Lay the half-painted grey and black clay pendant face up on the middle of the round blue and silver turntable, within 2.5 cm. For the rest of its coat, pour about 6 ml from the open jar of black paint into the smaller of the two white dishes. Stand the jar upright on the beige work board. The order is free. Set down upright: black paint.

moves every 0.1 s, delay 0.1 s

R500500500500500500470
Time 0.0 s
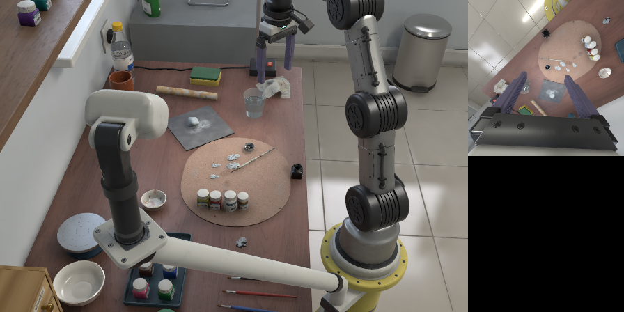C541 R527681533500600500425500434080e554602467

R498504494500499500500
R496511485500498500500
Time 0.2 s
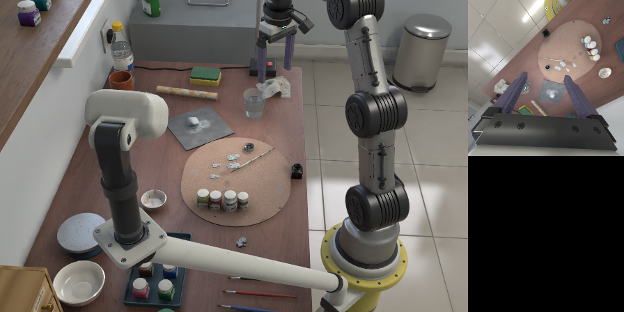C541 R527681533500600500425500434070e554602467

R493518475500497500500
R490523466500495500500
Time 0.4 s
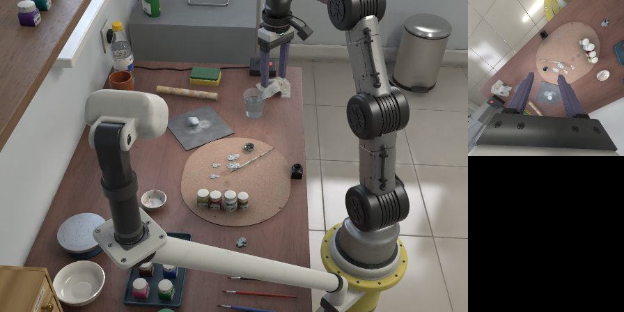C541 R526684528500600500426500433050e554601465

R489526461500494500500
R489527459500494500500
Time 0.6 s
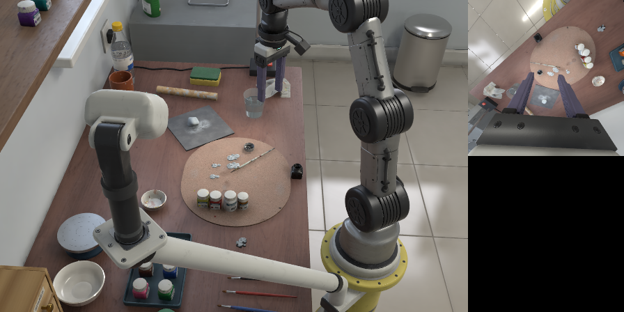C541 R524690520500600500429500430050e554600461

R489528459500494500500
R488528460500494500500
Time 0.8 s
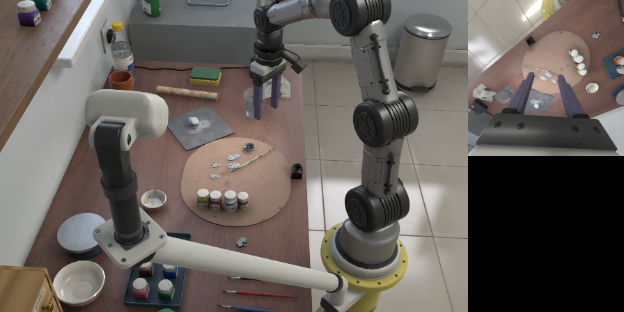C541 R521696511500600500432501426050e554599456

R488528460499495501500
R489527459499495501500
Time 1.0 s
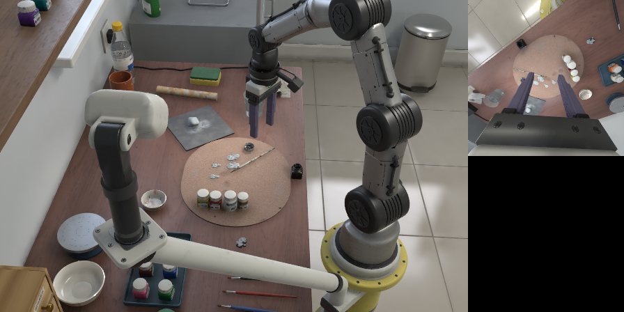C541 R519702502500600501436501423050e553598453

R489527459500494500500
R489528460500494500500
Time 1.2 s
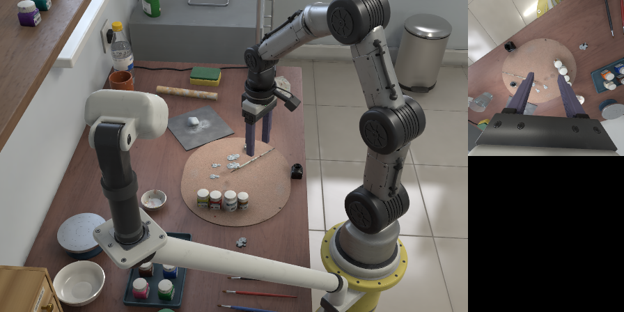C541 R516709492500600500439500421050e552599450

R489528460499494500500
R488528460499494501500
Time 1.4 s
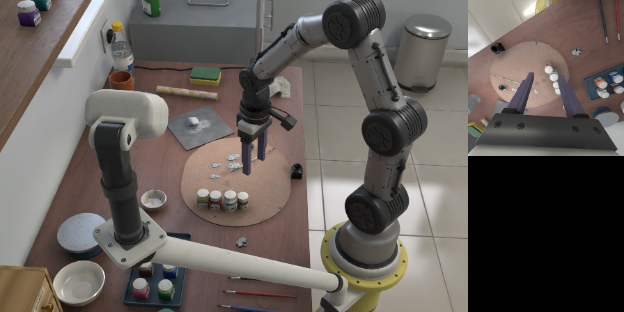C541 R514715483501600500443501418050e550599448

R489529461500495501500
R490531463500495500500
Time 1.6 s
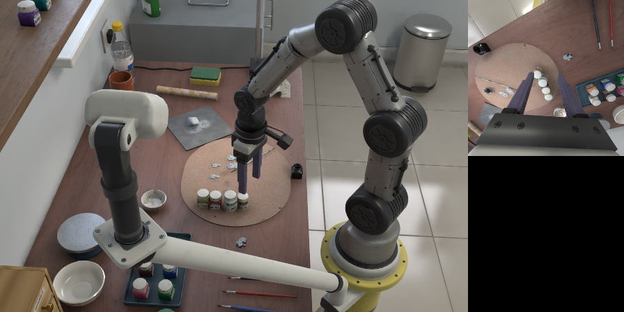C541 R511723472500600501447501415050e545602446

R492532469499496500500
R493532476499498501500
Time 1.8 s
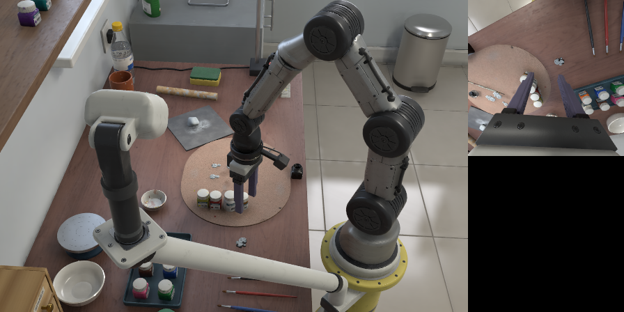C541 R509729467501600501450501414050e542603446

R494531482499498501500
R495531485
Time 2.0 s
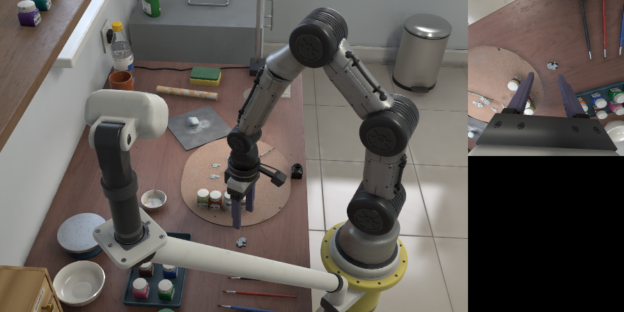C541 R508736462500600500451500413050e536606446

R497527489
R498521493500500500500
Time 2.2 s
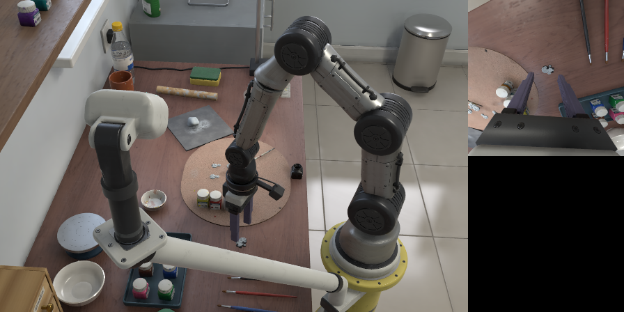C541 R507743459500600500452500412050e531611447

R499512496
R499504499
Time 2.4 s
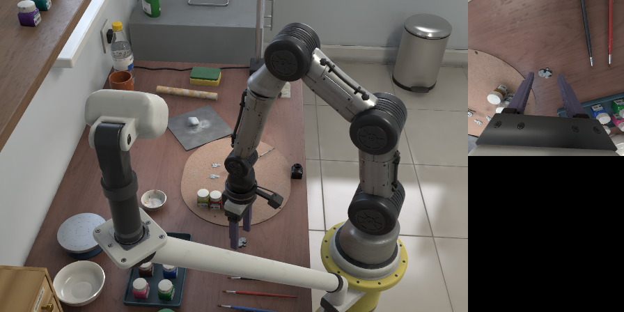C541 R507747458500600500452500412050e527614448

R500501500
hold
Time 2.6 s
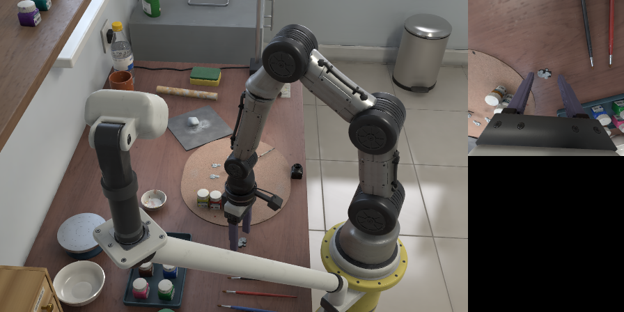C541 R506747457500600500452500412050e526615448

hold
R501502500
R503506501500501500500
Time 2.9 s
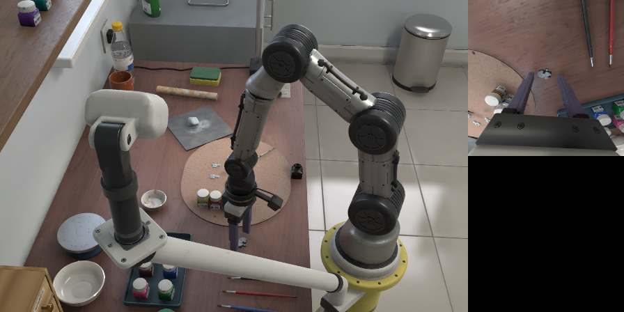C541 R506747457500600500452500412050e526615448

R503509502500502500500
R501508501
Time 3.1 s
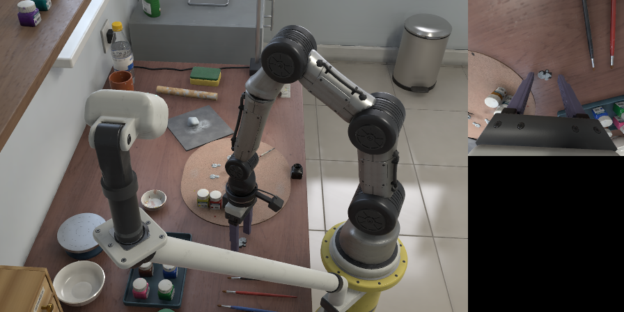C541 R507749458500600500451500413050e525616449

R500505500
hold
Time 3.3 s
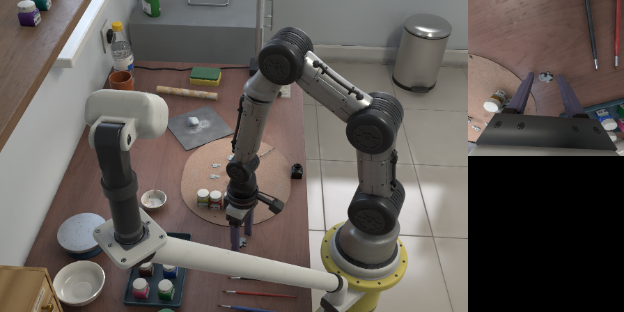C541 R507750458500600500450500413050e524617450

hold
R500501500500500500495
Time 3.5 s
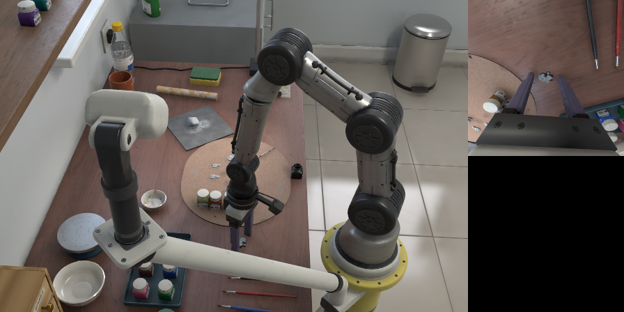C541 R507751458500600500450500413050e524617450

hold
hold
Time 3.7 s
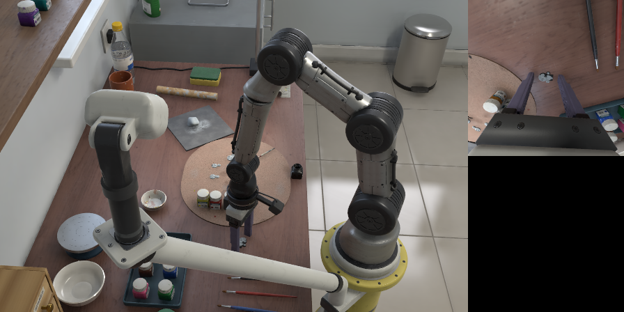C541 R507751458500600500450500413045e524617450

R501502500500500500495
hold
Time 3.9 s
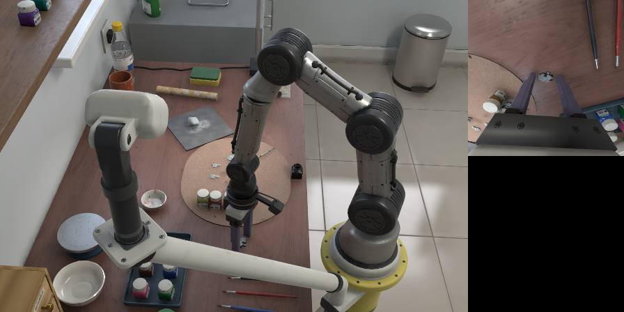C541 R507750458500600500450500413040e524617450

R500501500500500500495
hold
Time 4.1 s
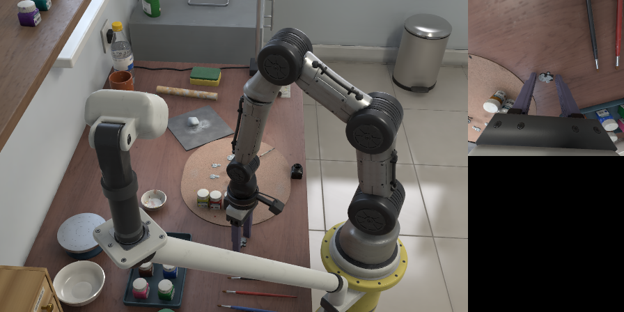C541 R507751458500600500450500413035e524617450

R500501500500500500495
hold
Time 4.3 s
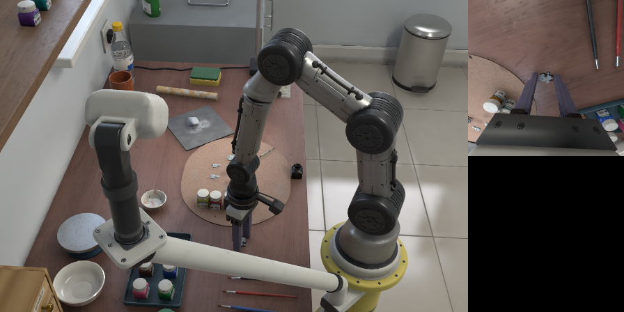C541 R507751458500600500450500413031e524617450

R500502500500500500495
hold
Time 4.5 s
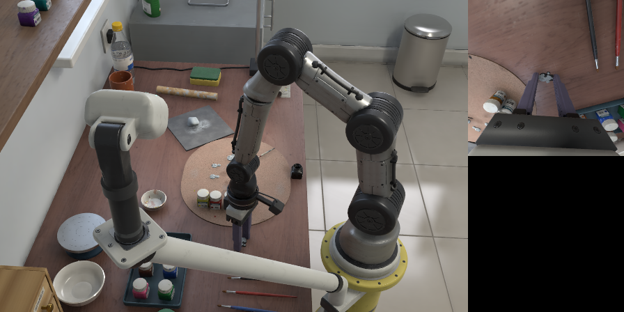C541 R507751458500600500450500413031e524617450

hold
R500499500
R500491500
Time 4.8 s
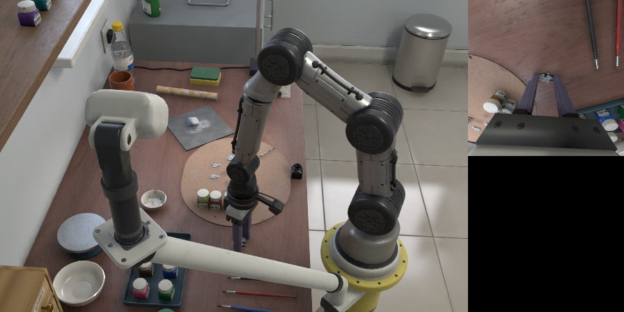C541 R507750458500600500450500413030e524617450

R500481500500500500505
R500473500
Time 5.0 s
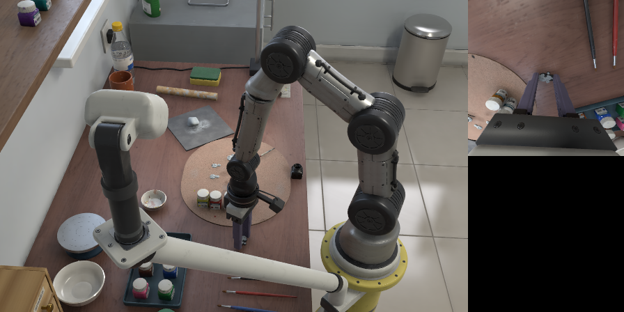C541 R507748458500600500450500413030e525616449

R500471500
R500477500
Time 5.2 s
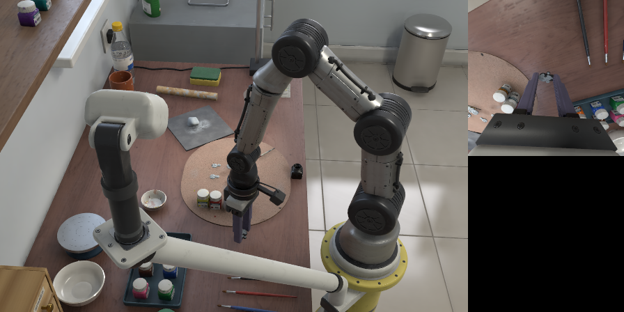C541 R507740458500600500450500413031e532609446

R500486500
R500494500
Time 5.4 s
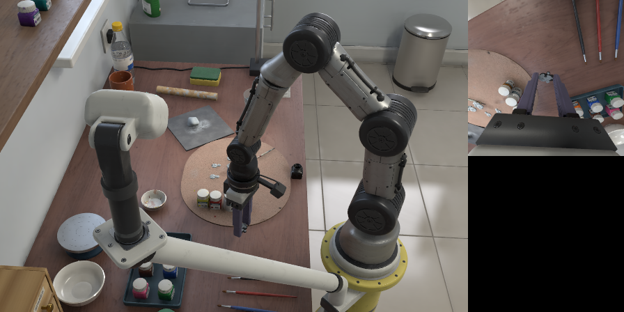C541 R507737458500600500450500413031e534608445

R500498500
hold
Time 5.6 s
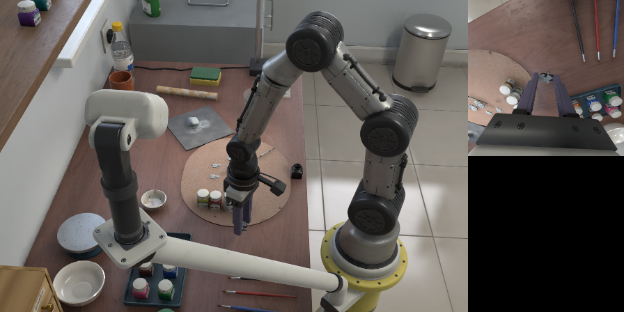C541 R508736458500600500450500413031e535607444

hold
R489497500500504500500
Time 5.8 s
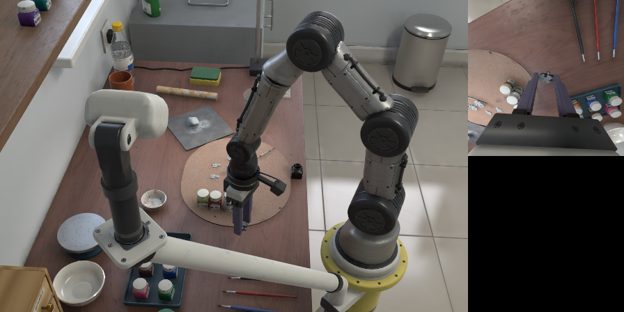C541 R508736458500600500450500413031e535607444

R476494500500509500500
R465493500500512500500
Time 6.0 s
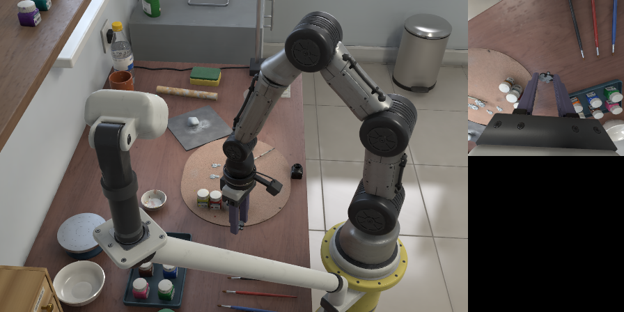C541 R502734458500600500444500417030e533607444

R458493500500515500500
R453495500500517500500
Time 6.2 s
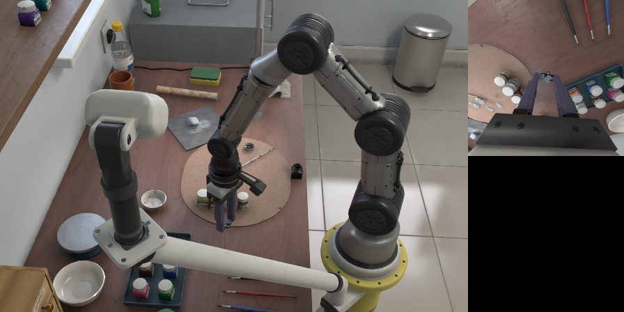C541 R496733458500600500438500422030e531608444

R451497500500518501500
R450499500500518501500
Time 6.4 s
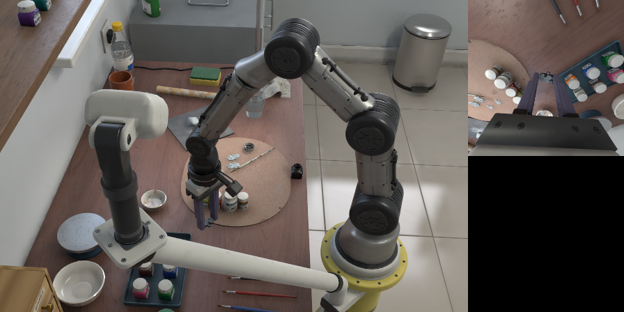C541 R485732458501600500428501431030e526610443

R450500500500517501500
R450500500500517501500
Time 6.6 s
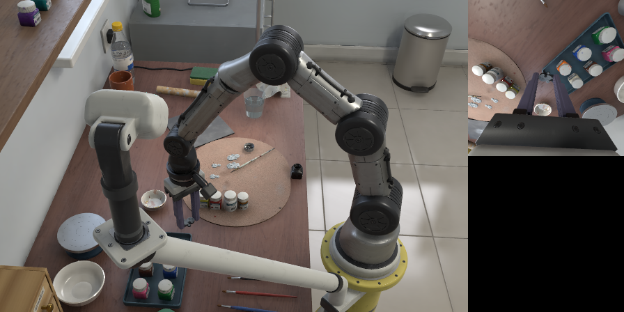C541 R474732458500600500419501442030e520613443

R451500500500517501500
R451501500500517500500
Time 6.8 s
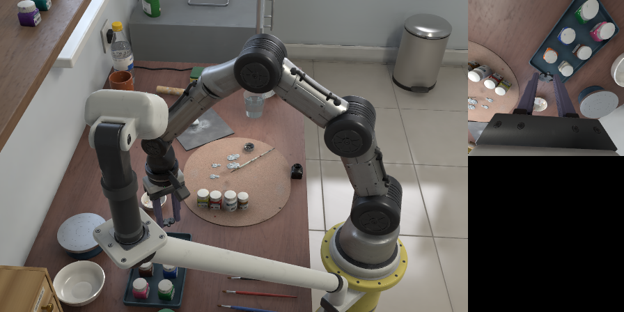C541 R462732458500600500412500453030e514617443

R450500500500518500500
R450500500500518501500
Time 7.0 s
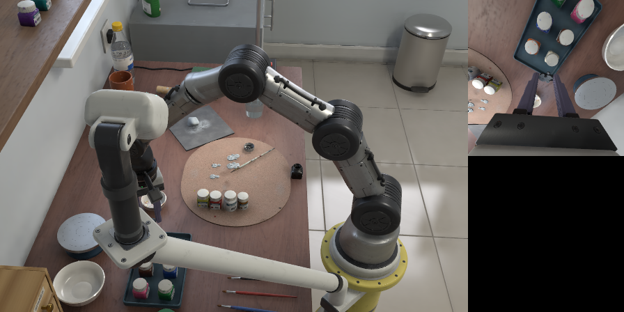C541 R451732458501600500406501466030e507622444

R451500500500517501500
R451500500500517501500
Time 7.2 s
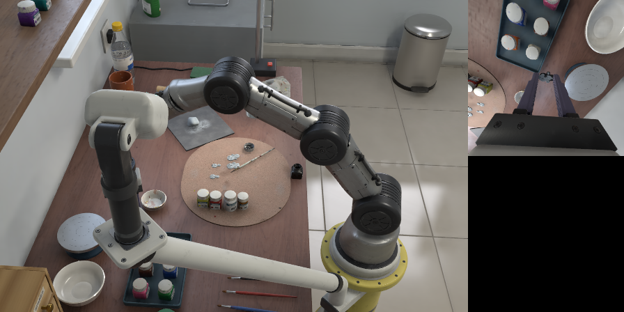C541 R440732458501600500402501479030e501628444

R451501500500517501500
R452502500500517501500
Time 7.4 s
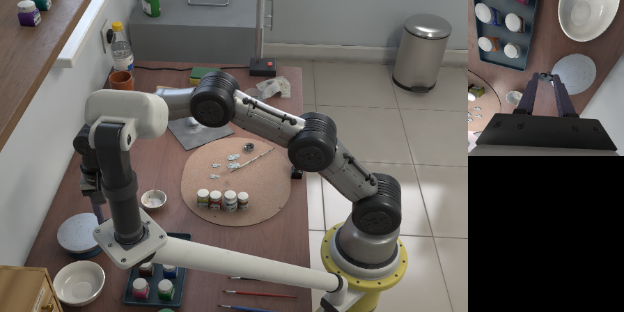C541 R429732458501600500400501492030e494635444

R457504500500515501500
R473511500500509501500
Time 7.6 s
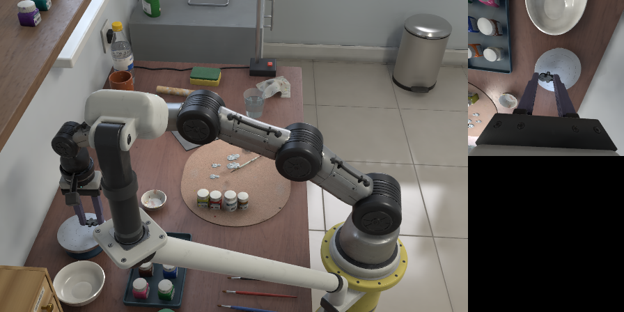C541 R419733458501600500400501505030e488645444

R489518500
R497516500
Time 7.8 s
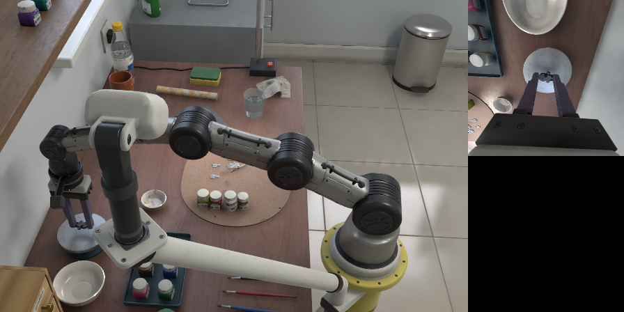C541 R414736458500600500401500510030e484654444

R500510500500500500518
R500504500
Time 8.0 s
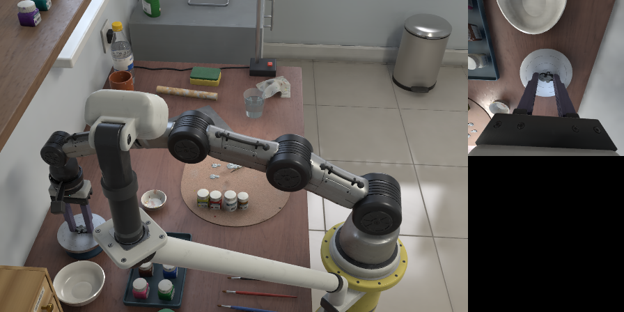C541 R414739458500600500401500510030e483656444

hold
hold
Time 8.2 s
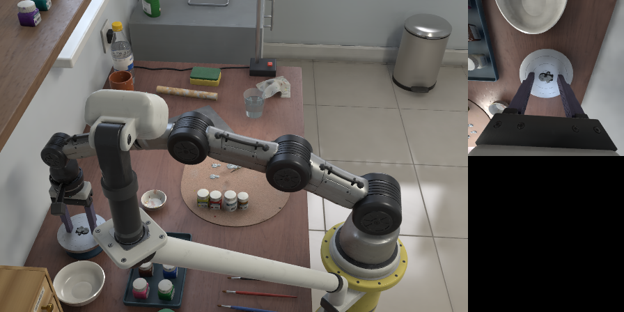C541 R414740458500600500401500511048e483657444

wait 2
R500489501
R502478502500500500517
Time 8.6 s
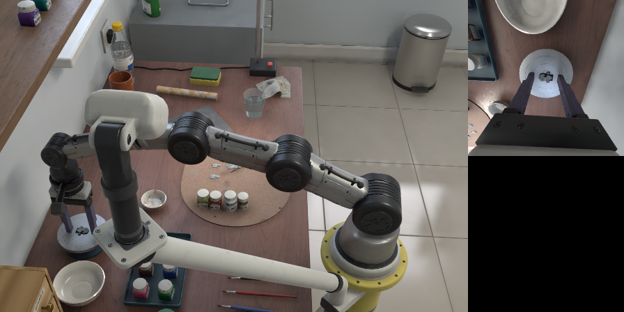C541 R414740458500600500401500510048e483657444

R512475506498500500500
R524480510496500500500
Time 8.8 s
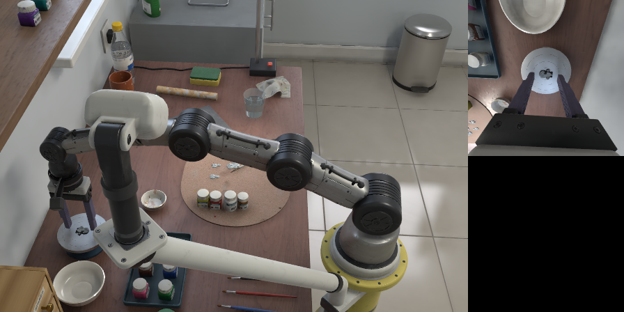C541 R414735458500600500401500510051e484654444

R534488516494500501500
R542497519493500501500
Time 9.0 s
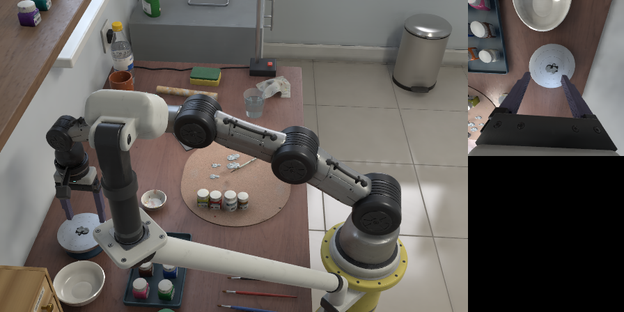C541 R419730460500600497401500510065e488646446

R545500521493500500500
R545499521493500500500
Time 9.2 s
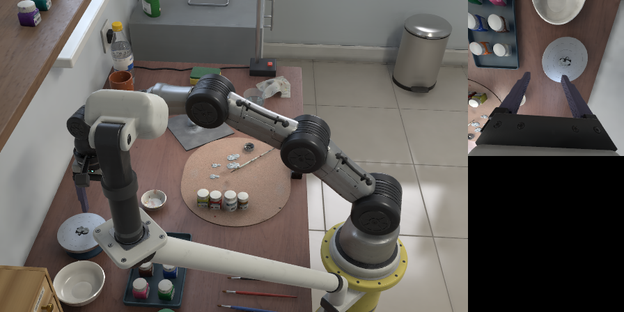C541 R429729464499600492401499510065e494638450

R545499520492499500500
R545500520492499500500
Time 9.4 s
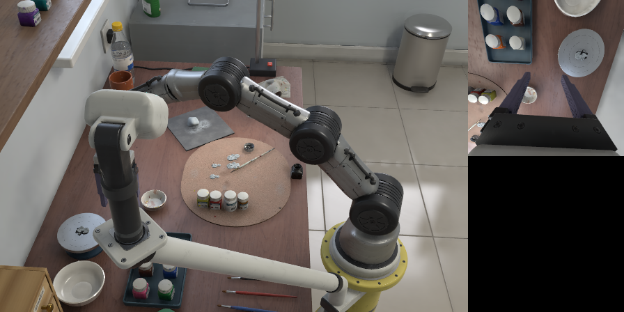C541 R439729469498599486401500510065e500632454

R545500521493500500500
R544499521493500500500
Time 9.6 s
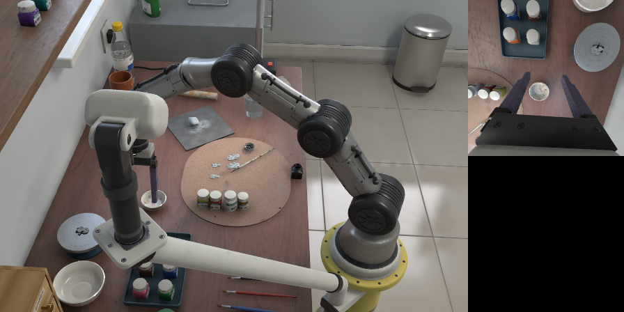C541 R449729474498598480400500510065e505628459

R544499520493500500500
R545500520493500500500
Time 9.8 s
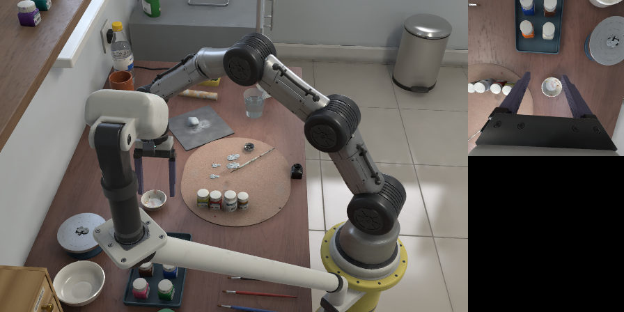C541 R459729479497597475400500510065e511626463

R545499521493499500500
R544499521492499500500
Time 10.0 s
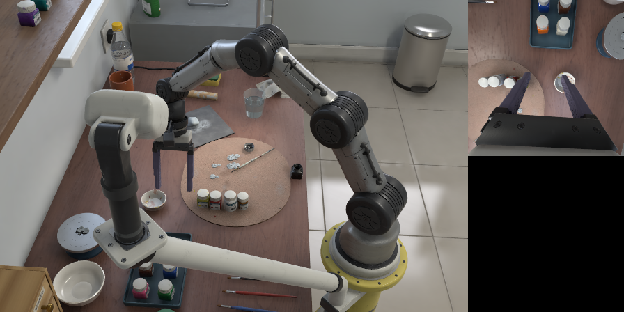C541 R469729483497595470400500510065e516624468

R544499521492500500500
R545500520493500500500
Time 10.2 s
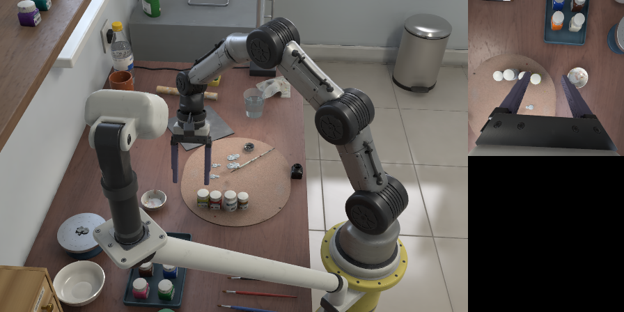C541 R481728489496592462400500509065e524623475

R545500520493499500500
R544499521493499500500
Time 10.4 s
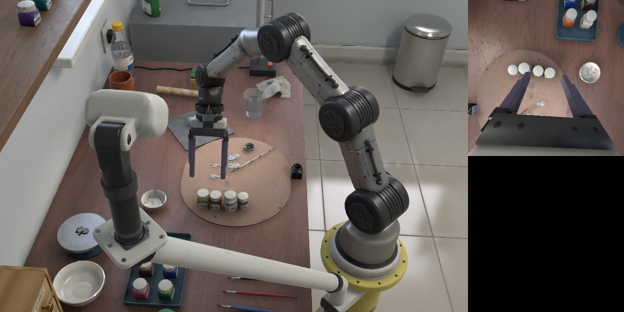C541 R489728492496591458400500509065e527623477

R544499521493500500500
R545499521493500500500
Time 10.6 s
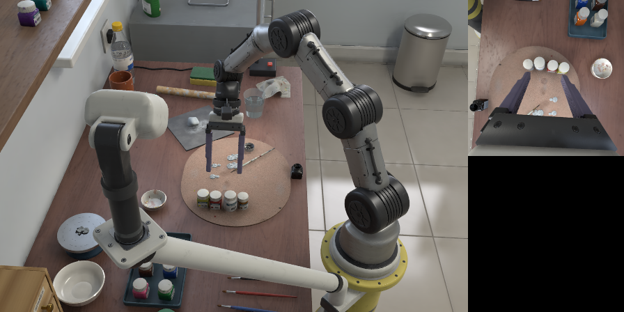C541 R499728497496588453400500509065e532624482

R545499521493499500500
R544499521493499500500
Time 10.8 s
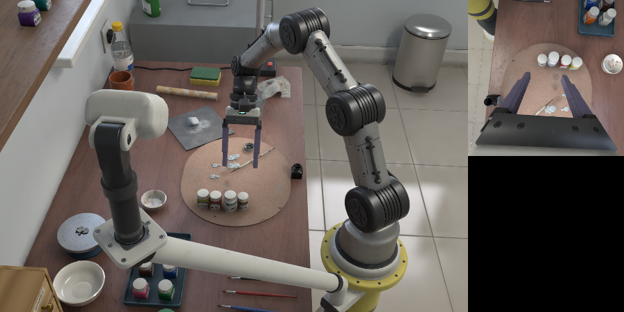C541 R511728503495585447400500509065e540626489

R544499521493500500500
R544500521493500500500
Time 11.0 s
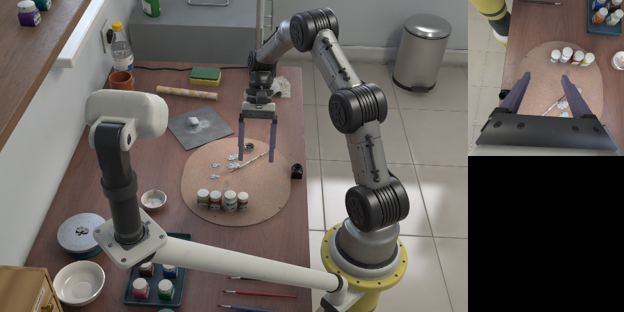C541 R519728507495582444400500508065e543627492

R543503519493499500500
R540508517494499500500
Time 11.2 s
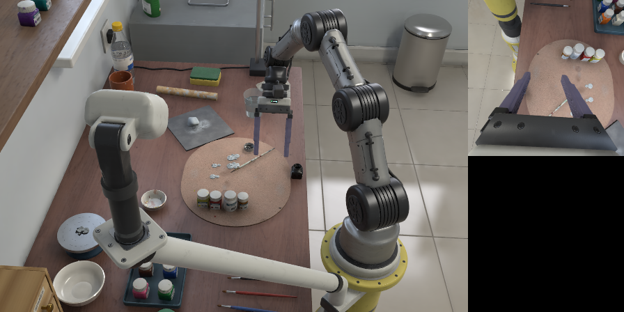C541 R529727511495579439400500508065e548631496

R531514512496500500500
R522519507497500500500
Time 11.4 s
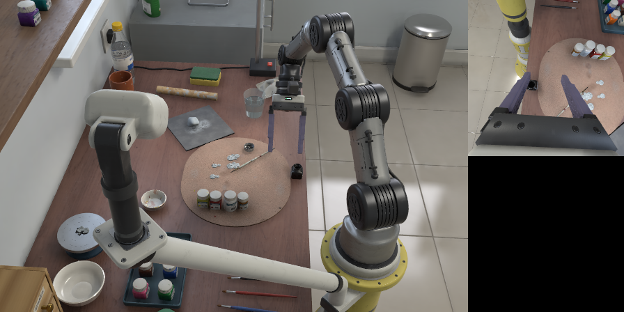C541 R540730516495575435400500508065e555637503

R514519503
R507515501
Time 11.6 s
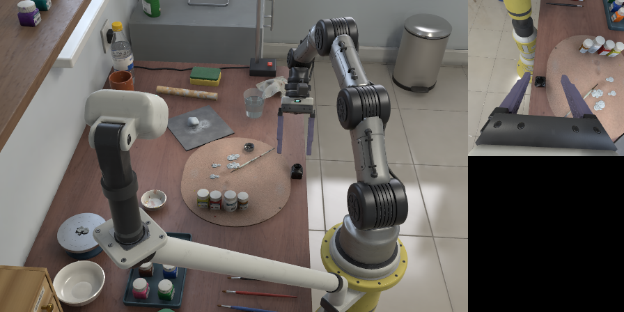C541 R543733517494574433400500508065e556639504

R503508500
hold
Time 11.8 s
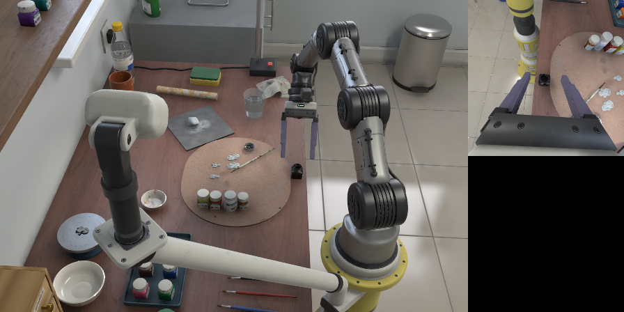C541 R545737517495574433400500508065e557641506

hold
hold
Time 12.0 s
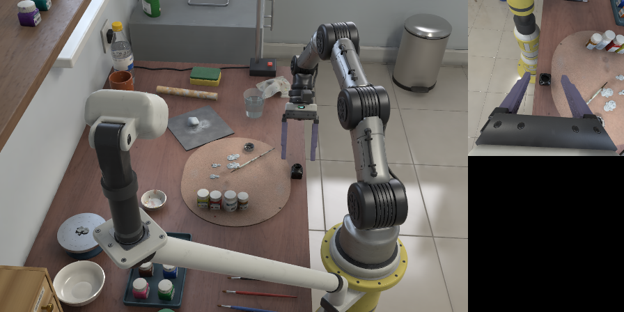C541 R545737517495574433400500508065e557642506

R500509499
R500517498
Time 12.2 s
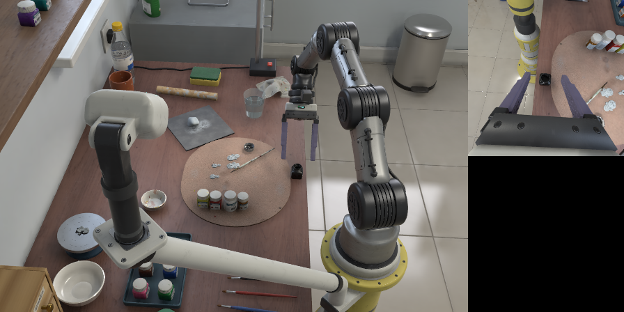C541 R545738517495574433400500508065e557642506

R500518497
R499516497
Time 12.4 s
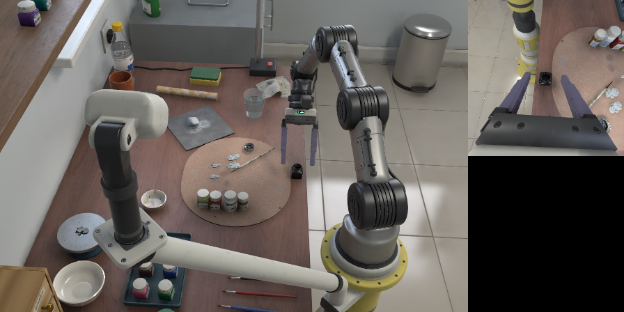C541 R545742517495574433400500508065e557644507

R499514497
R500511497
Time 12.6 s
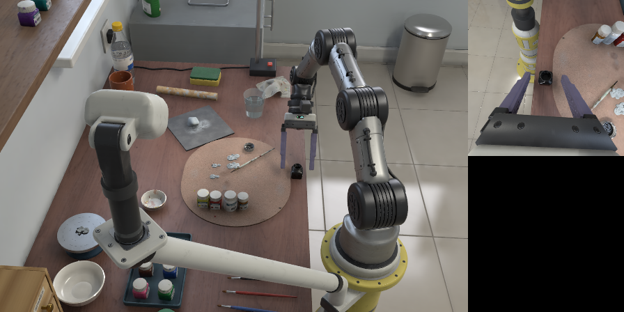C541 R545745516495574433400500508065e557646507

R500507498
hold
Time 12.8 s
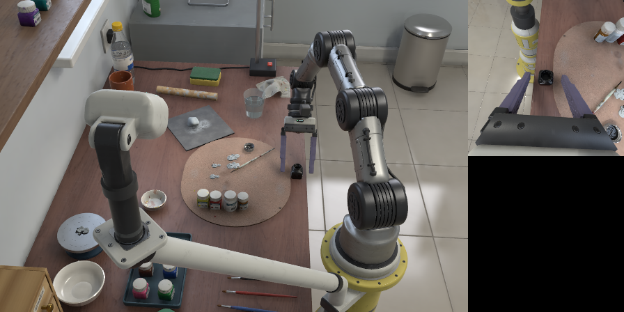C541 R545748515495574433400500508065e556648508

hold
hold
R500499501500500500491
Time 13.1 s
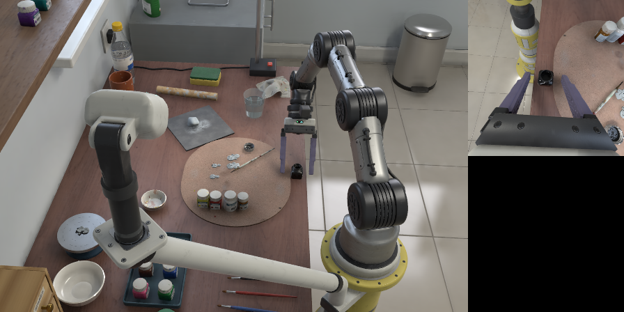C541 R545748515495574433400500508065e556648508

hold
R500500500500500500491
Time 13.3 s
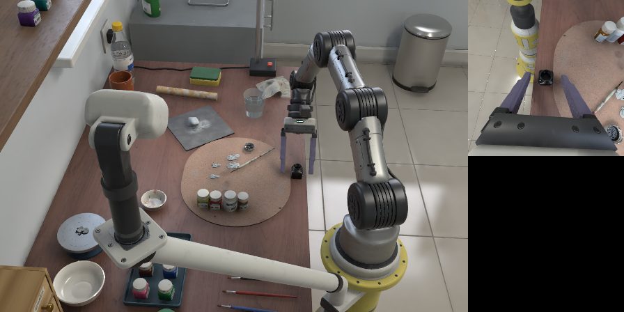C541 R545748515495574433400500508056e556648508

R500500500500500500491
R500500500
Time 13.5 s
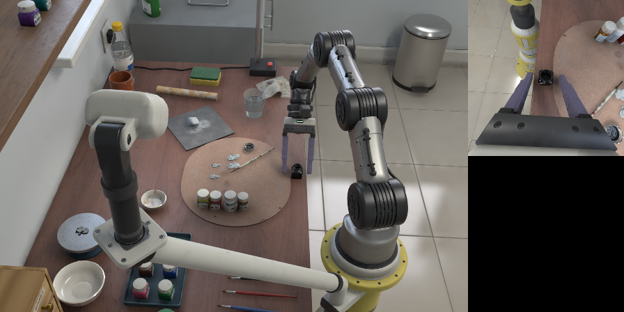C541 R545748515495574433400500508049e556648508

R500500500500500500491
hold
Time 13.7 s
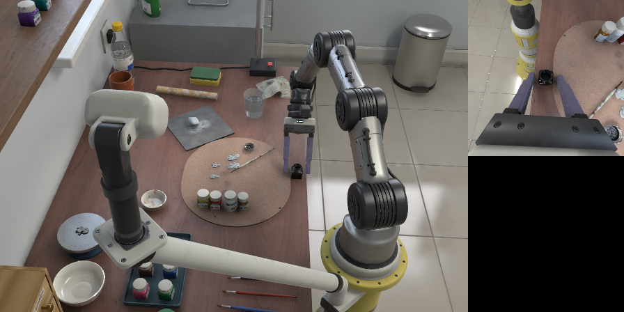C541 R545748515495574433400500508041e556648508

R500500500500500500491
hold
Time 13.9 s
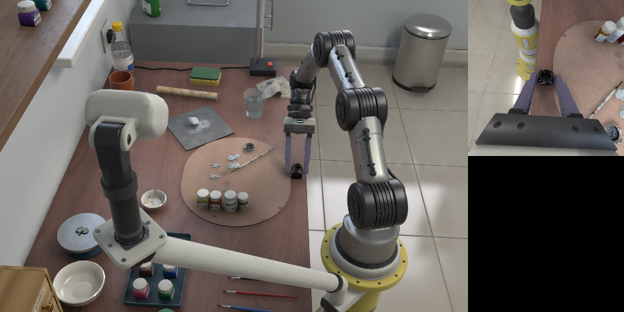C541 R545748515495574433400500508032e556648508

R500500500500500500491
hold
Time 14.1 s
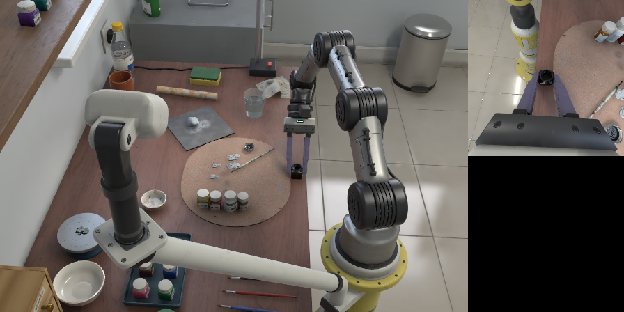C541 R545748515495574433400500508030e556648508

hold
R500494500
R500484500
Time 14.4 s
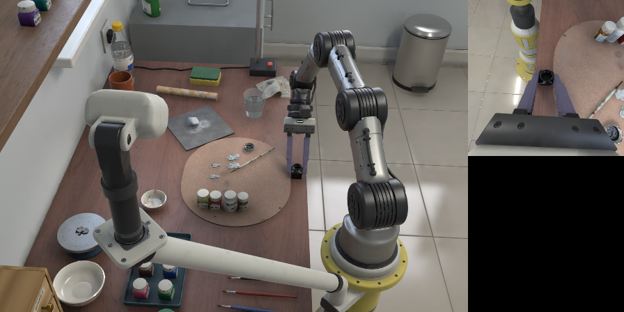C541 R545748515495574433400500508030e556648508

R500475500
R500470500
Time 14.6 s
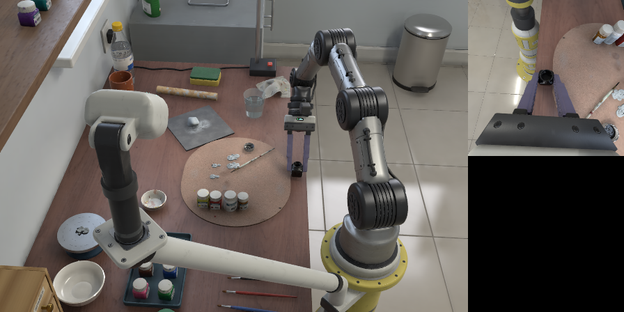C541 R545744515495574433400500508030e556645507

R500471500
R500478500
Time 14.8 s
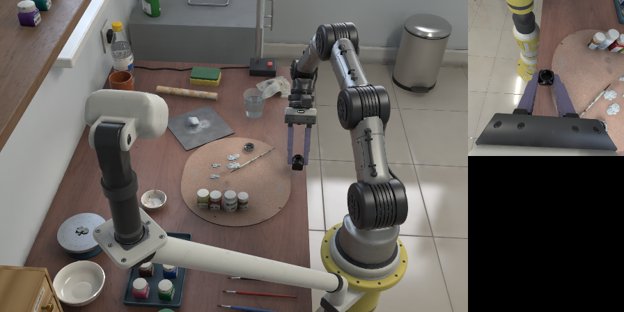C541 R545738515495574433400500508030e557641505

R500487500
R500495500
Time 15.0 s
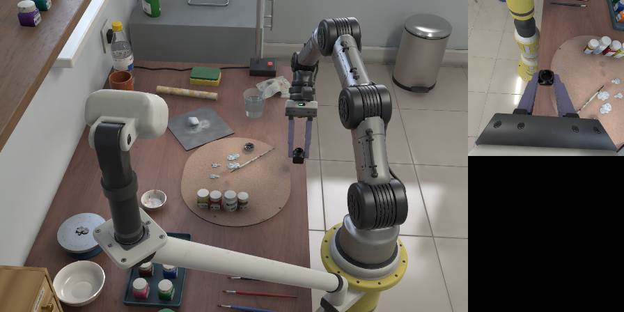C541 R545733515495574433400500508030e557637503

hold
hold
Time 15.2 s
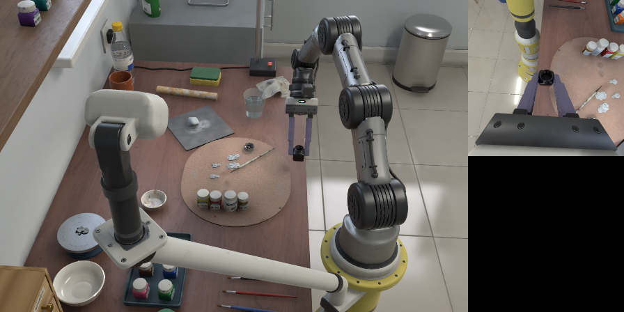C541 R545731515495574433400500508030e557637503

R490500498502501500500
R479500496503502499500
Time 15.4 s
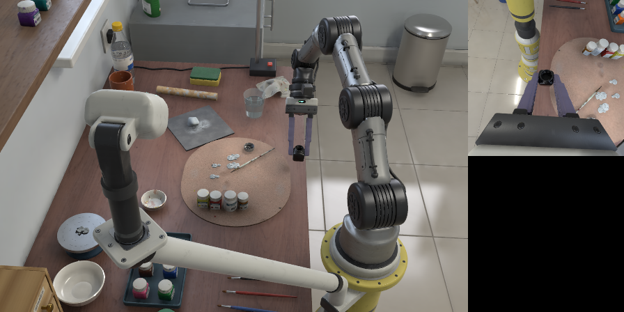C541 R545731515495574433400500508030e557637503

R469500493505503499500
R460500491506503499500
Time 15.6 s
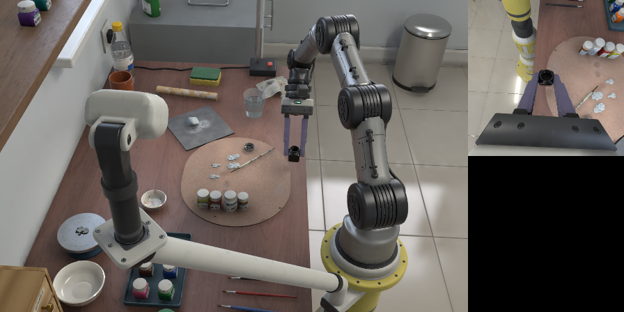C541 R540731514494576435400501509030e555635501

R455500491507504499500
R454500490508504499500
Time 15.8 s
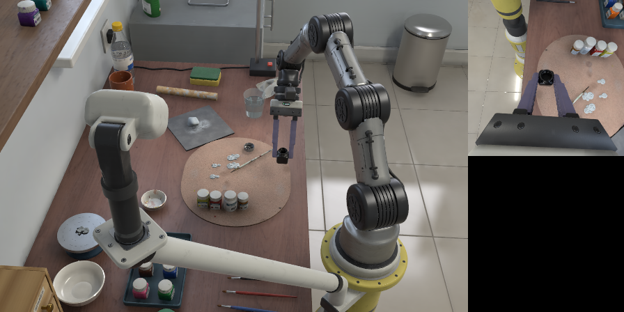C541 R532731512494579439401501511030e550633498

R453499490508504499500
R453499490507504499500
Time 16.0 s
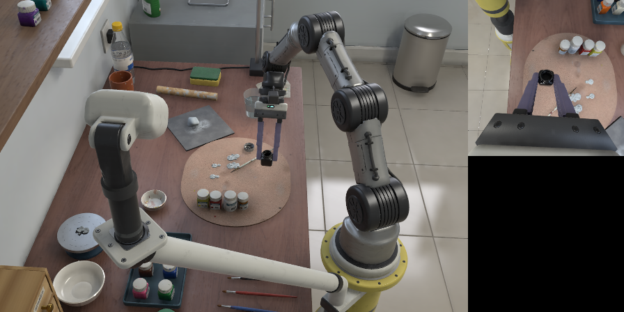C541 R521731510493583444401501515030e545630495

R453500490507505499500
R453500490508505499500
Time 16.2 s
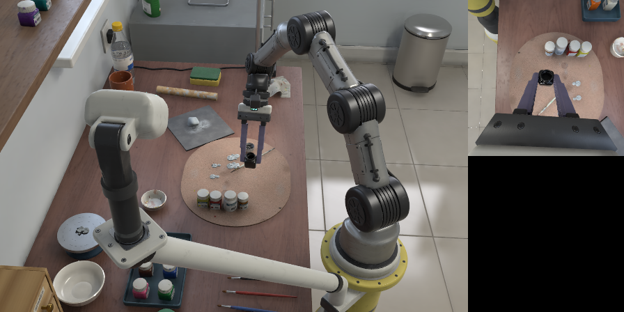C541 R511731508492586449402502517030e539629491

R454499490508504498500
R453499490507504499500
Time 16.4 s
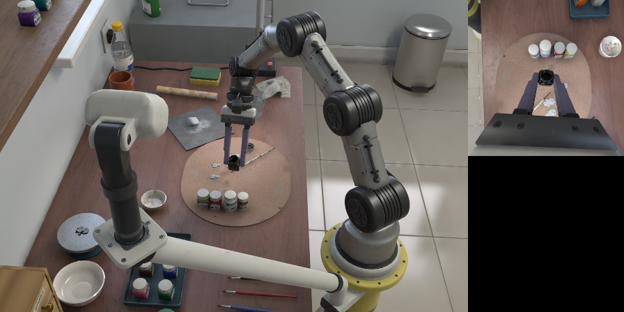C541 R498731505492590456402502522030e531627485

R453499491507504499500
R453499491507504499500
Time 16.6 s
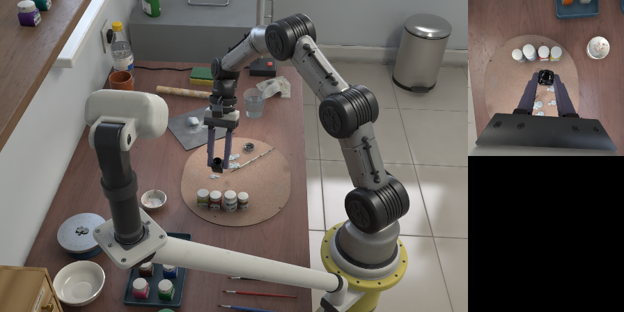C541 R490731503492591460403502524030e528627483

R453499491508504499500
R454500491508504499500
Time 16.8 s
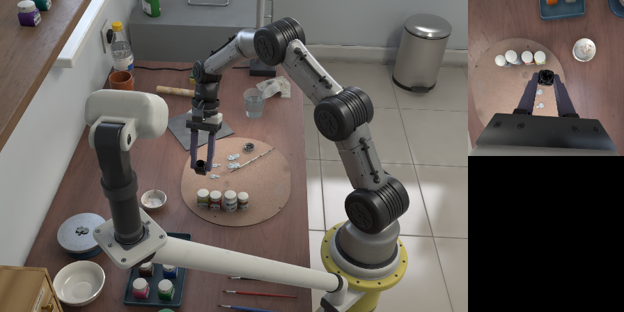C541 R476731501492594467404501528030e520628478

R460503491508504499500
R466506493508503498500
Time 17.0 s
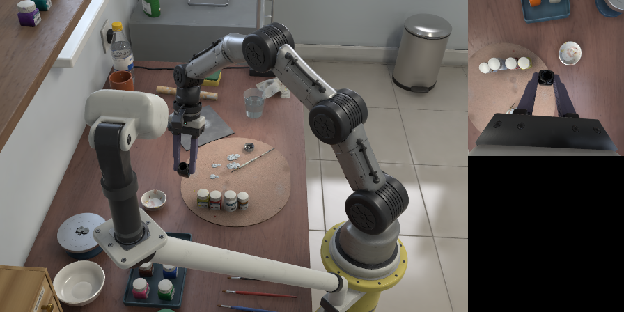C541 R466731498492596473405501531030e515630474

R474511495509501498500
R480514497509501498500
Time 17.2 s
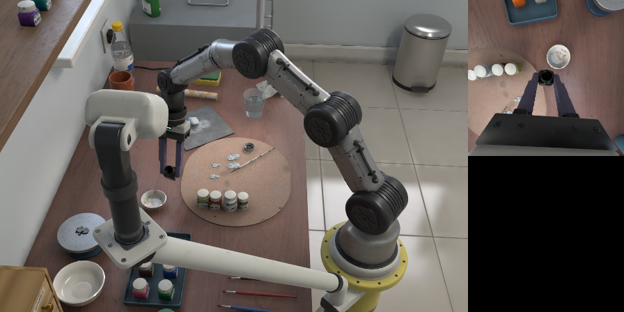C541 R461732497493597478405501533030e513631473

R488512498507501498500
R493509499505500498500
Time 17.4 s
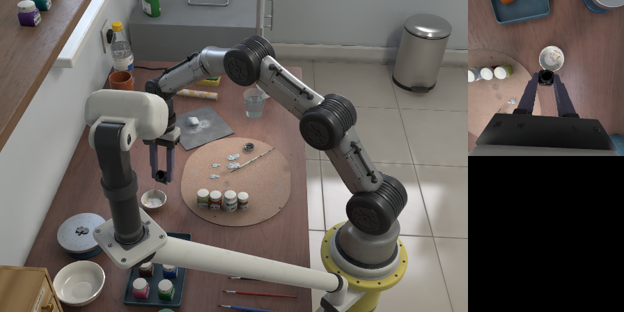C541 R456736496495599486406500533030e508634470

R497505500503500499500
hold
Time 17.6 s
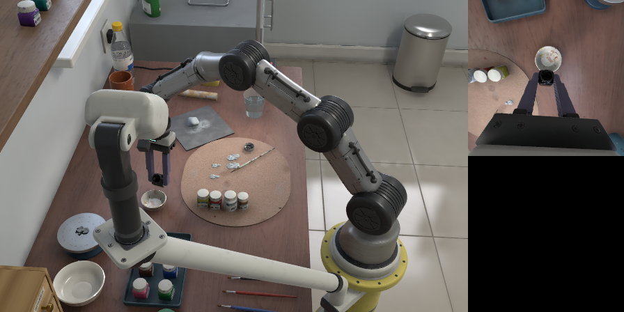C541 R454738496497599490406500533030e507635469

hold
R500500500
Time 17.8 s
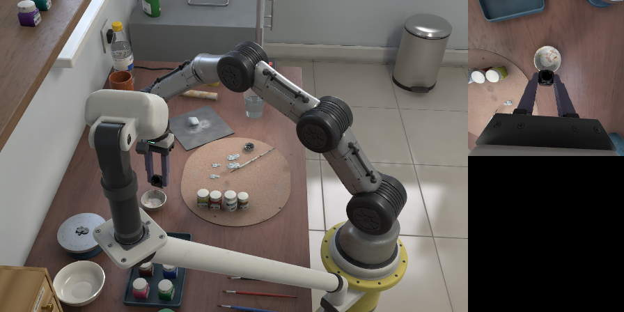C541 R454738496496599490406500534030e507634469

hold
hold
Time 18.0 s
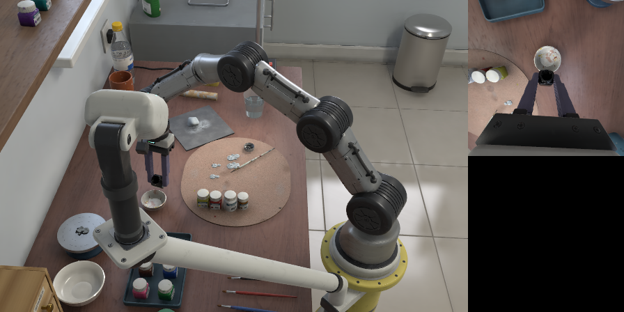C541 R454738496496599490406500534030e507634469

hold
hold
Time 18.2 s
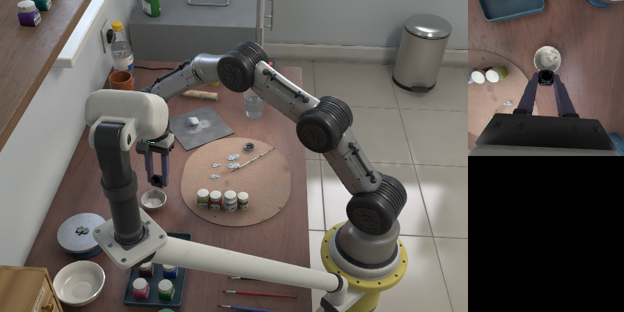C541 R454738496496599490406500534030e507634469

hold
hold
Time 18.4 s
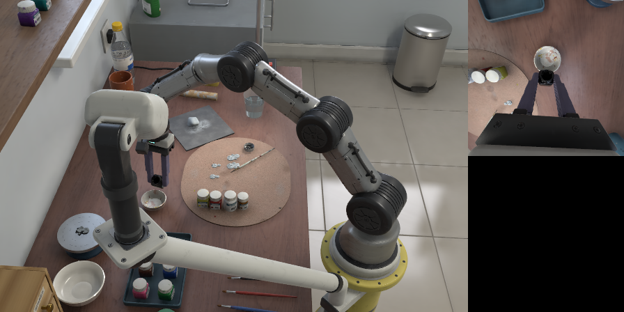C541 R454738496496599490406500534030e507634469

hold
hold
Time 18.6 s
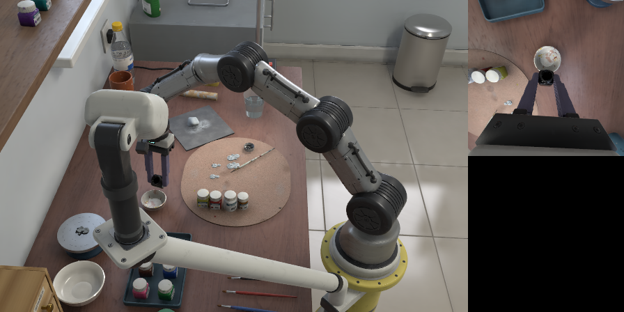C541 R454738496496599490406500534030e507634469

hold
hold
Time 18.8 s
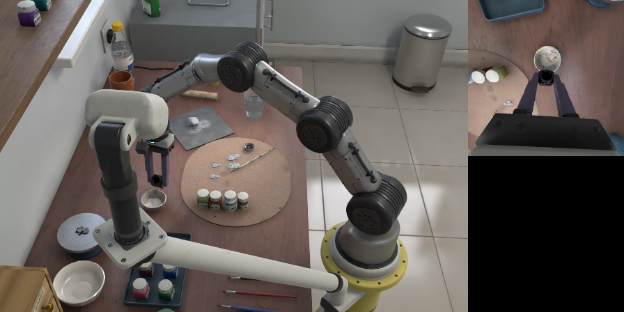C541 R454738496496599490406500534030e507634469

hold
hold
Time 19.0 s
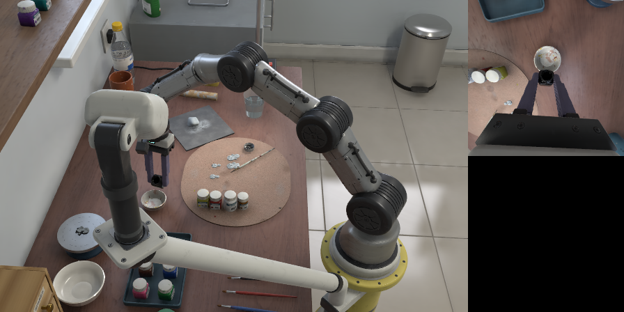C541 R454738496496599490406500534030e507634469

hold
hold
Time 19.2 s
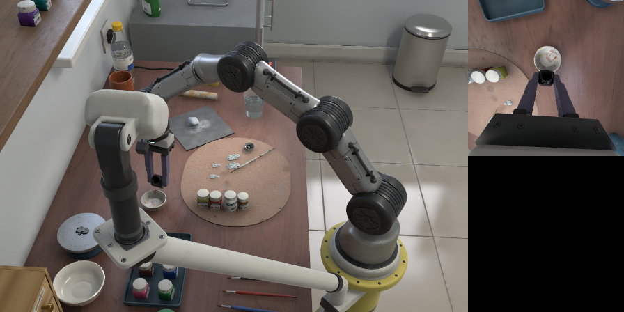C541 R454738496496599490406500534030e507634469

hold
hold
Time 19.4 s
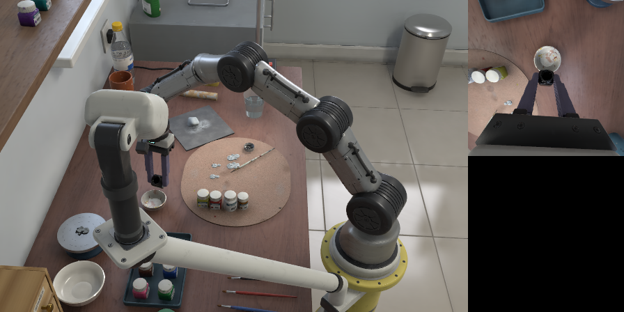C541 R454738496496599490406500534030e507634469

hold
hold
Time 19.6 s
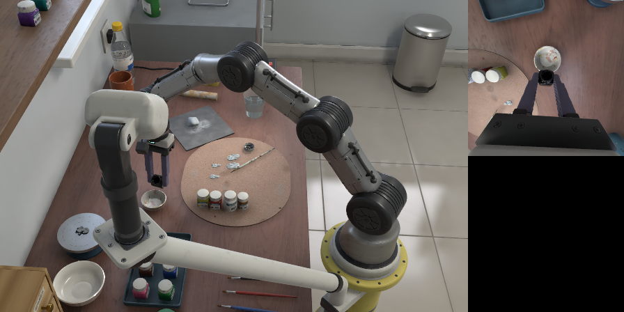C541 R454738496496599490406500534030e507634469

hold
hold
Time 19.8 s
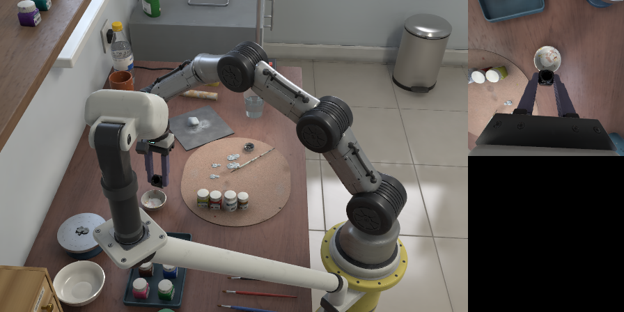C541 R454738496496599490406500534030e507634469

hold
hold
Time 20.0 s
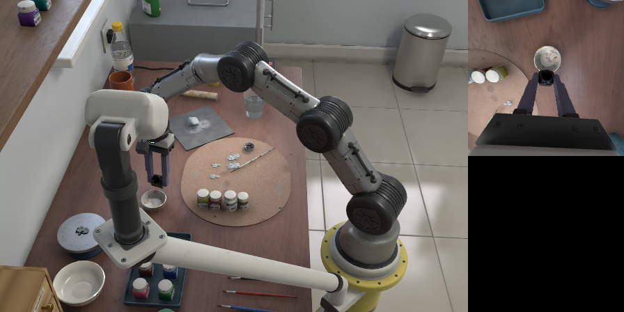C541 R454738496496599490406500534030e507634469

hold
hold
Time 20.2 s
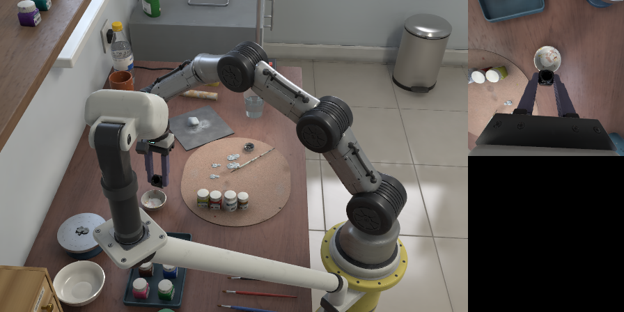C541 R454738496496599490406500534030e507634469

R500501500504499499500
R500502500508500497500
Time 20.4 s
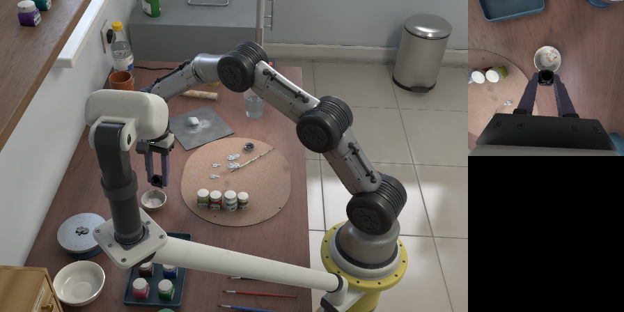C541 R454738496497600491406500533030e507634468

R500503499512500495500
R500503499515500494500
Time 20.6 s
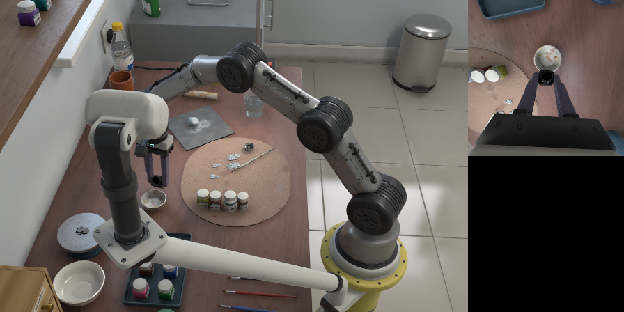C541 R454739496498600496406500533030e506634467

R499502499516500495500
R499501499516500495500
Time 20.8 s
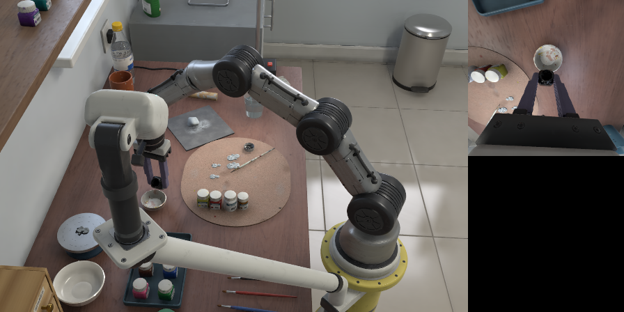C541 R454739496503600507406501533030e504634463

R499501498516500494500
R499501498515500494500
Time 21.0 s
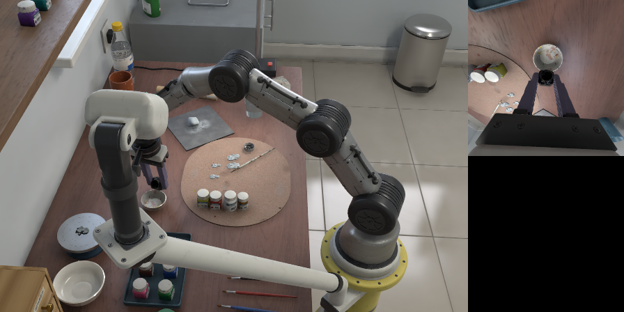C541 R454740496507598520406500533030e502634459

R499500499513500496500
R499500499512500497500
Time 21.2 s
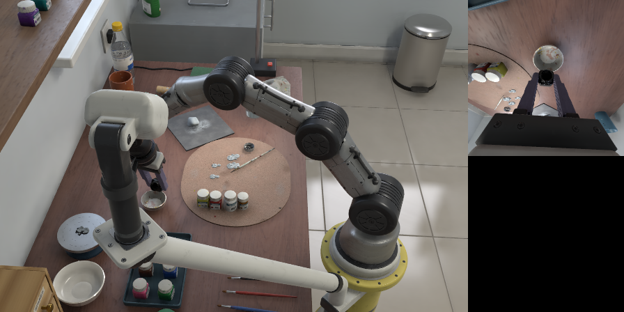C541 R454740495511594531406500533030e500635455

R500501499511500496500
R500501500511500496500
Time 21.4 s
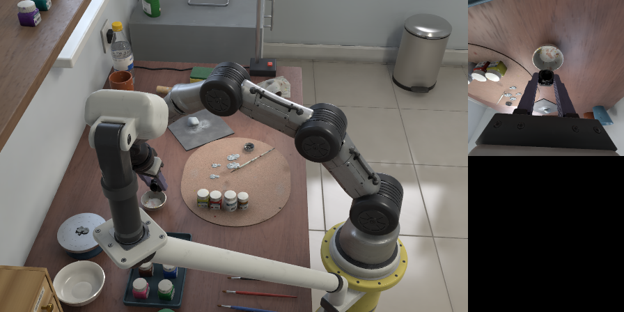C541 R454740495513591540406499533030e498636452

R500501500511500496500
R500501499511500496500
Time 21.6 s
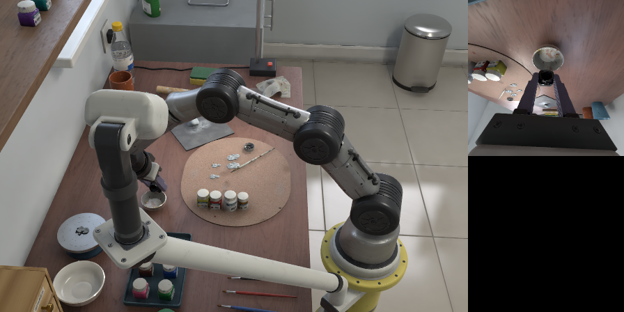C541 R454740495516587547406500533030e497638449

R500500499511500496500
R500500499511500496500
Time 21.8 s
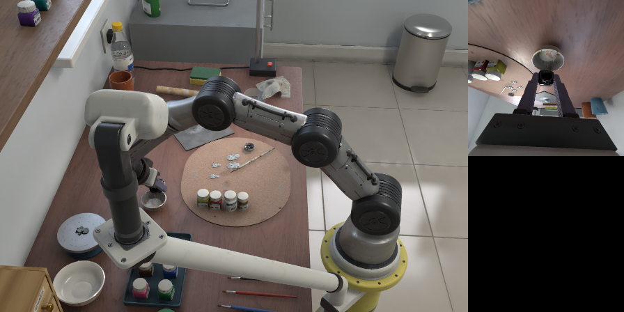C541 R454740495519582554406500533030e495640447

R500501499511500496500
R499500499511500496500
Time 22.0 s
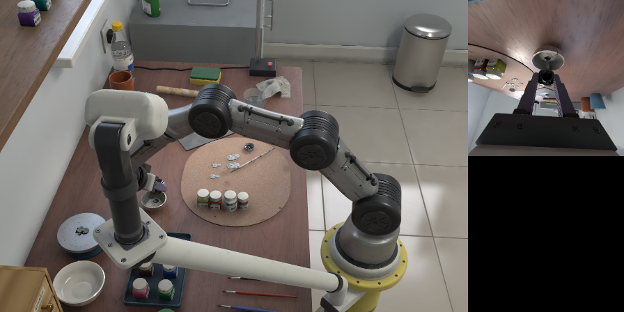C541 R454740495521576561406500533030e493643445

R500500499511500496500
R500500499511500496500
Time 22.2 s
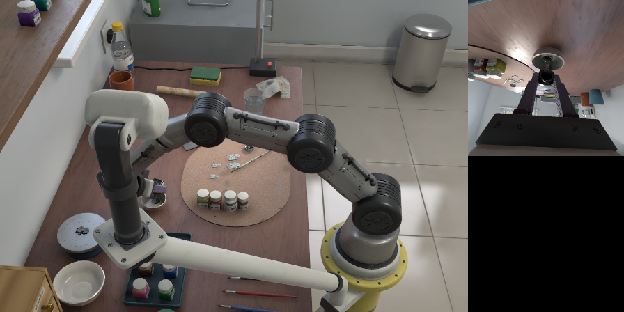C541 R454740495524568569406500533030e490648441

R500500500509500497500
R500500499506500498500
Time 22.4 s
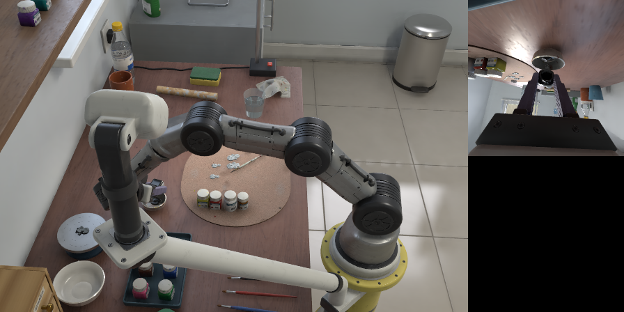C541 R454740494526563573406500533030e489650440

hold
R500500500
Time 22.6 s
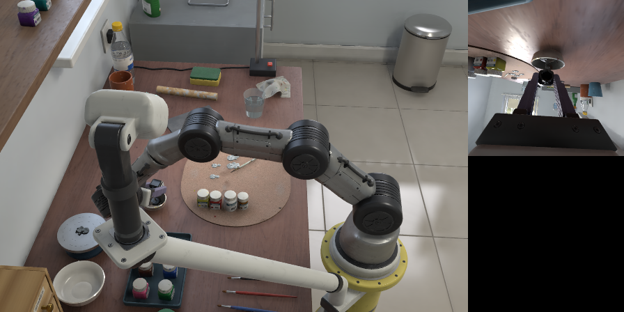C541 R454740494527559576406500533030e488652439

hold
hold
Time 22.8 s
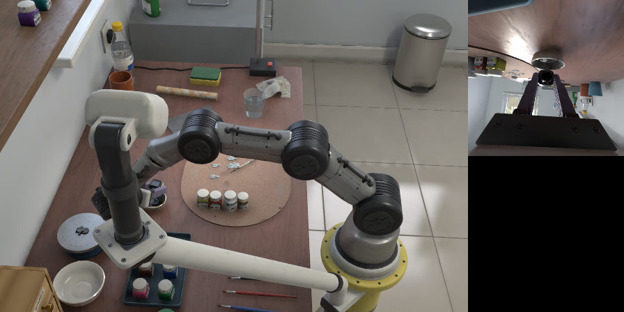C541 R454740494527559576406500533030e488652439

hold
hold
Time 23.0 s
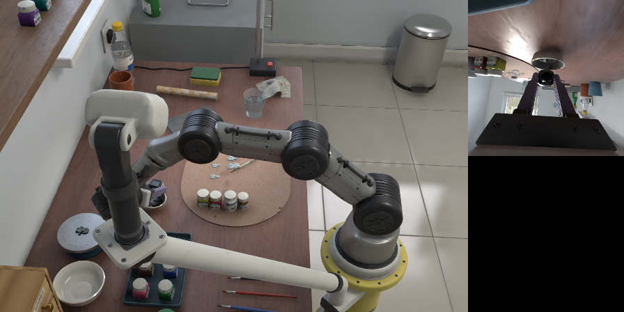C541 R454740494527559576406500533030e488652439

hold
hold
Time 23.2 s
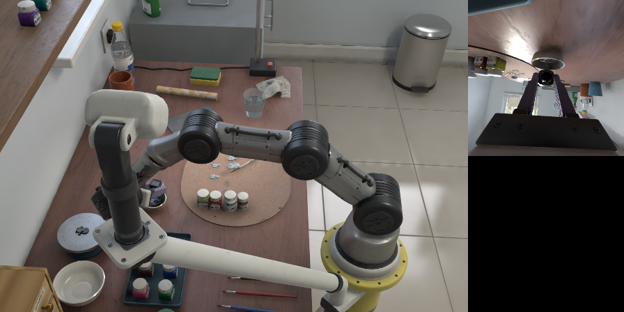C541 R454740494527559576406500533030e488652439

hold
hold
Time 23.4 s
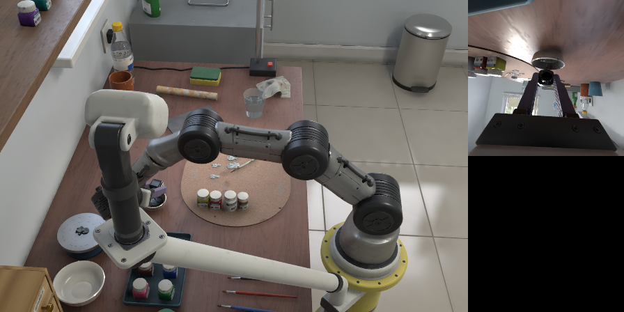C541 R454740494527559576406500533030e488652439

hold
hold
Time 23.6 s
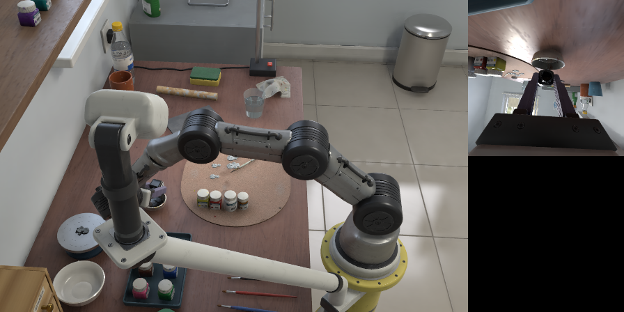C541 R454740494527559576406500533030e488652439

hold
hold
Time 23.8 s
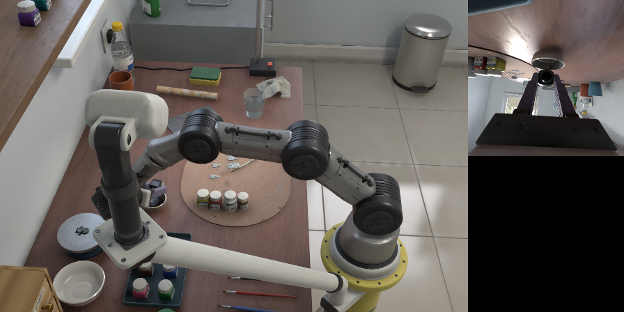C541 R454740494527559576406500533030e488652439

hold
hold
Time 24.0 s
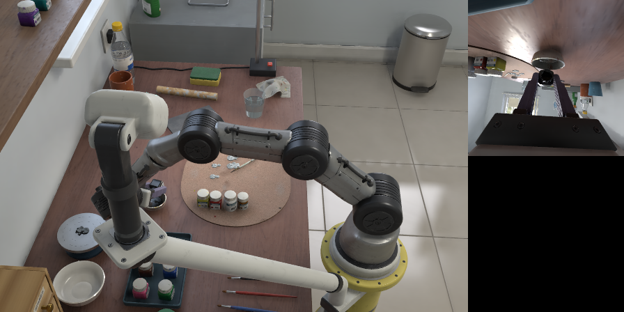C541 R454740494527559576406500533030e488652439

hold
hold
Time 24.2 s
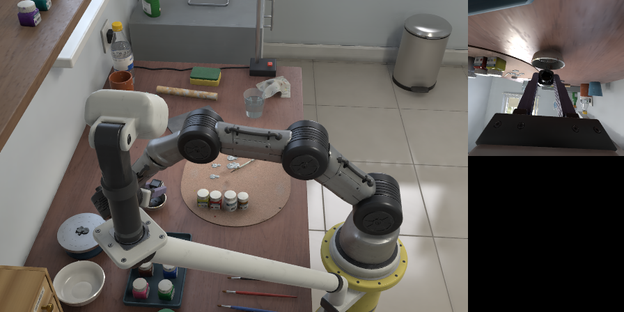C541 R454740494527559576406500533030e488652439

hold
hold
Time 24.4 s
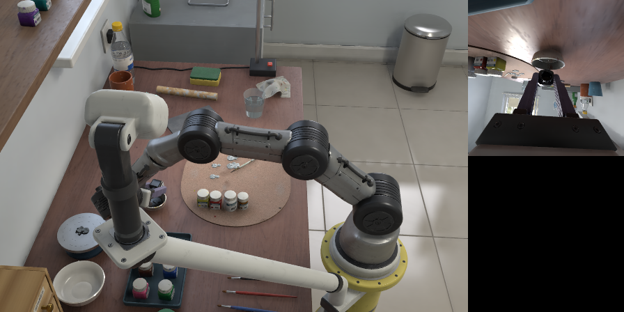C541 R454740494527559576406500533030e488652439

hold
hold
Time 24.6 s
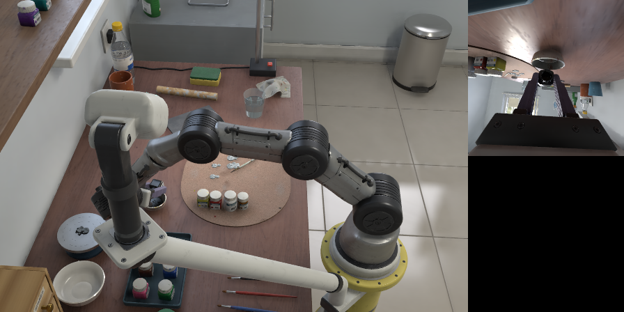C541 R454740494527559576406500533030e488652439

R500500500496500501500
R500500501492500503500
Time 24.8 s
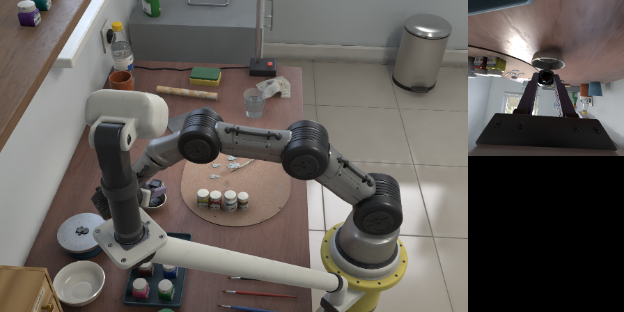C541 R454740494527559576406500533030e488652439

R500500502488500504500
R501500501485500505500
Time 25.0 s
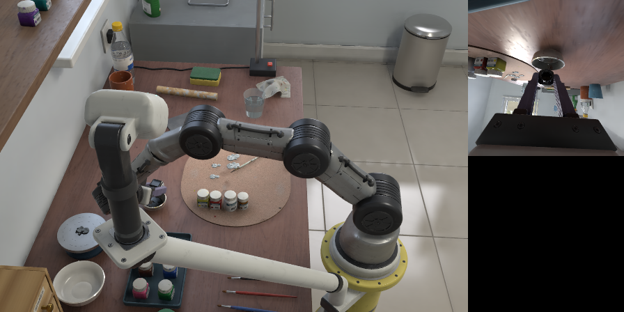C541 R454740495525566571406500533030e490647442

R501499501484500506500
R500500500483500506500
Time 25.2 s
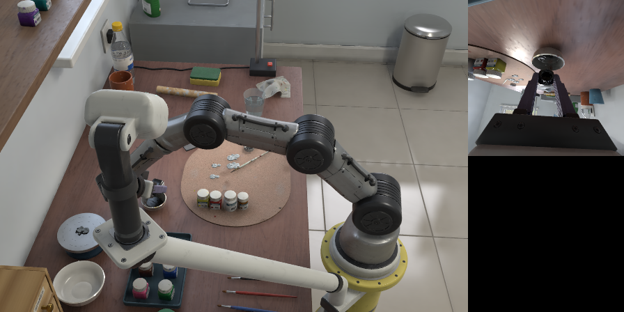C541 R454740495523573565406500533030e492645443

R500499500483500506500
R500499501483500506500
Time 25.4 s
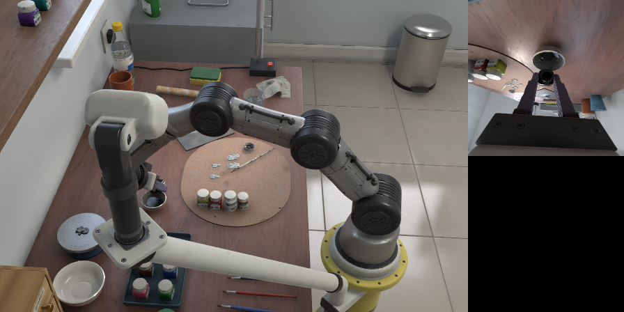C541 R454740495519581555406500533030e495641447

R500498501484500506500
R501499501484500505500
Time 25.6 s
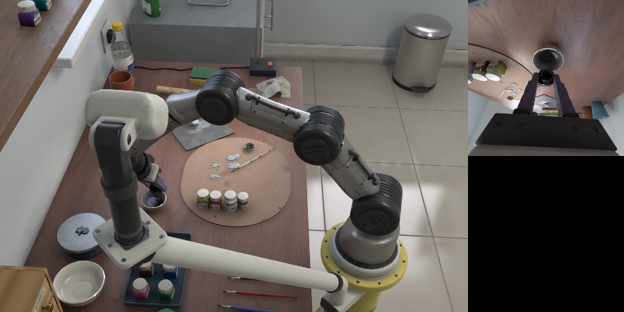C541 R454740495515589544406500533030e497637450

R501499502483500505500
R501499502483500506500
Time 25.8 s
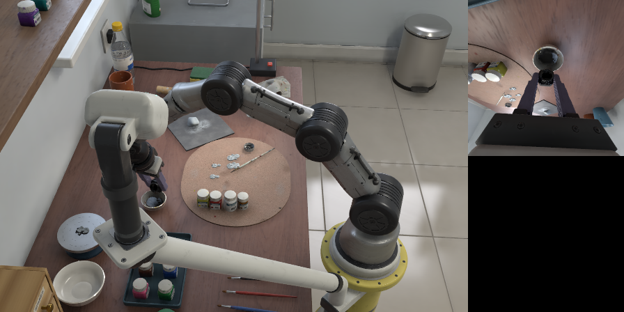C541 R454740495511594532406500533030e500635454

R500499502484500506500
R500498502484500506500
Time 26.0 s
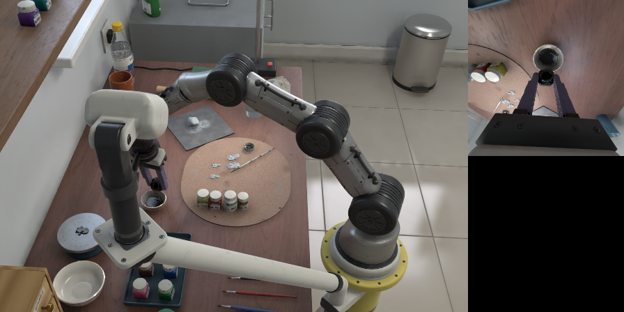C541 R454740496507598520406500533030e502634459

R501498502484500505500
R500496502486500505500
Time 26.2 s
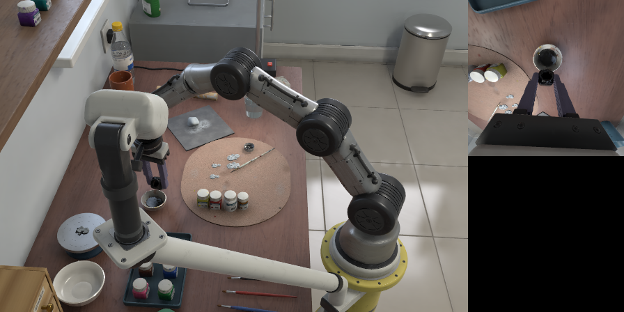C541 R454739496502600504406500533030e505634465

R500497501490500504500
R500499500493500503500
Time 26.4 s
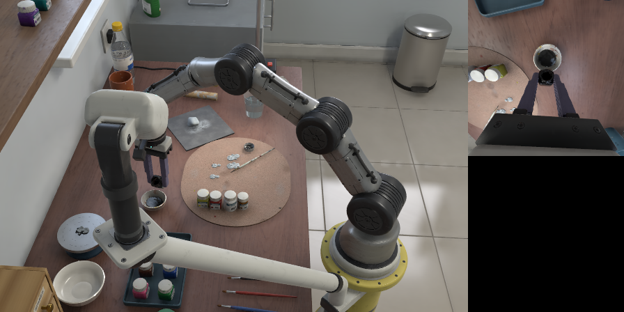C541 R454738497499600496406500533030e506634467

R500499500
hold
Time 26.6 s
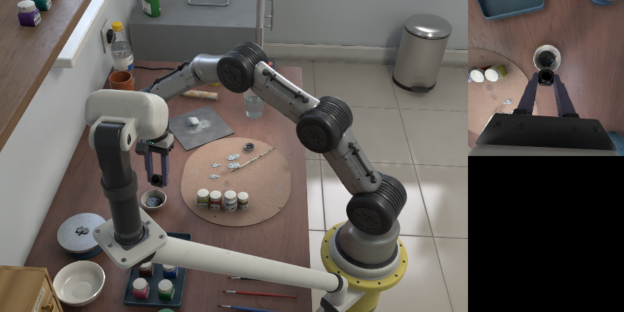C541 R454738497496599490406500533030e507635469

hold
hold
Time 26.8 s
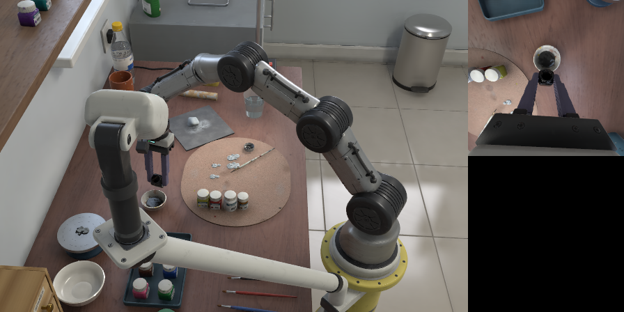C541 R454738497496599490406500533030e507635469

hold
hold
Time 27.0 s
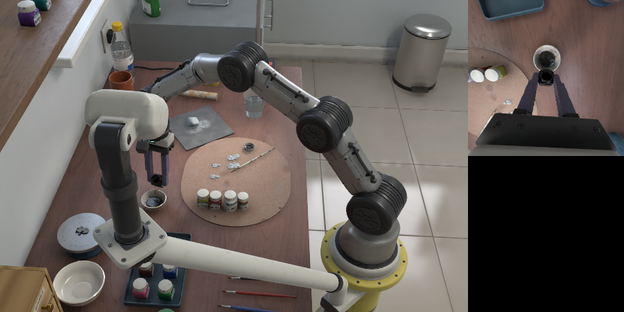C541 R454738497496599490406500533030e507635469

hold
hold
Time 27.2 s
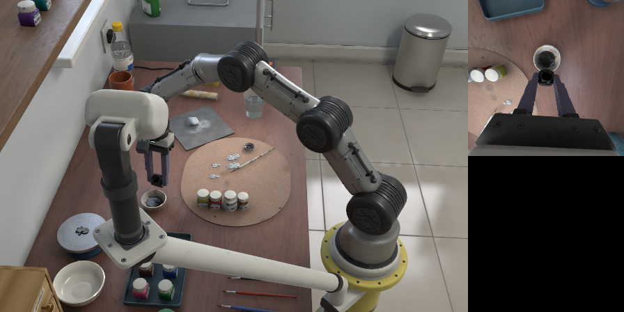C541 R454738497496599490406500533030e507635469

hold
hold
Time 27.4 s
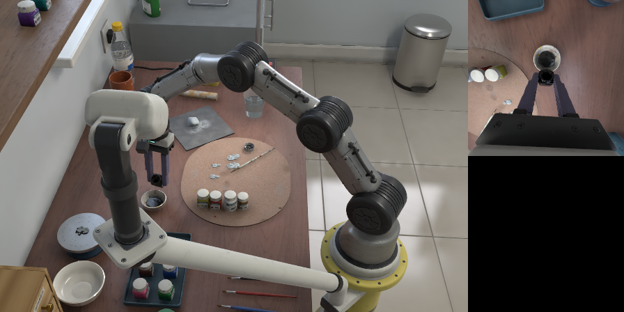C541 R454738497496599490406500533030e507635469

hold
hold
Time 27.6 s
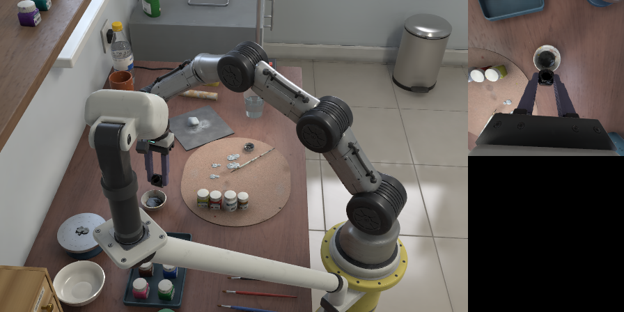C541 R454738497496599490406500533030e507635469

R506494500496500501500
R514488501492500503500
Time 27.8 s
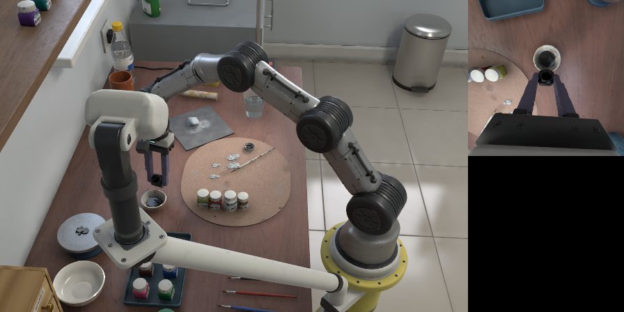C541 R454738497496599490406500533030e507635469

R525487503489500504500
R535489504486500504500
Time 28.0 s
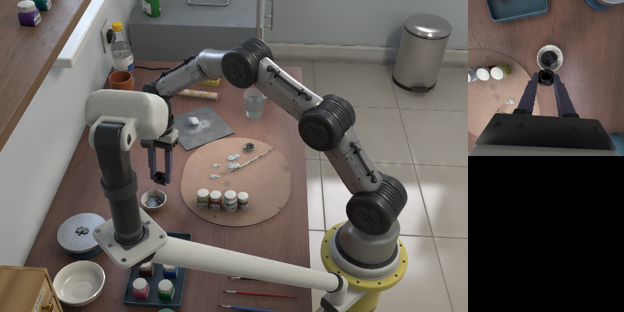C541 R459735497493598482406499533030e512631473

R542493506485500505500
R546497507486500505500
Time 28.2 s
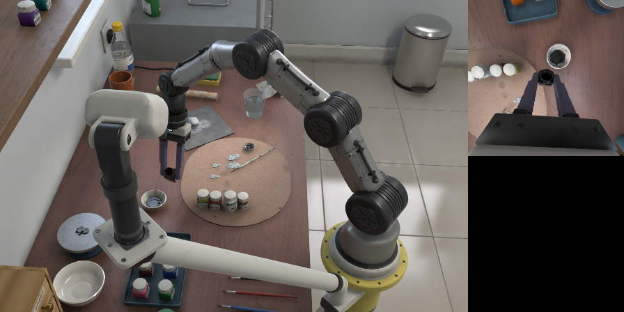C541 R465733498491596474406500533030e515630475

R548499507487500504500
R549499507487500504500
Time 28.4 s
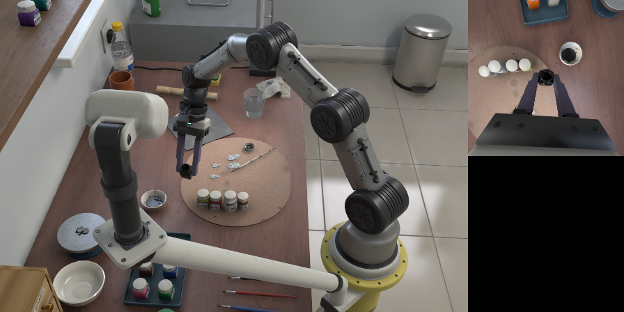C541 R475732500486592464406499534030e522629480

R549499507486499504500
R548499507486499504500
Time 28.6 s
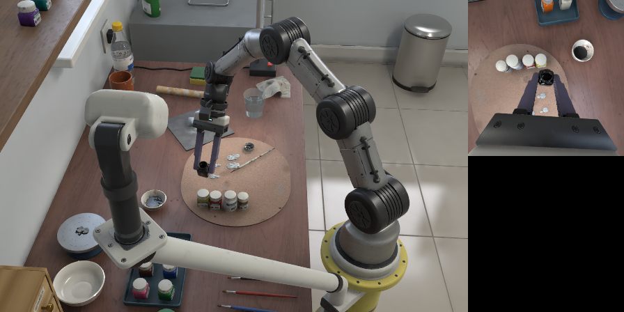C541 R489732502483586453406499534030e532630487

R544503508488500504500
R539508507490500503500
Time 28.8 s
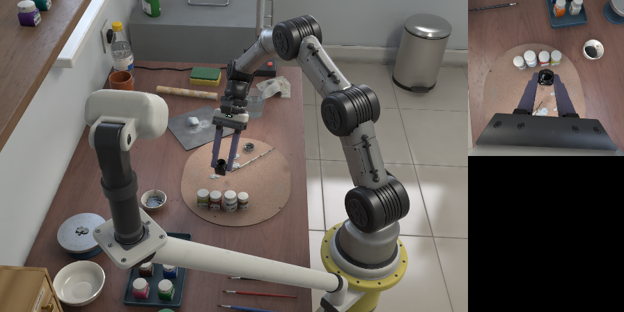C541 R499732503480580444406499533030e538632493

R525517504493500502500
R512526501
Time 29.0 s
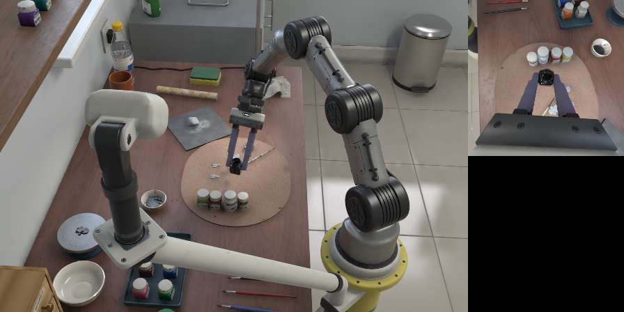C541 R507734505478576438406500534030e541636497

R504528500499499500500
R501524501
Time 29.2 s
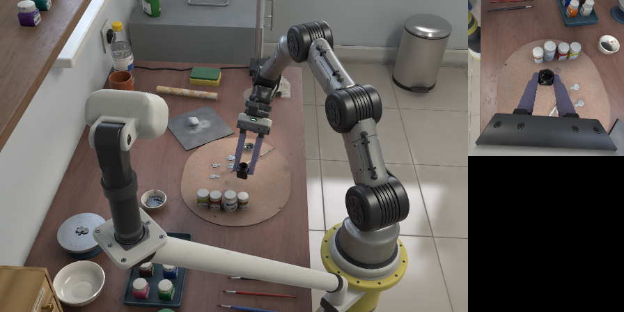C541 R509739505477574437406500534030e541639498

R500517500
R500510500501501500528
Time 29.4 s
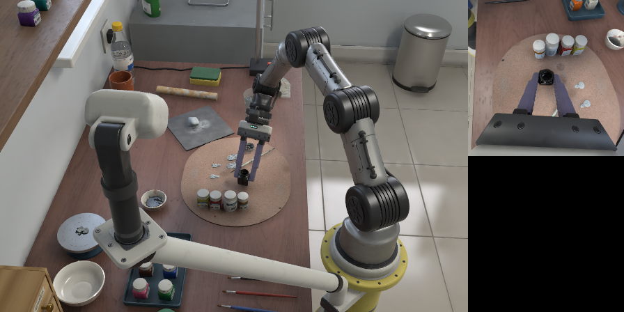C541 R509745505478574436406500533030e540644501

R500505500
R500502500500500500500
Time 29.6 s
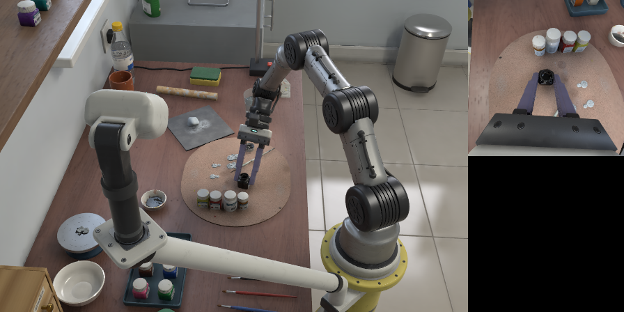C541 R509747505477574437406500533044e540644501

hold
hold
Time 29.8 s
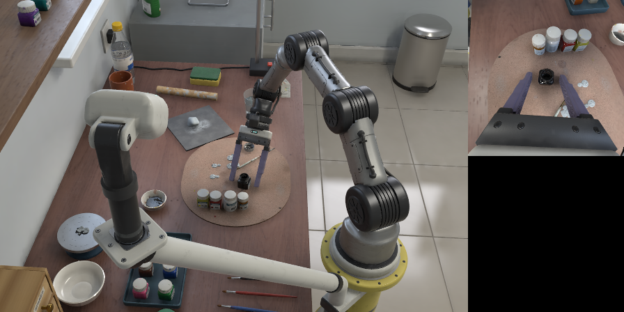C541 R509747505477574437406500533058e540645501

hold
hold
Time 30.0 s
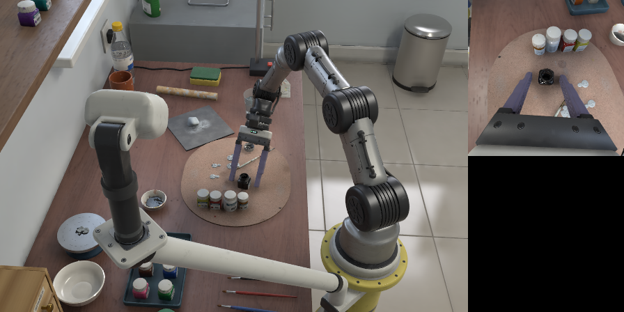C541 R509747505478574437406500533058e540645501

hold
R501489504
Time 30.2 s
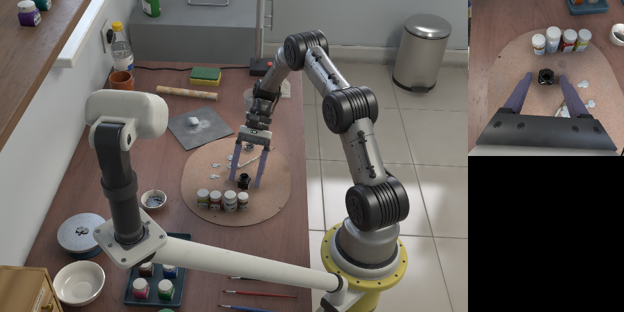C541 R509747505478574437406500533058e540645501

R502477508
R502471510
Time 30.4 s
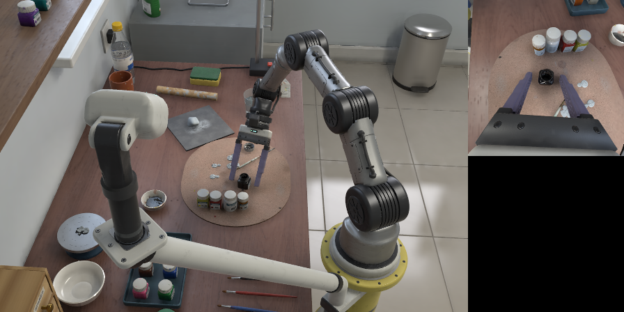C541 R509745505478574437406500533058e541643501

R503468511
R504463513
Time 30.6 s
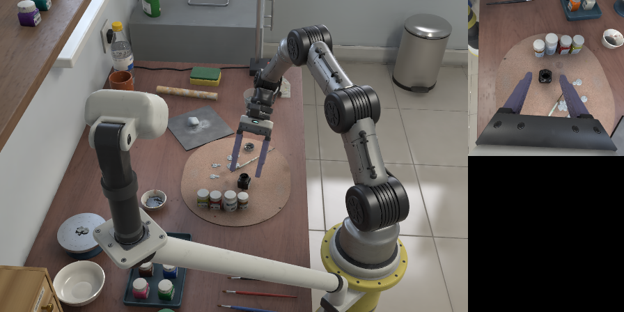C541 R510739508477574437406500533058e542640500

R505460514
R505468512
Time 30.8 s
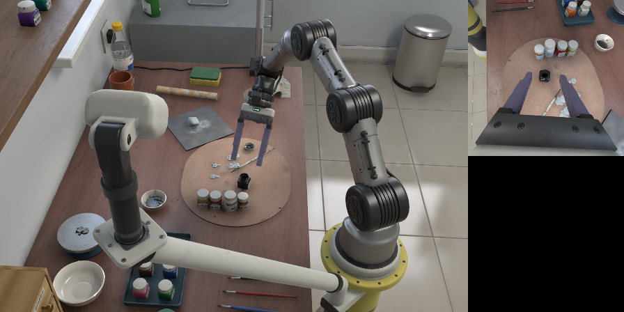C541 R511728511477574437406500533058e544634498

R503479508
R501490504
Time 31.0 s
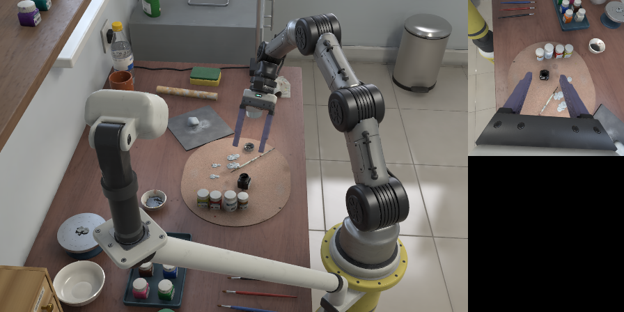C541 R512723513477574437406500533058e545633497

hold
hold
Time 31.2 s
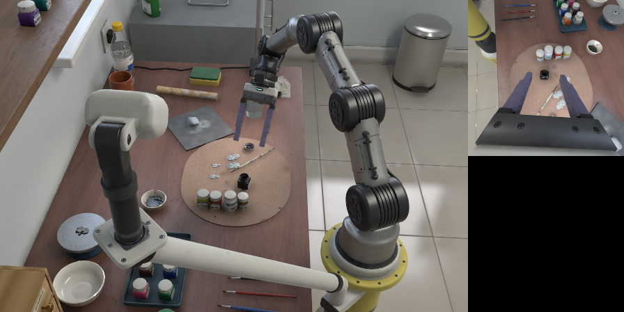C541 R512720514477574437406500533058e546632497

hold
hold
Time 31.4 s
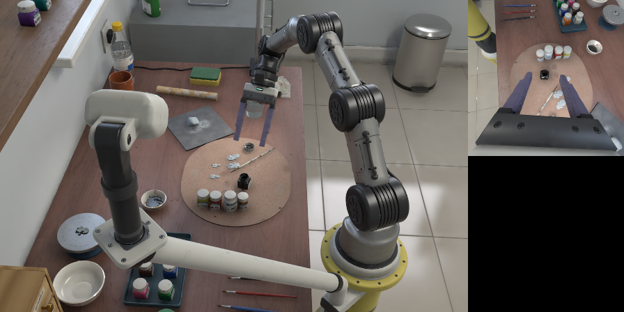C541 R512720514478574437406500533058e546632497

hold
hold
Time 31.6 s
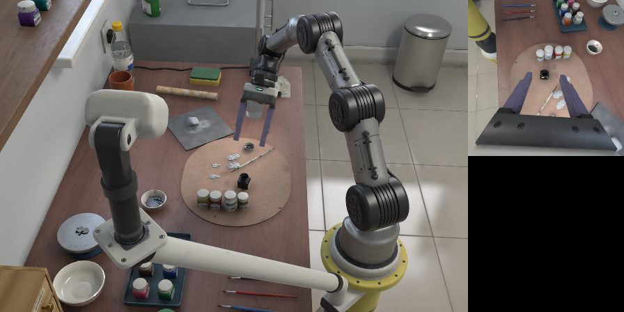C541 R512721514478574437406500533058e546632497

hold
hold
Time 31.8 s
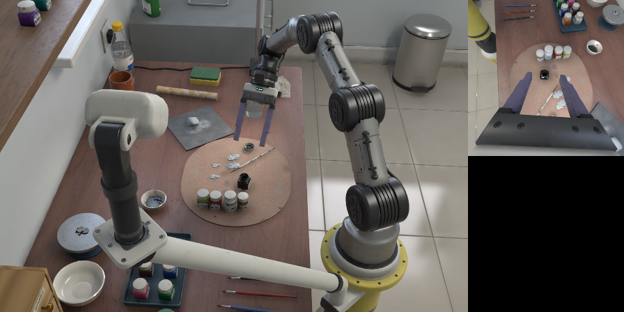C541 R512721514478574437406500533058e546632497

hold
hold
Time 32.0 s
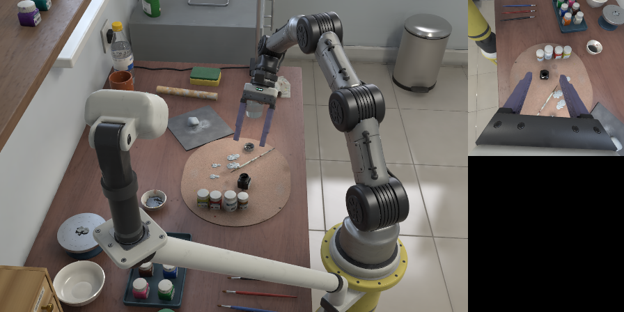C541 R512721514478574437406500533058e546632497

hold
hold
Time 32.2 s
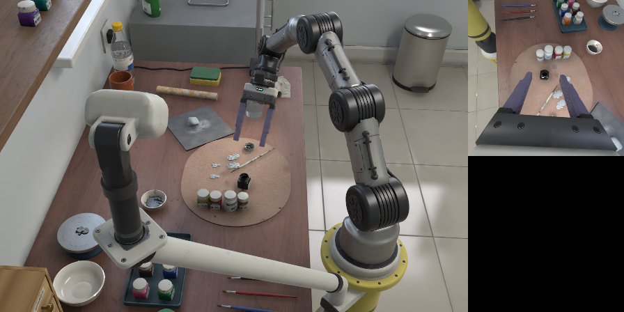C541 R512721514478574437406500533058e546632497

hold
hold
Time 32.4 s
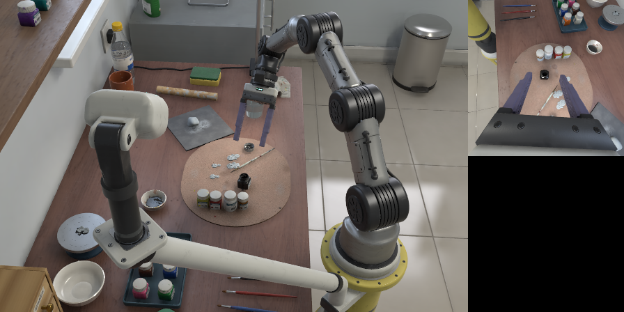C541 R512721514478574437406500533058e546632497

hold
hold
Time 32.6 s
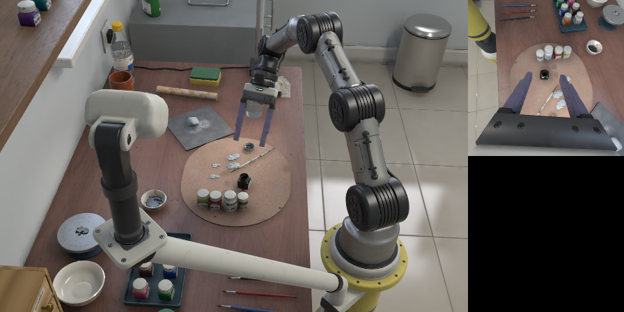C541 R512721514478574437406500533058e546632497

done
